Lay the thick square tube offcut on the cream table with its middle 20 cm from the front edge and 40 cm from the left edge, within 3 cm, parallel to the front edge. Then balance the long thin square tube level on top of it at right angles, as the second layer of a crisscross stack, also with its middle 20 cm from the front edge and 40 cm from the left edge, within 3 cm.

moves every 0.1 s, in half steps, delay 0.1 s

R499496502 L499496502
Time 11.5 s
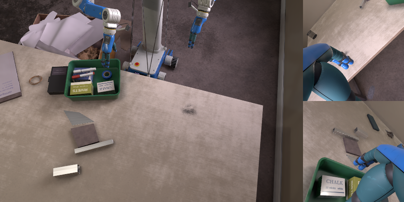C560 R449750462498600501465500406096t515488623i521606624m504606625e405726548 L565756503499600500536500593096t515512623i521394624m504394625e617710597

B503501500
B509504500
B519509500
B529514500
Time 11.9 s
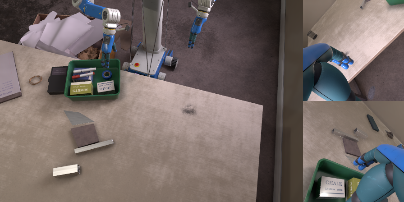C560 R449749459498600501465500406096t515488623i521606624m504606625e405725544 L565755501499600500536500593096t515512623i521394624m504394625e617710593

B539518500
R504504491 B546521500
B553524500
L502500499 B558526500
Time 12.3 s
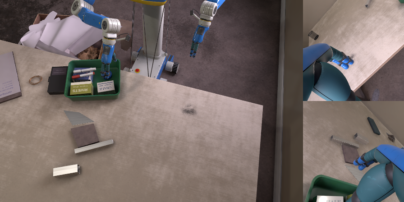C560 R450750441498600501465500406096t515488623i521606624m504606625e407725530 L566756483499600500536500593096t515512623i521394624m504394625e618710579

B561528501
B563529501
B565530500
B562528500
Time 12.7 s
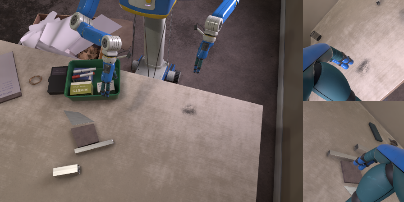C560 R453750413498600501465501406096t515488623i521606624m504606625e409725502 L569756454499600500535500594096t515512623i521394624m504394625e620710552

B561528500
B555525500
B551523500
B542519500
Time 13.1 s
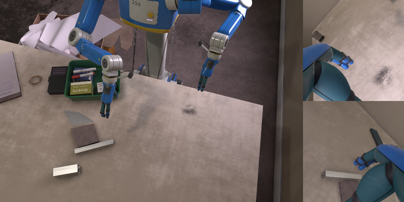C560 R455750385498600501465501406096t515488623i521606624m504606625e411725474 L571756427499600501535500594096t515512623i521394624m504394625e623710524

B534516500
B526512500
B517507500
hold
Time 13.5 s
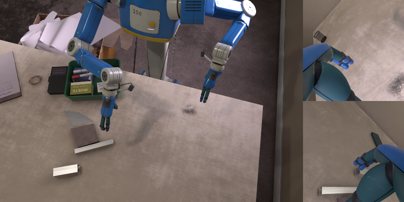C560 R456750371498600502465501406096t515488623i521606624m504606625e412726458 L573756412499600501535500594096t515512623i521394624m504394625e624710508

hold
hold
hold
hold
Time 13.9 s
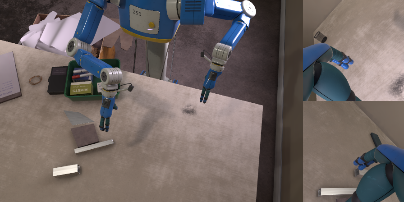C560 R456750371498600501465500406096t515488623i521606624m504606625e412726456 L572756413499600500535500594096t515512623i521394624m504394625e624710506

hold
hold
hold
hold
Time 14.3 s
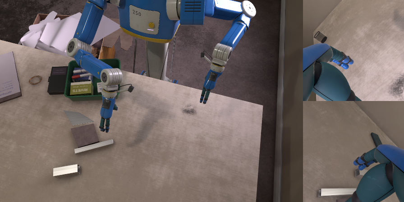C560 R456750370498600501465501406096t515488623i521606624m504606625e412725456 L572756412499600500535500593096t515512623i521394624m504394625e624710506

hold
hold
hold
R497498503
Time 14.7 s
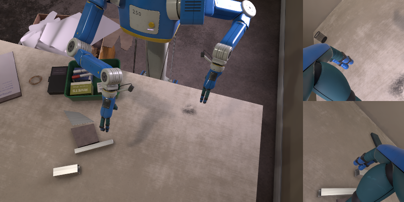C560 R456750371498600501465501406096t515488623i521606624m504606625e412725456 L572756412499600500535500594096t515512623i521394624m504394625e624710506

R495496504 B500500502
R491496507500502500500 B500500503
R489496507 B500500504
R488498508500502500500 B500500506
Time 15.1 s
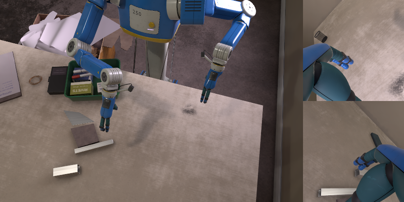C560 R456750371498600501465501406096t515488623i521606624m504606625e412725456 L573756413499600500535500594096t515512623i521394624m504394625e624710506

R485498506500502500500 B500500507
R482498509500504500500 B500500508
R480498510500504500500 B500500509
R478498510500504500500 B500500510
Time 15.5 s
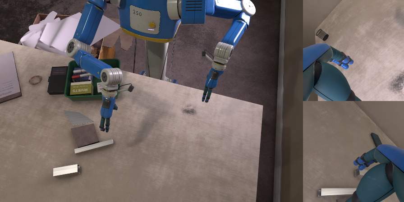C560 R456750371498600501466501406096t515488623i521606624m504606625e412726455 L575756414499600500533500594096t515512623i521394624m504394625e624710509

R476496511500504500500 B500500511
R472496512500506500500 B500500513
R470496512500506500500 B500500514
R466498513500506500500 B500500515
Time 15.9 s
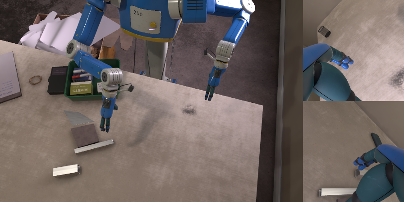C560 R456750371498600502466501406096t515488623i521606624m504606625e411727454 L579756416499600500530500596096t515512623i521394624m504394625e624710513

R464498514500506500500 B500500515
R463498516500508500500 B500500516
R463496516500508500500 B500500518
R461496517500508500500 B500500519
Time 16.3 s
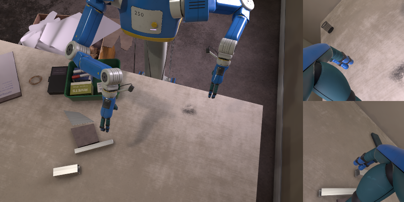C560 R456750371498600501466501406096t515488623i521606624m504606625e410727453 L583756420499600500525500597096t515512623i521394624m504394625e624710518

R459498517500508500500 B500500519
R455498517500508500500 B500500520
R453498517500510500500 B500500521
R453498519500510500500e470498521 B500500522
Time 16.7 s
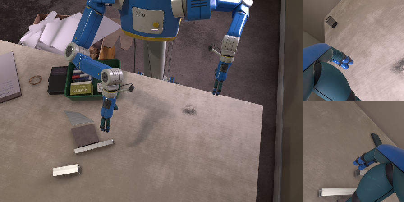C560 R456750370498600502466501406096t515488623i521606624m504606625e409729451 L589756425499600500519500598096t515512623i521394624m504394625e624710527

R451496520500510500500 B500500522
R450496520500508500500 B500500522
R450498520500510500500 B500500523
R450498520500510500500 B500500524
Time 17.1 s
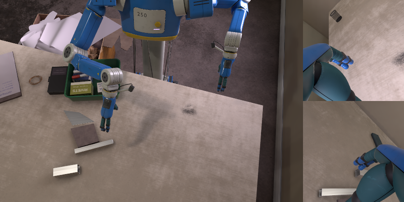C560 R456750370498600501466501406096t515488623i521606624m504606625e408728450 L594756430499600500513500599096t515512623i521394624m504394625e623710532

R448498521500510500500 B500500524
R446496521500510500500 B500500525
R444498522500512500500 B500500526
R446498521500512500500 B500500526
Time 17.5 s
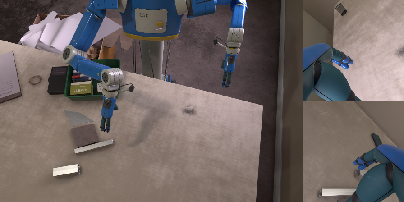C560 R457750370498600501466501406096t515488623i521606624m504606625e406729448 L601756438499600500505500600096t515512623i521394624m504394625e621710543

R444498522500510500500 B500500526
R444498522500510500500 B500500526
R444498522500510500500 B500500526
R444498522500512500500e464494529 B500500526
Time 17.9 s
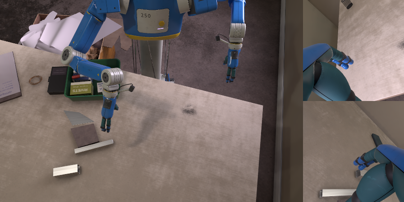C560 R457750370498600501466501406096t515488623i521606624m504606625e406730446 L606756444499600500498500600096t515512623i521394624m504394625e619710549

R444496522500512500500 B500500526
R442498522500512500500 B500500526
R444498522500510500500 B500500525
R444498522500510500500 B500500526
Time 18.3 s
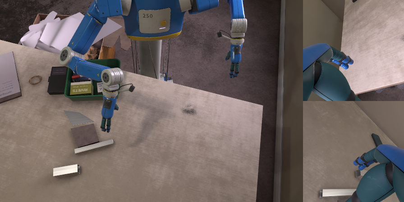C560 R457750370499600501466501406096t515488623i521606624m504606625e403729445 L611756453499600500490500600096t515512623i521394624m504394625e616710560

R446496521500510500500 B500500526
R446498521500512500500 B500500525
R448498521501512502500 B500500525
R448498521501510502500 B500500525
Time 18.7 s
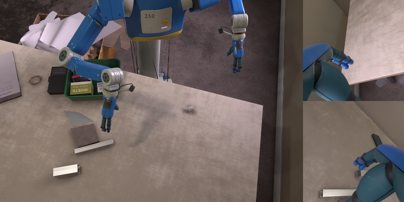C560 R457750370498600501466501406096t515488623i521606624m504606625e403728443 L616756461499600500483500598096t515512623i521394624m504394625e612710568

R450498520500510500500 B500500524
R449498518500510500500 B500500523
R449498518500510500500 B500500523
R451496520500510500500 B500500523
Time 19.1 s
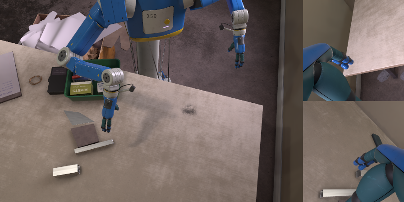C560 R458750370498600501467501406096t515488623i521606624m504606625e402727442 L619756469499600500476500597096t515512623i521394624m504394625e608710576

R453496519500508500500e469486529 B500500521
R455498517500508500500 B500500520
R457498516500508500500 B500500520
R459498516500508500500 B500500520
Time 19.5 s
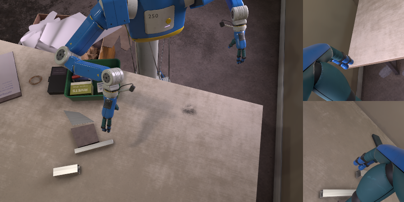C560 R458750370498600501467501406096t515488623i521606624m504606625e401725442 L622756475499600500471500596096t515512623i521394624m504394625e606710580

R461496515500508500500 B500500519
R463498514500508500500 B500500517
R464498514500508500500 B500500516
R466498513500506500500 B500500515
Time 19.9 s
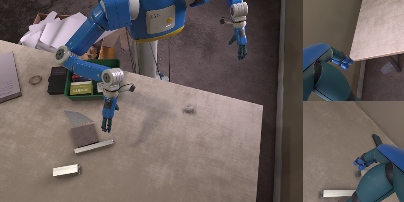C560 R458750370499600501467501406096t515488623i521606624m504606625e400724442 L623756482499600500466500594096t515512623i521394624m504394625e602710586

R468498513500506500500 B500500515
R472498510501506502500 B500500514
R474498509501506502500 B500500512
R475498509500504500500 B500500511
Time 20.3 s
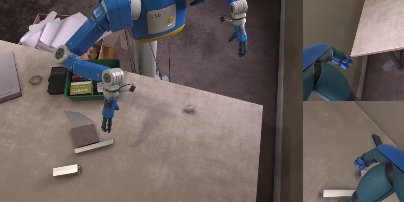C560 R458750370498600501467501406096t515488623i521606624m504606625e400723442 L625756487499600500462500592096t515512623i521394624m504394625e599710590

R478498510500504500500 B500500510
R479496508500504500500 B500500509
R483496507500504500500 B500500508
R485498506 B500500507
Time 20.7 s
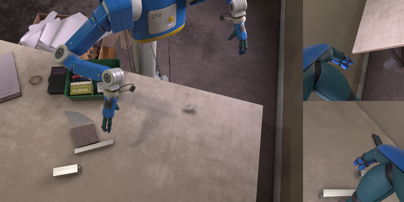C560 R458750370498600501467501406096t515488623i521606624m504606625e400722442 L626756491499600500459500591096t515512623i521394624m504394625e596710593

R489498505500502500500 B500500505
R491498505 B500500504
R492496502
B500500502
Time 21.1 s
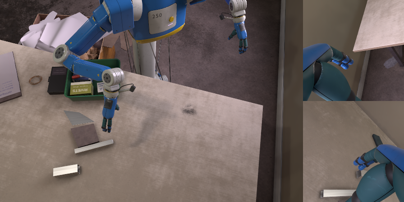C560 R458750370498600501467501406096t515488623i521606624m504606625e400722442 L626756492499600500458500591096t515512623i521394624m504394625e595710594

hold
hold
hold
R490500494500498500500t500509501i500491501m500491500
R480502487500496500500t500511501i500488501m500488500
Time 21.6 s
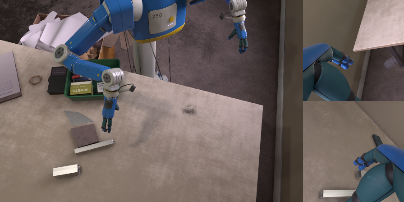C560 R458750370498600501467501405096t515488623i521605624m504606625e400722442 L626756492499600500458500591096t515512623i521394624m504394625e595710594

R465506477500492500500t500507501i500494500m500488500
R454508467500490500500t500505500i500496500m500495500
R441514458500488500500t500505500i500497500m500499500
R433518452498486501500t500515501i500490501m500497500
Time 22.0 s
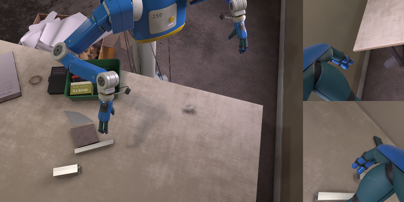C560 R452751366498600502472501404081t515498625i521595625m504593625e398721444 L626756492499600500458500591096t515512623i521394624m504394625e595710594

R430522451498486501500t500504500i500497500
R430524451498486499500t500497500i500502500m500499500
R433526454499486498500m500501500
R434528456498484501500
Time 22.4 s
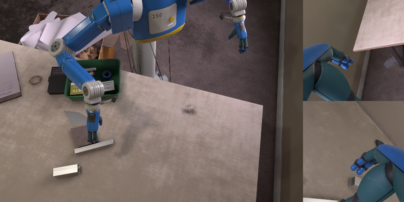C560 R438756355498600501482501402073t515504625i521591626m504591625e395718448 L626756492499600500458500591096t515512623i521394624m504394625e595710594

R436530455498484501500
R438530455498486501500
R437530453500486500500
R440532454500486500500
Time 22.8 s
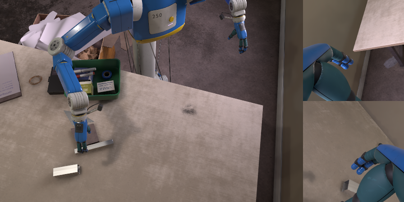C560 R427762347498600501491501400076t515501625i521592626m504592625e395718448 L626756492499600500458500591096t515512623i521394624m504394625e595710594

R438536457498484501500
R441538458498484501500
R441538460498486501500
R443538460498486501500
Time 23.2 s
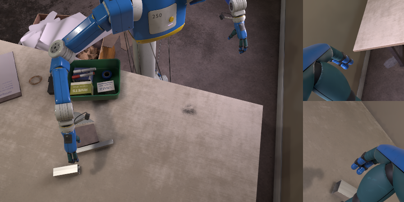C560 R415769338498600501502501400076t515501625i521593626m504592625e397717443 L626756492499600500458500591096t515512623i521394624m504394625e595710594

R445542459498488501500
R447546457500488500500
R454544461500488500500
R460538469499490502500
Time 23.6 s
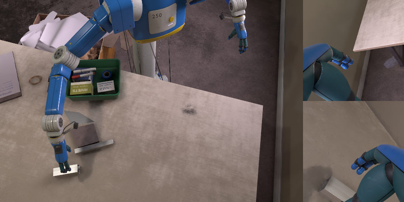C560 R404778329499600501511501401076t515501625i521593626m504592625e403719435 L626756492499600500458500591096t515512623i521394624m504394625e595710594

R469530479499492502500
R478522487
R490510492
R498502499
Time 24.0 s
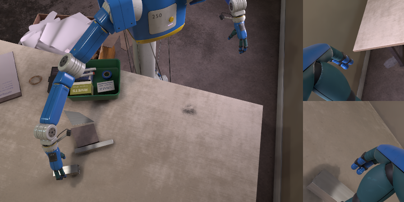C560 R398785324498600500516501401076t515501625i521593626m504592625e410720425 L626756492499600500458500591096t515512623i521394624m504394625e595710594

hold
hold
hold
hold
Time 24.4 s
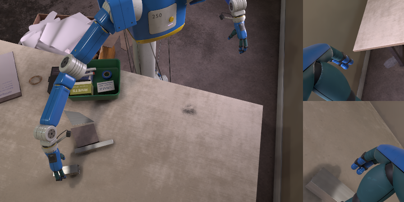C560 R397786324498600500516501401076t515501625i521593626m504592625e411720424 L626756492499600500458500591096t515512623i521394624m504394625e595710594

hold
R501494504
R501492504
hold
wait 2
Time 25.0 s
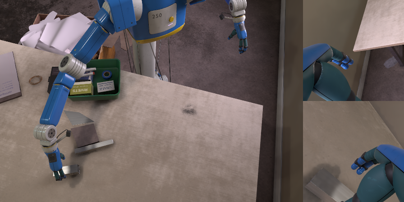C560 R397785324498600500516501401076t515501625i521593626m504592625e411720425 L626756492499600500458500591096t515512623i521394624m504394625e595710594

R501502502500498500500
R501508502
R502516501
R502520501
R500526500
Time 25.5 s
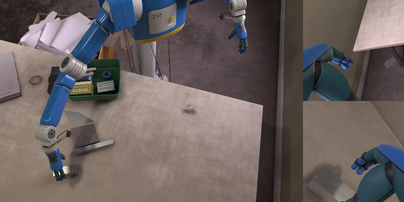C560 R397787324498600500517501401076t515501625i521593626m504592625e412720424 L626756492499600500458500591096t515512623i521394624m504394625e595710594

R500532500
R499534498
R500534500
R500530500
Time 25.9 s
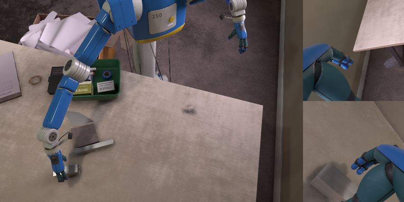C560 R397795323498600500517501401076t515501625i521593626m504592625e418721419 L626756492499600500458500591096t515512623i521394624m504394625e595710594

R499528502
R499518502
R501512504
R501504504500498500500
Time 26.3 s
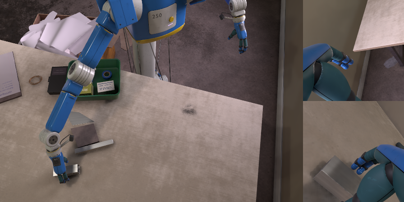C560 R397800323498600500517501401076t515501625i521593626m504592625e423719415 L626756492499600500458500591096t515512623i521394624m504394625e595710594

hold
hold
hold
hold
Rt500503500i500496500m500495500
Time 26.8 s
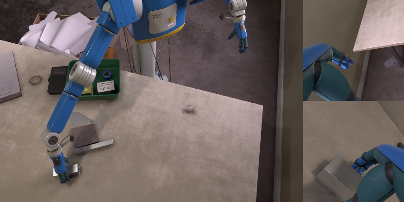C560 R397801324498600500518501402076t515501625i521593626m504592625e425718412 L626756492499600500458500591096t515512623i521394624m504394625e595710594

hold
Ri500496500m500495500
Rt500503500i500496500m500495500
Ri500496500m500495500
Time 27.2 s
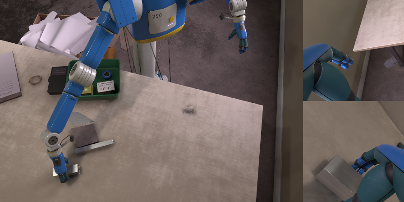C560 R397801324498600500518501402068t515504625i521587626m504586625e425718412 L626756492499600500458500591096t515512623i521394624m504394625e595710594

Rt500503500i500496500m500495500
Rt500503500i500496500m500495500
Rt500503500i500496500m500495500
Rt500503500i500496500m500495500
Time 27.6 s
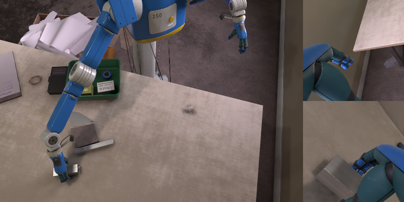C560 R397801324498600500518501402059t515507625i521583626m504580625e425718412 L626756492499600500458500591096t515512623i521394624m504394625e595710594

Rt500503500i500495500m500495500
Rt500503500i500495500m500495500
Rt500504500i500495500m500495500
Rt500504500i500494500m500495500
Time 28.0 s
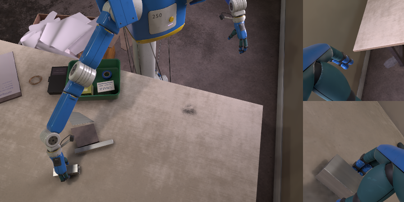C560 R397801324498600500518501402050t515511625i521577626m504574625e425718412 L626756492499600500458500591096t515512623i521394624m504394625e595710594

Rt500504500i500494500m500500499
Rt500505500i500494500m500502500
Rt500505500i500494500m500502500
Rt500506499i500499499
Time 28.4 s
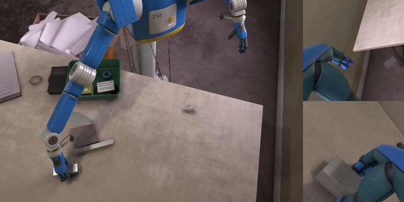C560 R397801324498600500518501402041t515516625i521570626m504573625e425718412 L626756492499600500458500591096t515512623i521394624m504394625e595710594

Rt500502500i500498500
Rt501515497i500489497m500495498
Rt502528493i499479494m500490497
Rt503537487i499474490m500488496
Ri499474490
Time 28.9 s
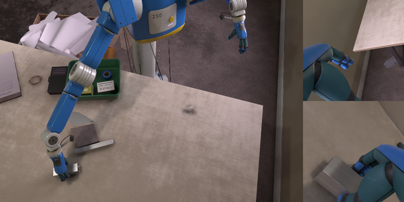C560 R397801324498600500518501402035t515520624i521569625m504570624e425718412 L626756492499600500458500591096t515512623i521394624m504394625e595710594

Rt504537487i499473490m500489497
hold
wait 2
R498482501
R498468501498502501500
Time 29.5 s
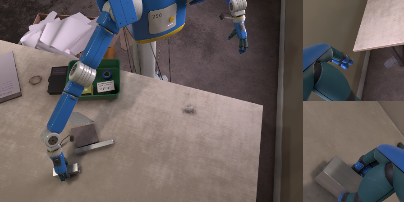C560 R397801324498600500518501402034t515520624i521569625m504570624e424719413 L626756492499600500458500591096t515512623i521394624m504394625e595710594

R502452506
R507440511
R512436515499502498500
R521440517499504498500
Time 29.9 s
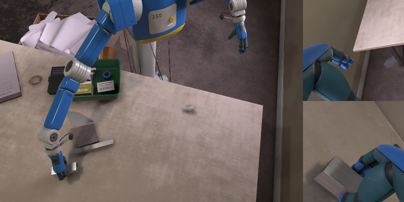C560 R397794324498600500517500401034t515520624i521569625m504570624e415722422 L626756492499600500458500591096t515512623i521394624m504394625e595710594

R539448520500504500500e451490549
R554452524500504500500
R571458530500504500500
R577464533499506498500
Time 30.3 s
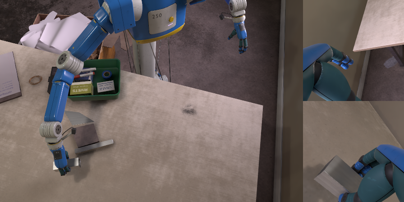C560 R405783328498600500514500401034t515521624i521569625m504570624e404720434 L626756492499600500458500591096t515512623i521394624m504394625e595710594

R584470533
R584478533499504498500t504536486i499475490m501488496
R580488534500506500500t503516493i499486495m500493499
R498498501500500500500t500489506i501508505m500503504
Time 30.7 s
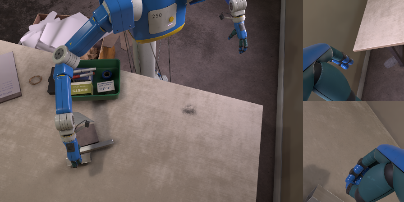C560 R419778333498600499511500401000t515544618i520552621m504559621e401721439 L626756492499600500458500591096t515512623i521394624m504394625e595710594

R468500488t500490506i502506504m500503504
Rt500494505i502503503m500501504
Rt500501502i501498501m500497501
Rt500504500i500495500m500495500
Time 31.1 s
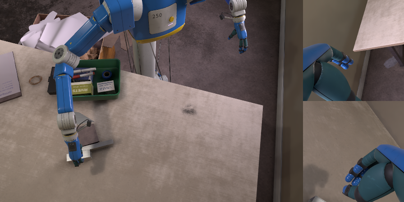C560 R419778333498600500511500401008t515536624i521558625m504559625e401720439 L626756492499600500458500591096t515512623i521394624m504394625e595710594

Rt500502500i500498500m500499500
R495496504t500485500i500516500m500514500
R487498506500498500500t500472500i500529500m500522500
R475500509t500473500m500525500
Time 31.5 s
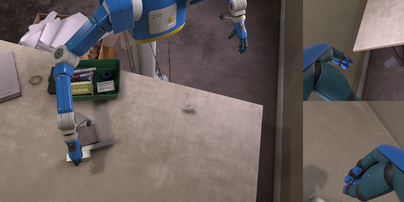C560 R419778333498600499511500401008t515535625i521558626m504560625e401720439 L626756492499600500458500591096t515512623i521394624m504394625e595710594

R466502513500496500500i500516500m500517500
R459506517i500506500
R458512520500496500500
R460516519500496500500
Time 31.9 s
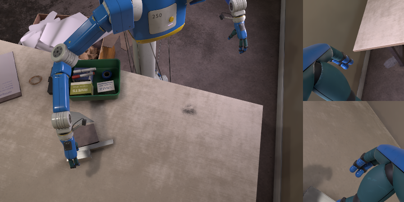C560 R413779335498600500513500401060t515509625i521584626m504585625e399719441 L626756492499600500458500591096t515512623i521394624m504394625e595710594

R462520519500494500500
R467522515500494500500
R470524512
R477526508500496500500
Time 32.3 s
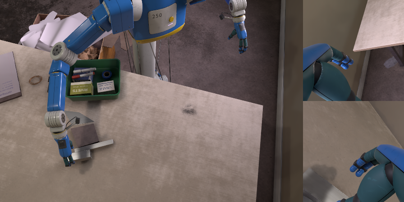C560 R405784338498600500517500401062t515508625i521585626m504585625e398720443 L626756492499600500458500591096t515512623i521394624m504394625e595710594

R483528507
R489526507
R493522506
R495512504500498500500
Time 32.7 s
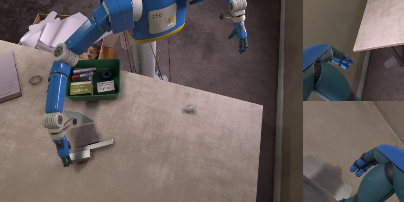C560 R401789340498600500519500402062t515508625i521585626m504585625e399722443 L626756492499600500458500591096t515512623i521394624m504394625e595710594

hold
hold
hold
R501500502
R500504500
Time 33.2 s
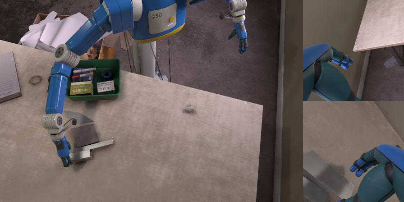C560 R401791340498600500520500402062t515508625i521585626m504585625e400723443 L626756492499600500458500591096t515512623i521394624m504394625e595710594

R500510500
R500514500
R499518502
R498520501
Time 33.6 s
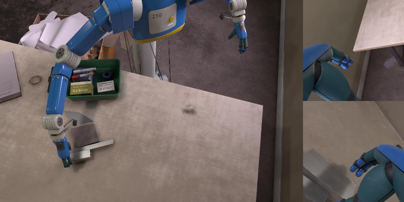C560 R401794340498600500520500402062t515508625i521585626m504585625e401724442 L626756492499600500458500591096t515512623i521394624m504394625e595710594

R500522500
R500522500
R501522502
R499518502501502502500
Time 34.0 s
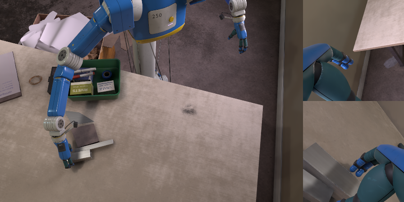C560 R400799340498600500520500402062t515508625i521585626m504585625e404727441 L626756492499600500458500591096t515512623i521394624m504394625e595710594

R501512502
R501506502
R501502502
hold
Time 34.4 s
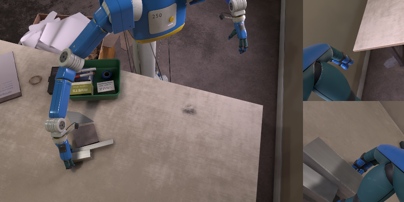C560 R400802340498600500519501402062t515508625i521585626m504585625e405728440 L626756492499600500458500591096t515512623i521394624m504394625e595710594

hold
hold
Rt500507500i500497500m500495500
hold
Ri500496500m500495500
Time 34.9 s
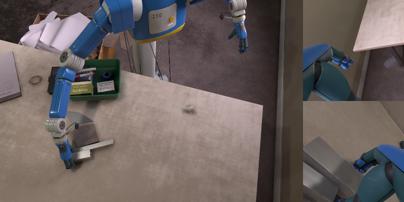C560 R400802340498600500519501402057t515512625i521583626m504583625e405728440 L626756492499600500458500591096t515512623i521394624m504394625e595710594

Rt500504500i500496500m500495500
Rt500503500i500495500m500495500
Rt500504500i500494500m500495500
Rt500504500i500494500m500495500
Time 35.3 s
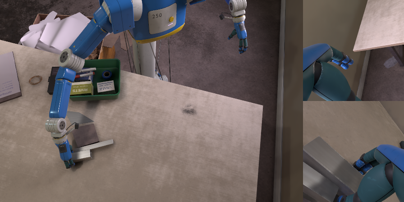C560 R400802340497600500519501402044t515517625i521577626m504576625e405728440 L626756492499600500458500591096t515512623i521394624m504394625e595710594

Rt500504500i500493500m500495500
Rt500504500i500493500m500495500
Rt500499500i500496500m500499500
Rt500506499i500495499m500498499
Rt501513498i500492498m500497499
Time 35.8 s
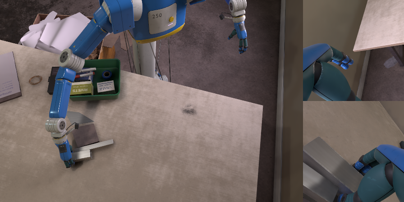C560 R400802340497600500519501402035t515521624i521571626m504571625e405728440 L626756492499600500458500591096t515512623i521394624m504394625e595710594

Rt501518496i499490497m500495498
hold
Rt501517496i499488497m500494498
R500496500
R498496499
R495496497
R490496494
R488496493
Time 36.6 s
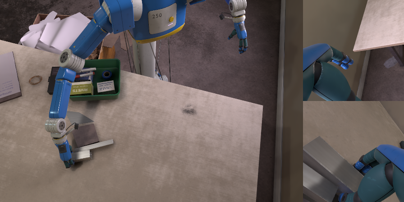C560 R400802339498600500519501402035t515521624i521571626m504571625e406728439 L626756492499600500458500591096t515512623i521394624m504394625e595710594

R483496492
R481496493
R479496493
R479496493
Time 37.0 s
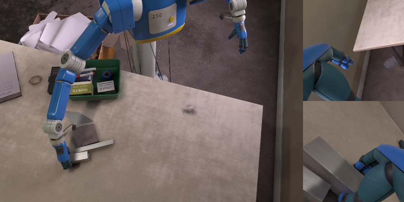C560 R397802338498600500519501402035t515521624i521571626m504571625e407727437 L626756492499600500458500591096t515512623i521394624m504394625e595710594

R479496493
R480494495
R481496499
R484496500
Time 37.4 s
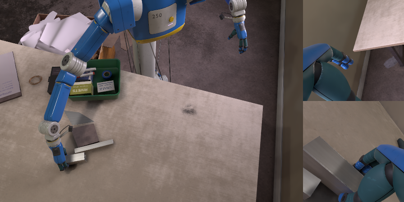C560 R393802336498600500519501402035t515521624i521571626m504571625e409726433 L626756492499600500458500591096t515512623i521394624m504394625e595710594

R486496502
R490496503
hold
hold
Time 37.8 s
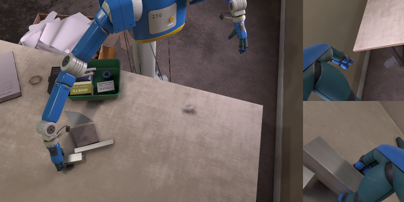C560 R390802336498600500519501402035t515521624i521571626m504571625e410726432 L626756492499600500458500591096t515512623i521394624m504394625e595710594

hold
Rt500508499i500494499m500497500
Rt501500500i500499500m500499500
Rt500498500i500502500m500502500
Rt500496500i500504500m500504500
Rt500491500i500512500m500511500
Rt500490500i500511500m500510500
Rt500494500
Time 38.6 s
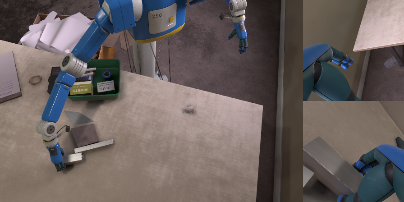C560 R390802336497600500519501402046t515516625i521577626m504577625e410726432 L626756492499600500458500591096t515512623i521394624m504394625e595710594

Ri500502500
hold
hold
Rt500501500
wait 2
R504496501
R509496502
R514498505
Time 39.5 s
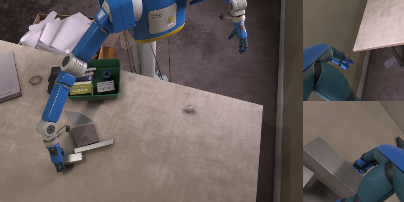C560 R390802336498600500519501402058t515510624i521584626m504583625e410726432 L626756492499600500458500591096t515512623i521394624m504394625e595710594

R518498505
R522498506
R524496506
R526498505
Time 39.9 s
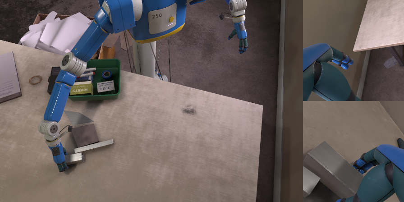C560 R394802337497600500519501402058t515510624i521584626m504583625e408727435 L626756492499600500458500591096t515512623i521394624m504394625e595710594

R526498505
R524496506499498498500
R519496507
R512496507
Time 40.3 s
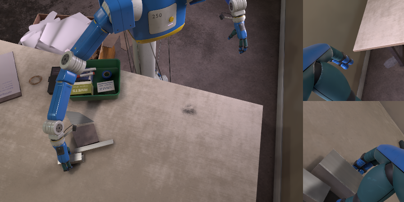C560 R398802337498600500519500402058t515510624i521584626m504583625e407728437 L626756492499600500458500591096t515512623i521394624m504394625e595710594

R509496504
hold
hold
hold
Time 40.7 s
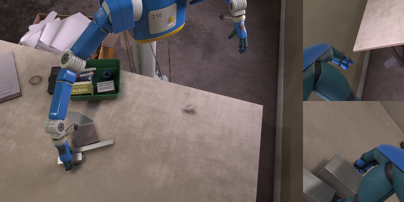C560 R400802338498600500519500402058t515510624i521584626m504583625e407728438 L626756492499600500458500591096t515512623i521394624m504394625e595710594

Rt500505500i500496500m500495500
hold
Ri500496500m500495500
Rt500504500i500495500m500495500
Rt500504500i500494500m500495500
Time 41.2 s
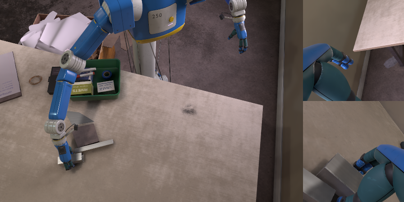C560 R400802338498600500519500402049t515515625i521579626m504578625e407728438 L626756492499600500458500591096t515512623i521394624m504394625e595710594

Rt500504500i500494500m500495500
Rt500504500i500493500m500495500
Rt500504500i500493500m500495500
Rt500499500i500493500m500495500
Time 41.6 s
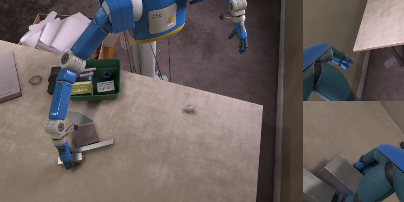C560 R400802338498600500520500402038t515519625i521571626m504571626e407728438 L626756492499600500458500591096t515512623i521394624m504394625e595710594

Rt500504499i500496499m500499499
Rt501512498i500494498m500498499
Rt501519496i500491497m500498498
Rm500496499
Rt501517496i500488497m500495498
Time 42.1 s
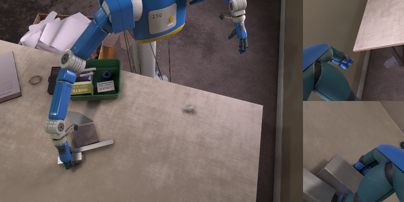C560 R400802338498600500520500402035t515520624i521570626m504571625e407728438 L626756492499600500458500591096t515512623i521394624m504394625e595710594

Rt502517497m500494499
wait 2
R501494502
R500492500
R500488500
R500484500
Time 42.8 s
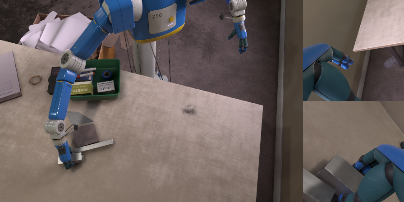C560 R400802338498600500520500402035t515520624i522570626m504570625e407728438 L626756492499600500458500591096t515512623i521394624m504394625e595710594

R501484502
R501484502
R502482499
R502480499
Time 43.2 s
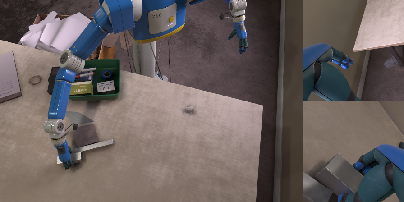C560 R400799337498600500519500402035t515520624i522570626m504570625e405727438 L626756492499600500458500591096t515512623i521394624m504394625e595710594

R500482500
R501486502
R500488500
R501488502
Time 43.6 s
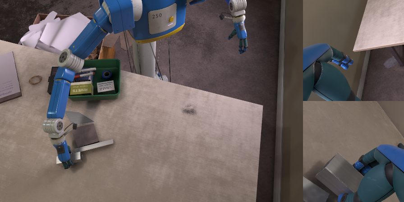C560 R400798337498600500520500402035t515520624i522570626m504570625e405726439 L626756492499600500458500591096t515512623i521394624m504394625e595710594

hold
R502494501
hold
hold
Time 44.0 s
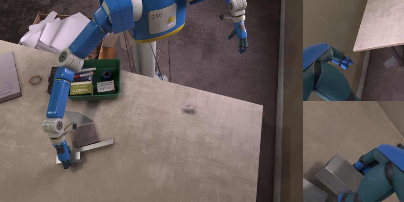C560 R400797337498600500519500402035t515520624i522570626m504570625e404726439 L626756492499600500458500591096t515512623i521394624m504394625e595710594

R501494502
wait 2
R507492504
R518488503500502500500
R528484503
R534480503501502502500
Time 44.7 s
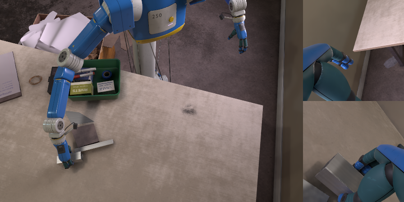C560 R401796337498600500519500402035t515520624i522570626m504570625e404726439 L626756492499600500458500591096t515512623i521394624m504394625e595710594

R543480505501502502500
R550480507500504500500
R554484508
R555490510500504500500
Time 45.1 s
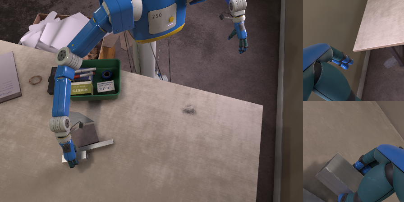C560 R409794338498600500517501402035t515520624i522570626m504570625e403725441 L626756492499600500458500591096t515512623i521394624m504394625e595710594

R555494512500504500500
R556496514498506501500
R553494512e500506508
R551494513500504500500
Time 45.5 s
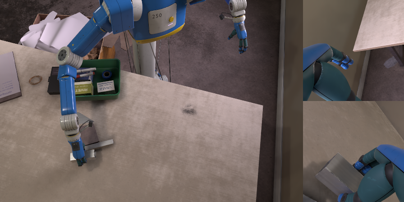C560 R420793339497600500514500401035t515520624i522570626m504570625e403727443 L626756492499600500458500591096t515512623i521394624m504394625e595710594

R551494513500504500500
R555496512499506498500
R553496512
R554496514500504500500
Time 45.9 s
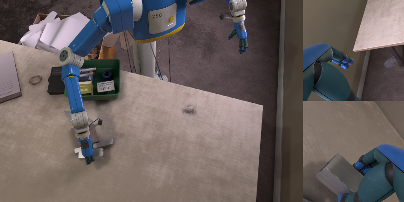C560 R430793341498600500511500401035t515520624i522570626m504570625e404729444 L626756492499600500458500591096t515512623i521394624m504394625e595710594

R554496516500504500500
R557496518500504500500
R557496518500504500500
R555496518500504500500
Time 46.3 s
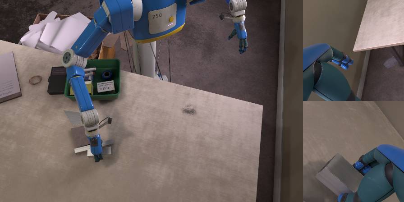C560 R442793344498600500508500400035t515520624i522570626m504570625e407734445 L626756492499600500458500591096t515512623i521394624m504394625e595710594

R557496518500506500500
R555496518
R552496517500504500500
R542496517
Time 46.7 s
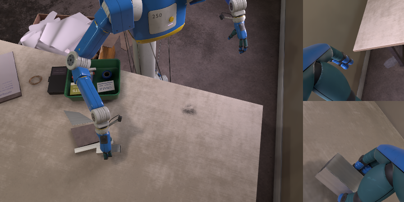C560 R452793348498600500505500400035t515520624i522570626m504570625e411738446 L626756492499600500458500591096t515512623i521394624m504394625e595710594

R533496514500502500500
R524496510500502500500
hold
R505498503
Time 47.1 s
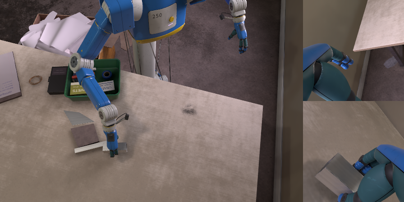C560 R458793350497600500503500400035t515520624i522570626m504570625e414740446 L626756492499600500458500591096t515512623i521394624m504394625e595710594

R501496502
hold
hold
R508496506500502500500
R515496510
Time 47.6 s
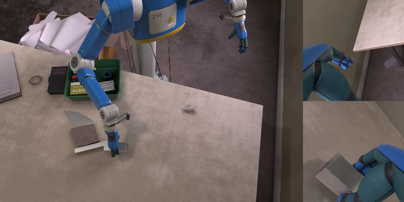C560 R459793350498600500503500400035t515520624i522570626m504570625e414740446 L626756492499600500458500591096t515512623i521394624m504394625e595710594

R530494517500502500500
R536492519500504500500
R548494524
R557496526500506500500
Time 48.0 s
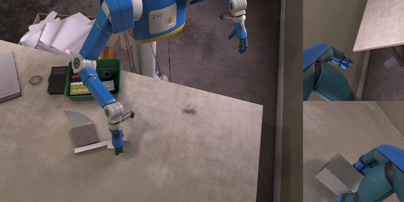C560 R466793353498600500500500400035t515520624i522570626m504570625e417743447 L626756492499600500458500591096t515512623i521394624m504394625e595710594

R557496528500506500500
R556496528500506500500
R556496530500506500500
R558494530500506500500
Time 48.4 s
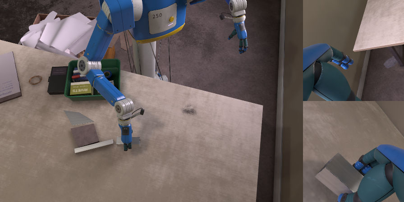C560 R476793358497600500497500400035t515520624i522570626m504570625e421747447 L626756492499600500458500591096t515512623i521394624m504394625e595710594

R558492530e531516498
R556494530500504500500
R556496530500506500500
R556496530500506500500
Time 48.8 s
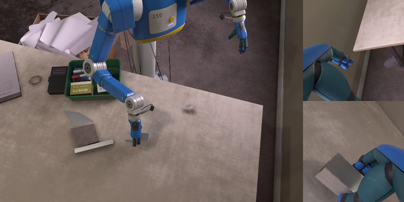C560 R488792364497600500493500400035t515520624i522570626m504570625e430751448 L626756492499600500458500591096t515512623i521394624m504394625e595710594

R558494530499506498500
R559494532499506498500
R557496532500506500500
R557498532500506500500e539512498
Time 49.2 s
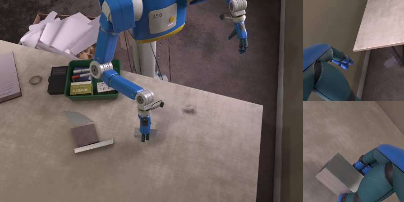C560 R500792370498600500489500401035t515520624i522570626m504570625e438755449 L626756492499600500458500591096t515512623i521394624m504394625e595710594

R556498530500506500500i498488497m501494497
R556498530
R554498531500504500500
R554498529500506500500
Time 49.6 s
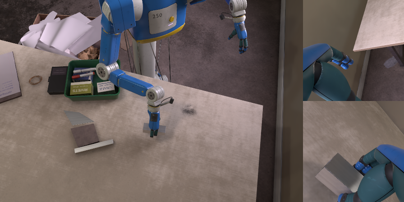C560 R510792375498600500486500401035t515520624i520570626m504570625e444757449 L626756492499600500458500591096t515512623i521394624m504394625e595710594

R556496530500506500500
R558496530500506500500
R558496530500506500500
R556496528500506500500
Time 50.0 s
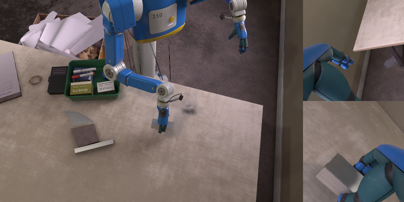C560 R521792381498600500481500402035t516520624i520570626m505570624e453759449 L626756492499600500458500591096t515512623i521394624m504394625e595710594

R556496530499506498500e545502498
R554494531499506498500e537496486
R554496531e535492478
R554496529502504499500i500489497m500495499
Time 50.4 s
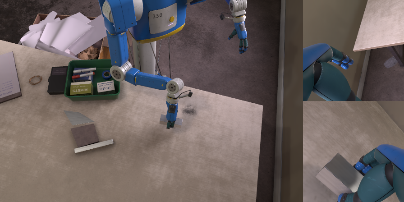C560 R533792387498600500477500403035t516520624i520570626m505570624e463758448 L626756492499600500458500591096t515512623i521394624m504394625e595710594

R554498529502506499500
R554498531
R552500531500504500500e546496502
R552506531
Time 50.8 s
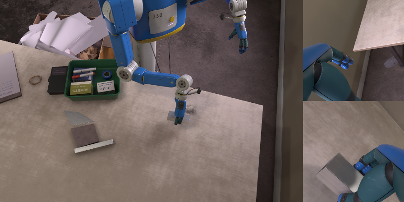C560 R543792392498600501474500403035t516520624i520570625m504570625e471758448 L626756492499600500458500591096t515512623i521394624m504394625e595710594

R552510531500502500500
R552514529499502498500
R547514527499504498500
R541512522e534488495
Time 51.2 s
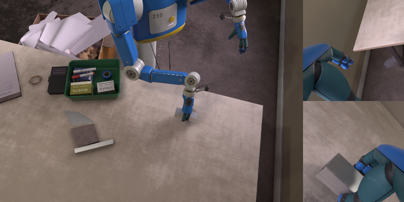C560 R554795398498600501473500404035t516520624i520570625m504570625e480757449 L626756492499600500458500591096t515512623i521394624m504394625e595710594

R531506516
R520502511e516490483
R510498508
hold
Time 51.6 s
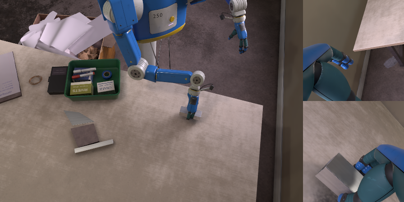C560 R560797401498600501472500404035t516520624i520570625m504570625e485755448 L626756492499600500458500591096t515512623i521394624m504394625e595710594

R499496502
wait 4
R494498500t500517497
hold
hold
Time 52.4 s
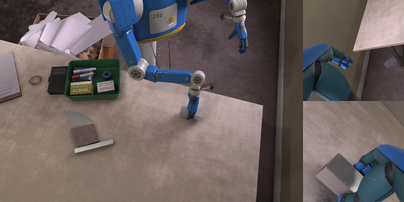C560 R560797401499600501472500404035t515520625i520570625m504570625e485755448 L626756492499600500458500591096t515512623i521394624m504394625e595710594

hold
hold
R498500501500502500500
R498504501
R500506500
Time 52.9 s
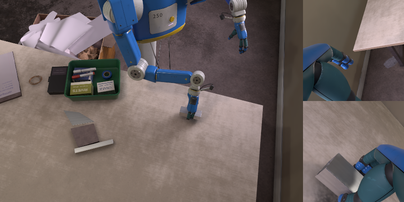C560 R560798401498600501471500404035t515520625i520570625m504570625e485755448 L626756492499600500458500591096t515512623i521394624m504394625e595710594

R500506500
R498508501
R498506501
R498506501
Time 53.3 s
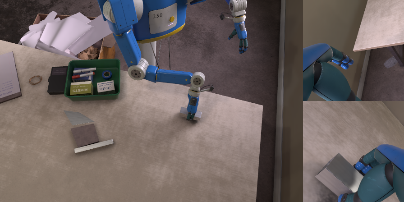C560 R560800401498600501471500404035t515520625i520570625m504570625e485755448 L626756492499600500458500591096t515512623i521394624m504394625e595710594

R498504501
R498502501
R499502502
R499502502
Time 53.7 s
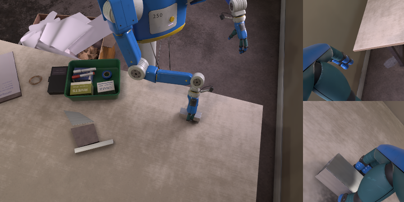C560 R560802400498600501471500404035t515520625i520570625m504570625e485755448 L626756492499600500458500591096t515512623i521394624m504394625e595710594

R499502502
R498500501
R498496501
hold
hold
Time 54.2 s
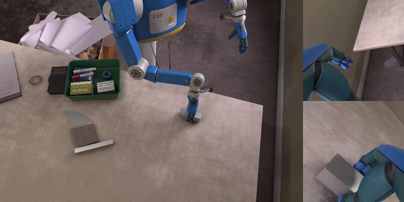C560 R560802401498600501471501404035t515520625i520570625m504570625e486755449 L626756492499600500458500591096t515512623i521394624m504394625e595710594

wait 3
Rt502515497i501491498m500496499
Rt501506499i500496500m500498500
Rt500499500i500501500m500501500
Rt500497500i499503500m500503500
Rt500496500i499504500m500505500
Rt500488500i500514500m500513500
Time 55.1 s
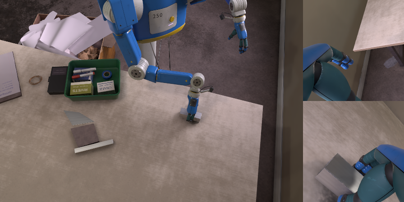C560 R560802401498600501471500404039t515518625i520572626m504572625e486755449 L626756492499600500458500591096t515512623i521394624m504394625e595710594

Rt500491500i501512500m500511500
Rt500495500
hold
hold
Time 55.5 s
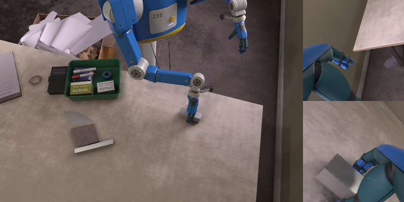C560 R560802401498600501471500404061t515509625i521584626m504584625e486755449 L626756492499600500458500591096t515512623i521394624m504394625e595710594

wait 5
R498484501e501496487
R498466501e497490474
R498454501
R498452501501500502500
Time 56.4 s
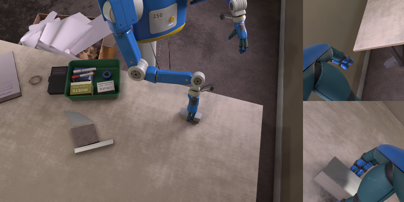C560 R560798400499600501471500404061t515509625i521585626m504584625e485754446 L626756492499600500458500591096t515512623i521394624m504394625e595710594

R498452501
R499452498
R498466499
hold
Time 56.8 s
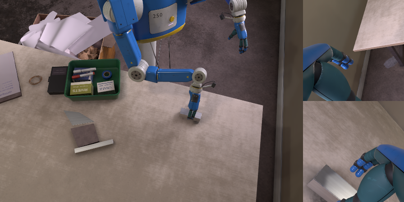C560 R560790400498600501471500404061t515509625i521585626m504584625e486753444 L626756492499600500458500591096t515512623i521394624m504394625e595710594

hold
hold
R487492497500498500500t501504500i500496500m500495500
R474488495e476504488
R457482487500496500500t500504500i500496500m500495500
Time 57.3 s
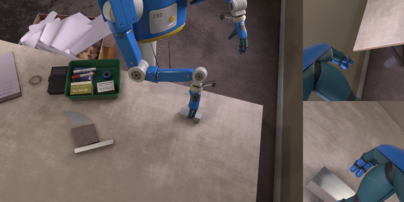C560 R560788400498600501471500404059t515509625i521584626m504583625e486753444 L626756492499600500458500591096t515512623i521394624m504394625e595710594

R445478482499494498500t500504500i500495500m500496500
R433474477499492498500
R425472475500492500500t500504500
R417476471500492500500i500498500m500498500
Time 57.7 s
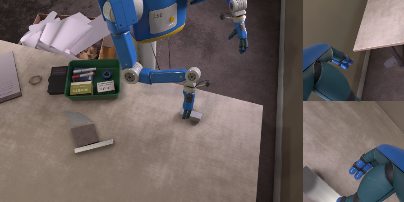C560 R548784396498600501476500403048t515515625i521577626m504577625e472755441 L626756492499600500458500591096t515512623i521394624m504394625e595710594

R417482471500490500500t500508499i500494499m500497499
R413490470500490500500t500501500i500499500m499500500e415496492
R412494473500490500500t500499500m500501500
R412498473500490500500
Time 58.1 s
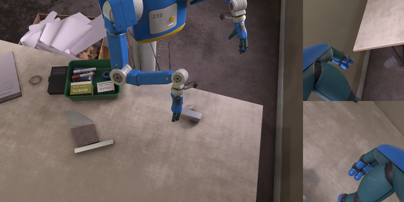C560 R532781390498600501482500402041t515519624i521574625m504575625e456755439 L626756492499600500458500591096t515512623i521394624m504394625e595710594

R411498471500490500500
R410498469500490500500
R410498469500490500500e412478506
R411500471500488500500
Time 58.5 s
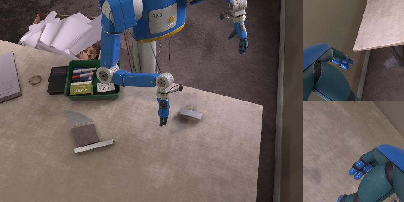C560 R516781384498600501489500401044t515517625i521576626m504576625e440752441 L626756492499600500458500591096t515512623i521394624m504394625e595710594

R412498473500488500500
R408498474500490500500
R408498474498490501500
R408500474498490501500
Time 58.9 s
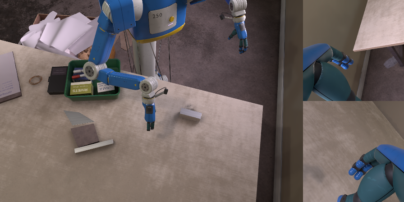C560 R498782379498600500496500400044t515517625i521576626m504576625e424746444 L626756492499600500458500591096t515512623i521394624m504394625e595710594

R408502474500490500500e422456517
R407502472500490500500
R410500473500490500500
R412500474500488500500
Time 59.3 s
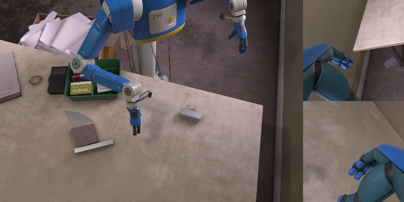C560 R483782374498600500503500400044t515517625i521576626m504576625e412740447 L626756492499600500458500591096t515512623i521394624m504394625e595711594

R410500475500488500500
R413500476500490500500
R412500474500490500500
R415502476500490500500
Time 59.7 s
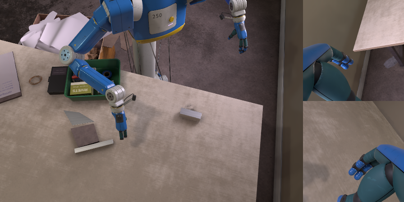C560 R466782369498600500510500401044t515517625i521576626m504576625e401730451 L626756492499600500458500591096t515512623i521394624m504394625e595711594

R414502474500490500500e463446510
R418504473500490500500
R418506473498490501500
R418514473498490501500
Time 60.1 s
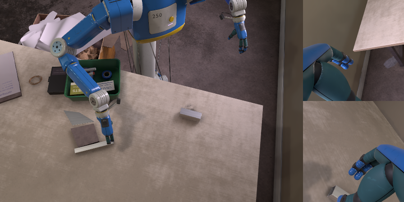C560 R448784363498600500518501402044t515517625i521576626m504576625e393718453 L626756492499600500458500591096t515512623i521394624m504394625e595710594

R421522476500490500500
R430530480500492500500
R441532483500494500500
R457524487
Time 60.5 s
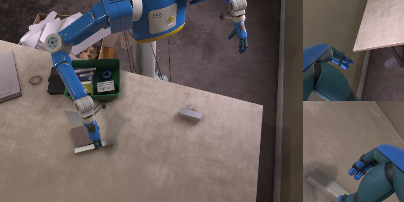C560 R433789358498600500524500403044t515517625i521576626m504576625e391713452 L626756492499600500458500591096t515512623i521394624m504394625e595710594

R468516490500498500500
R482508495
hold
hold
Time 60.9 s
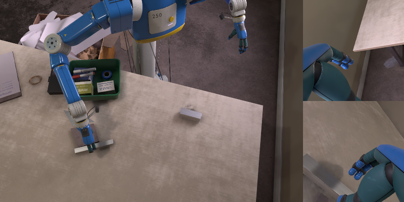C560 R427792356498600500526500403044t515517625i521576626m504576625e391713451 L626756492499600500458500591096t515512623i521394624m504394625e595710594

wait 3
R503498503
hold
R503498503
hold
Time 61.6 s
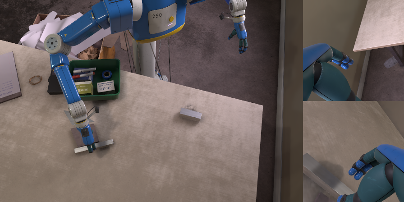C560 R428792356498600500526500403044t515517625i521576626m504576625e391713451 L626756492499600500458500591096t515512623i521394624m504394625e595710594

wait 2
R500506500
R501514498
R503520497
R503518495
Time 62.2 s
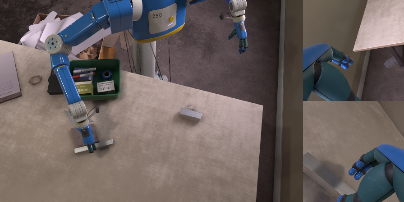C560 R428794356498600500526500403044t515517625i521576626m504576625e392714451 L626756492499600500458500591096t515512623i521394624m504394625e595710594

R501518498
R499518498
hold
R500502500
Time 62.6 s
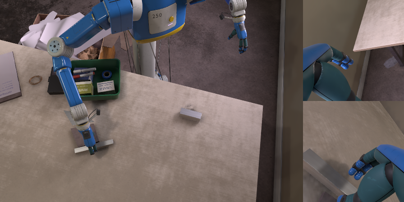C560 R428798355498600500526500403044t515517625i521576626m504576625e394717450 L626756492499600500458500591096t515512623i521394624m504394625e595710594

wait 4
R500496500
hold
hold
R498498501
R498502501
R501504502
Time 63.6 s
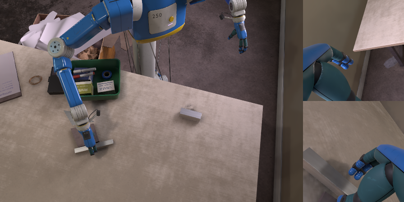C560 R428799355498600500526500403044t515517625i521576626m504576625e394717450 L626756492499600500458500591096t515512623i521394624m504394625e595710594

R501504502
R501502502
R499504502
R499504502
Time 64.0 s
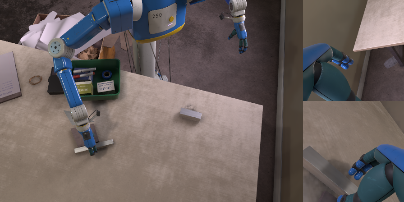C560 R428800355498600500526500403044t515517625i521576626m504576625e394718450 L626756492499600500458500591096t515512623i521394624m504394625e595710594

R501504502
R502502499
hold
R501498502
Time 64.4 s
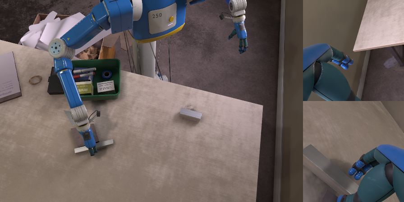C560 R428801355498600500526500403044t515517625i521576626m504576625e394719449 L626756492499600500458500591096t515512623i521394624m504394625e595710594

hold
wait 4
R499496498t500501500i500499500
R501496496t500506499i500496499m500499500
R500496494t501511498i500492498m500497499
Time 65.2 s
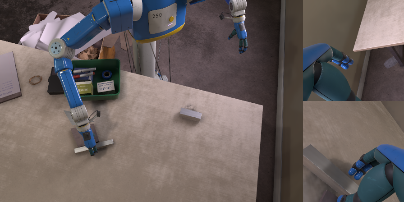C560 R428801355498600500526500403043t515518625i521575626m504576625e394719449 L626756492499600500458500591096t515512623i521394624m504394625e595710594

R503498495t501516497i500490498m500495499
R502496493t500497501i500501501m500498501
R504496493t499494501
R502496493t499491502i501505501
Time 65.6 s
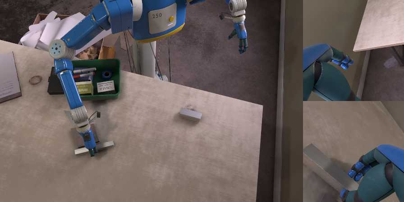C560 R428800353498600500526500403031t515525624i521569625m504573625e395719448 L626756492499600500458500591096t515512623i521394624m504394625e595710594

R503498495t500497501
Rt500499500i500501500
hold
Rt500501500
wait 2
R500498500
R501502502
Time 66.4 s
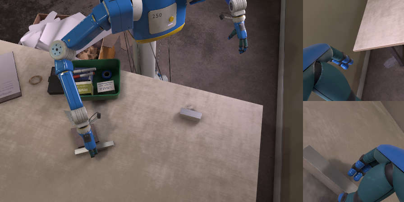C560 R428801352498600500526500403037t515521625i521573625m504573626e396719447 L626756492499600500458500591096t515512623i521394624m504394625e595710594

R501504502
R501504502
R501502502499500502500
R501500502
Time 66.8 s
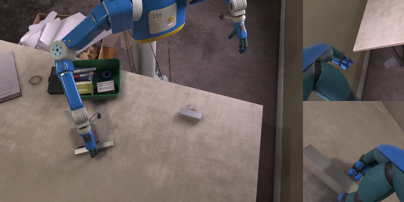C560 R429802352498600500526500403037t515521625i521573625m504573626e396720447 L626756492499600500458500591096t515512623i521394624m504394625e595710594

hold
hold
Rt500506500i500495500m500494500
hold
Rt500506500i500494500m500494500
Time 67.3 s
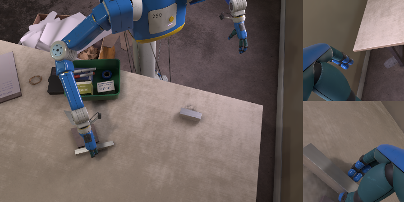C560 R428802352497600499526500403030t515525625i521569626m504569626e396720448 L626756492499600500458500591096t515512623i521394624m504394625e595710594

Rt500499500i500494500m500494500
Ri500494500m500494500
Ri500494500m500494500
Ri500494499m500493499
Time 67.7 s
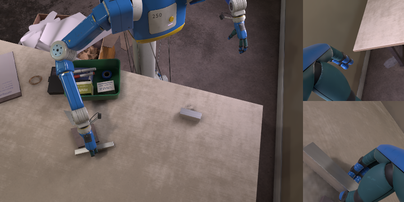C560 R429802352497600499526500403024t515524625i521563626m504562626e396720448 L626756492499600500458500591096t515512623i521394624m504394625e595710594

Rt500505499i500498499m500498499
Rt501512497i500496498m500498498
Rt501518496i500493498m500497498
Rt502518495i500491497m500495498
Rt501517496i499490497
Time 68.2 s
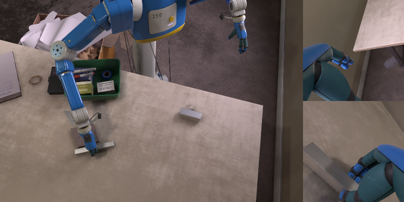C560 R428802352497600499526500403021t515526624i521561625m504561625e396720448 L626756492499600500458500591096t515512623i521394624m504394625e595710594

hold
hold
R500494500
R500492500
R500488500
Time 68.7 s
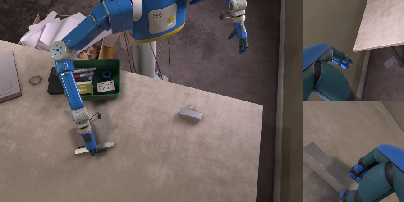C560 R428802352497600499526500403020t515526624i521561625m504561626e396720447 L626756492499600500458500591096t515512623i521394624m504394625e595710594

R501484502
R501482502
R500480500501500498500
R500478500
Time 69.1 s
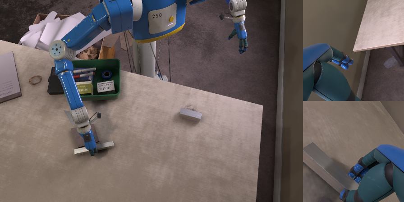C560 R428800352497600499526500403020t515526624i521561625m504561626e396719448 L626756492499600500458500591096t515512623i521394624m504394625e595710594

R501476502
R501478502
R501480502
R501482502
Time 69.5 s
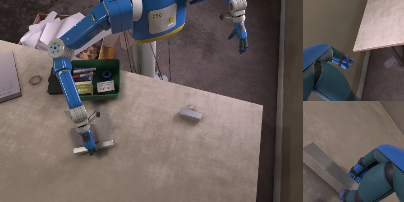C560 R428796352498600500526500403020t515526624i521561625m504561626e394717448 L626756492499600500458500591096t515512623i521394624m504394625e595710594

R501484502
R501486502
R501488502
hold
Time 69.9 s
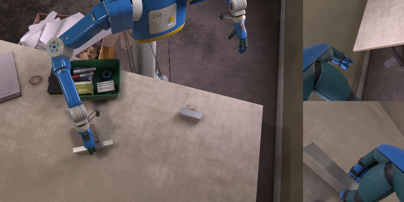C560 R428794352498600500526501403020t515526624i521561625m504561626e393715448 L626756492499600500458500591096t515512623i521394624m504394625e595710594

hold
hold
R509490504
R519486507500498500500
R530480512500494500500
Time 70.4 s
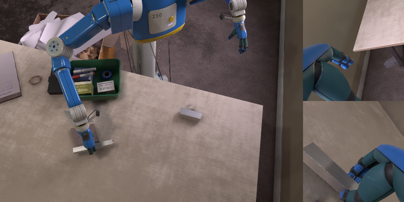C560 R429794352498600500526501403020t515526624i521561625m504561626e393715448 L626756492499600500458500591096t515512623i521394624m504394625e595710594

R538478517500492500500
R548474518500490500500
R553474521500488500500
R558476521500488500500
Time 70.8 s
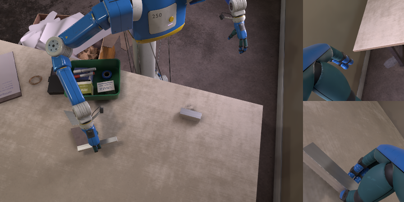C560 R436790355498600500530501405020t515526624i521561625m504561626e393714448 L626756492499600500458500591096t515512623i521394624m504394625e595710594

R560482523500488500500
R563490524500486500500
R563494524500484500500
R560494523500484500500
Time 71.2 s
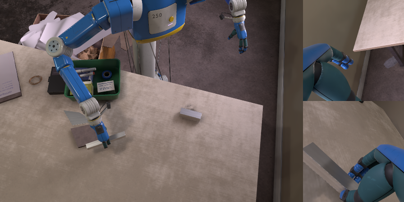C560 R447787359498600500538501408020t515526624i521561625m504561626e393715448 L626756492499600500458500591096t515512623i521394624m504394625e595710594

R562492522499486498500
R563494524499486498500
R563494524500486500500
R560494523500484500500
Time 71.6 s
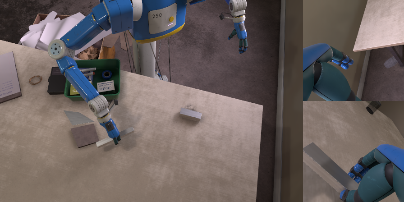C560 R459787363499600499547500412020t515526624i521561625m504561626e395718446 L626756492499600500458500591096t515512623i521394624m504394625e595710594

R560492523500484500500
R563494524500484500500
R563494524500486500500
R563494524500486500500
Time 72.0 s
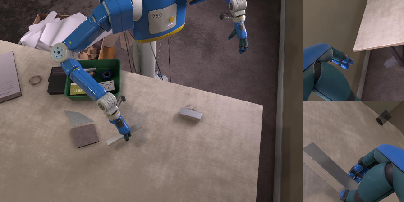C560 R471786368498600499556501417020t515526624i521561625m504561626e398721444 L626756492499600500458500591096t515512623i521394624m504394625e595710594

R565492524499486498500
R565492524499484498500
R563494524500484500500
R561496525500484500500
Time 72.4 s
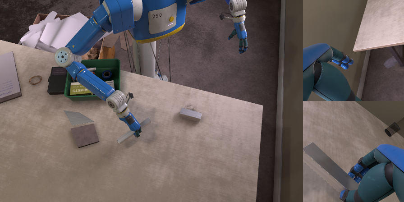C560 R484786372499600499564500423020t515527624i521561625m504561626e402725441 L626756492499600500458500591096t515512623i521394624m504394625e595710594

R561496525500486500500
R559496527500486500500
R559494527500486500500
R559496527500484500500
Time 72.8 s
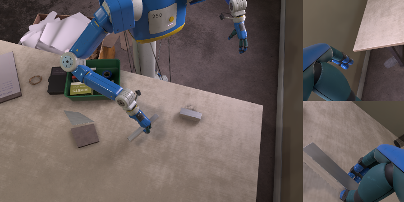C560 R495786377498600499571500430020t515527624i521561625m504561626e408729438 L626756492499600500458500591096t515512623i521394624m504394625e595710594

R561496525499484498500
R561496525500484500500
R563496526500486500500
R563496526500486500500
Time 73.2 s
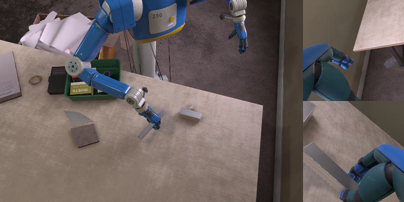C560 R507786382499600499578500438020t515527624i521561625m504561626e414732434 L626756492499600500458500591096t515512623i521394624m504394625e595710594

R564496528499486498500
R563494524499484498500t500516495m500494497
R563494524500484500500
R560494523500484500500
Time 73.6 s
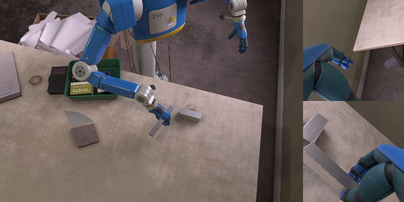C560 R520786386499600498584500446020t515527624i521561625m504561626e422736430 L626756492499600500458500591096t515512623i521394624m504394625e595710594

R561496525500486500500
R561496525500486500500
R563496526500486500500
R561496525499488498500
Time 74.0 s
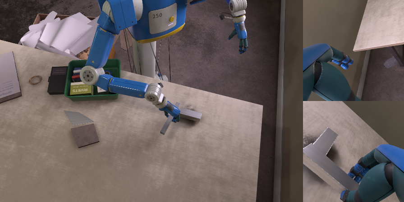C560 R532786391499600498589500455020t514527624i521561625m504561625e431739427 L626756492499600500458500591096t515512623i521394624m504394625e595710594

R560498523499488498500
R559500525500488500500
R559500525500488500500
R559500525500488500500
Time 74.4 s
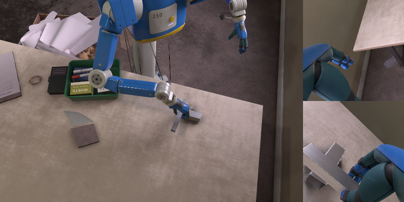C560 R546786396499600498593500464020t514527624i521561625m504561625e443742423 L626756492499600500458500591096t515512623i521394624m504394625e595710594

R558498523500488500500
R551498521499490498500
R545498519499492498500
R531498514500494500500
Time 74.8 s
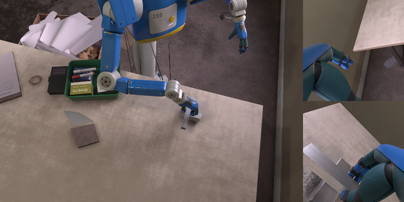C560 R556787400499600498595500470020t514527624i521561625m504561625e451743422 L626756492499600500458500591096t515512623i521394624m504394625e595710594

R522496511500494500500
R510496506
R503496503
hold
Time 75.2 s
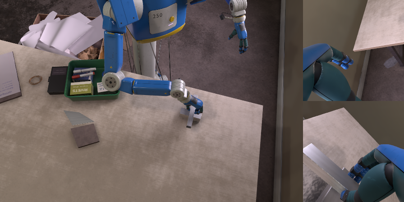C560 R561787402499600498596501474020t514527624i521561625m504561625e456743421 L626756492499600500458500591096t515512623i521394624m504394625e595710595

hold
hold
Rt502516496i500489496
R496496499
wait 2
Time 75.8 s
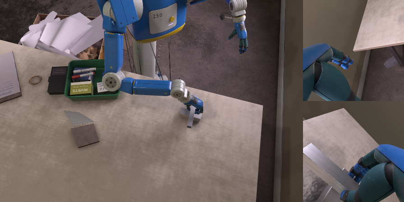C560 R561787402499600498596500474020t514526624i521561625m504561625e456743421 L626756492499600500458500591096t515512623i521394624m504394625e595710595

hold
hold
R498500501
R498504501500502500500
R498506501
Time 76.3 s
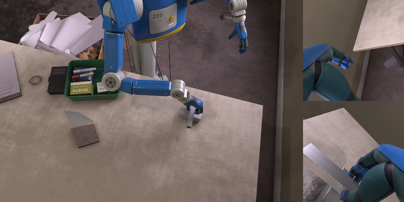C560 R561788402499600498596500473020t514526624i521561625m504561625e456743422 L626756492499600500458500591096t515512623i521394624m504394625e595710595

R498506501500504500500
R498506501
R498506501
R498506501499502498500
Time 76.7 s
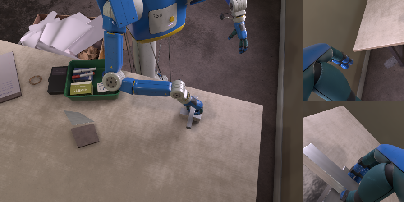C560 R561790402499600498596501472020t514526624i521561625m504561625e456744422 L626756492499600500458500591096t515512623i521394624m504394625e595710594

R498504501
R496502501500502500500
R496500501
R498502501
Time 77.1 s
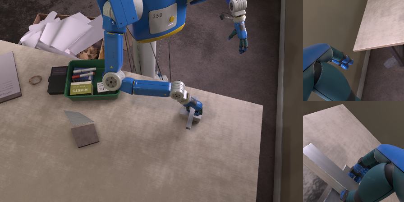C560 R561791402499600498596500470020t514526624i521561625m504561625e456744423 L626756492499600500458500591096t515512623i521394624m504394625e595710594

R500502500
hold
R498500501
R496502501
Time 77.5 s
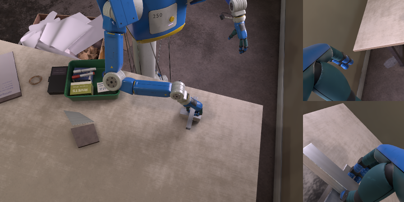C560 R561792401499600498596500470020t514526624i521561625m504561625e456744423 L626756492499600500458500591096t515512623i521394624m504394625e595710594

R497504503
R498496501
hold
hold
hold
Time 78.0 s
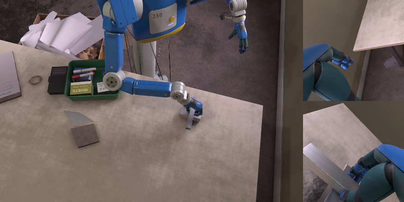C560 R561792401499600498596501470020t514526624i521561625m504561625e456744423 L626756492499600500458500591096t515512623i521394624m504394625e595710594

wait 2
Rt502509498i500495498m500497499
R497498503t500501500i500499500m500499500
Rt500498500i500502500m500502500
Rt500496500i500504500m500504500
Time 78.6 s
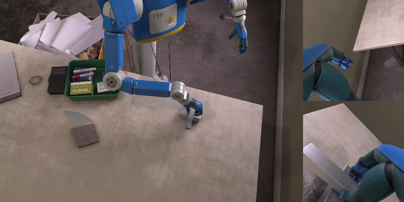C560 R561792402499600498596500470022t514525625i521562625m504562625e456744423 L626756492499600500458500591096t515512623i521394624m504394625e595710594

Rt500492500i500511500m500512500
Rt500482500i500522500m500521500
Rt501487500i500518500
Rt501493500
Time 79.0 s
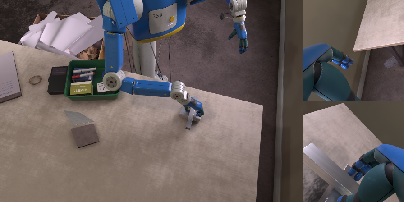C560 R561792402499600498596501470057t514510625i521581625m504581625e456745423 L626756492499600500458500591096t515512623i521394624m504394625e595710594

hold
hold
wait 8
R498490501
R498476501
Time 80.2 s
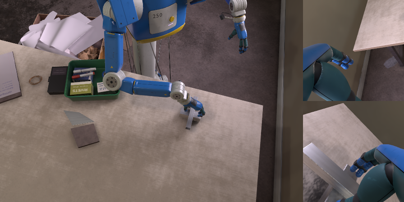C560 R561792402499600498596501470061t515509625i521584625m504584625e456745423 L626756492499600500458500591096t515512623i521394624m504394625e595710594

R498464501
R497460503
R494460502
R496458501
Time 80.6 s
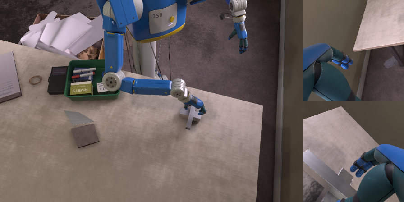C560 R561785402499600498596500470061t515509625i521584625m504584625e456743422 L626756492499600500458500591096t515512623i521394624m504394625e595710594

R496464499
hold
hold
hold
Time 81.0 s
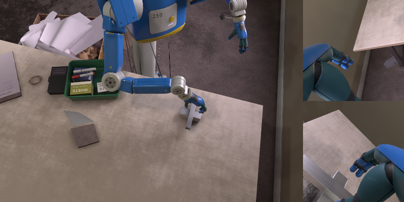C560 R561781402499600498595501470061t515509625i521584625m504584625e456742420 L626756492499600500458500591096t515512623i521394624m504394625e595710594

R492488500499502498500t500496500i500505500m500505500
R482476497499504498500t500484500i500517500m500517500
R471460491500508500500t500480498i500518500m500521500
R462450490500512500500
R450444485500514500500i500506499
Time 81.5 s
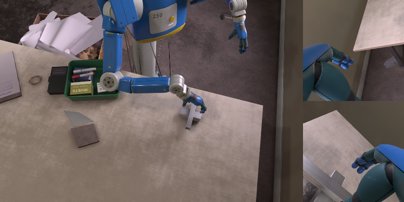C560 R558777401499600498595500468090t515495625i521600626m504600626e453741420 L626756492499600500458500591096t515512623i521394624m504394625e595710594

R441448481500516500500
R433454477500518500500
R429464474500520500500
R428470472500522500500
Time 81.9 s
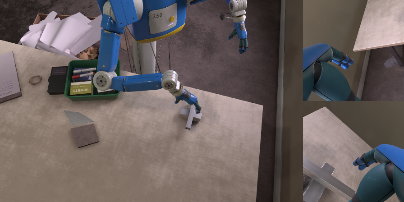C560 R548767397499600498591500458096t515488623i521604625m504606625e445739419 L626756492499600500458500591096t515512623i521394624m504394625e595710594

R426472473500522500500
R424470471500522500500
R417470471501522502500
R415472470501524502500
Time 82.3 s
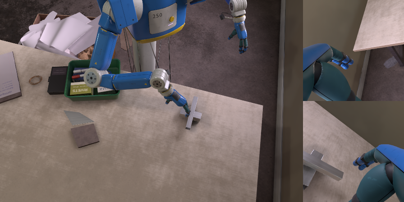C560 R532761391499600498583499444096t515488623i521604625m504606625e431735422 L626756492499600500458500591096t515512623i521394624m504394625e595710594

R416476467500522500500
R416480465500522500500
R415484463500522500500
R420490466500520500500
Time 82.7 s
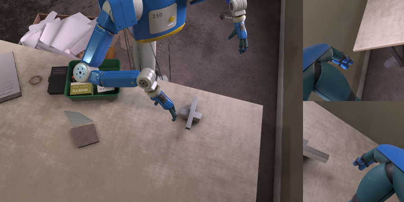C560 R518758385499600499574500433096t515488623i521604625m504606625e423732425 L626756492499600500458500591096t515512623i521394624m504394625e595710594

R429496470500516500500
R444498478500512500500
R458498483500510500500
R477496492
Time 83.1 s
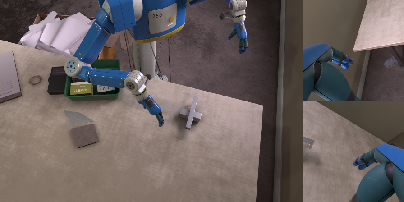C560 R505757378499600499566500425096t515488623i521604625m504606625e413728429 L626756492499600500458500591096t515512623i521394624m504394625e595710594

hold
hold
hold
hold
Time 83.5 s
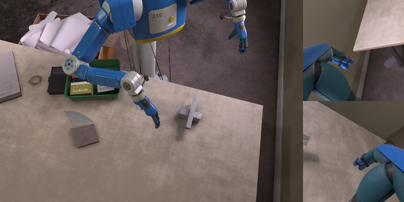C560 R502756377499600499564500423096t515488623i521604625m504606625e412727431 L626756492499600500458500591096t515512623i521394624m504394625e595710594

hold
R501498502
hold
hold
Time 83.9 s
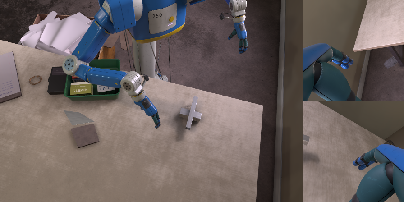C560 R502756377499600499564500423096t515488623i521604625m504606625e412727430 L626756492499600500458500591096t515512623i521394624m504394625e595710594

hold
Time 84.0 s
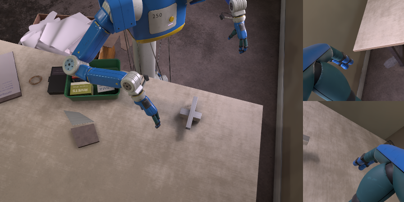C560 R502756377499600499564500423096t515488623i521604625m504606625e412727430 L626756492499600500458500591096t515512623i521394624m504394625e595710594

hold
hold
hold
hold
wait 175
done
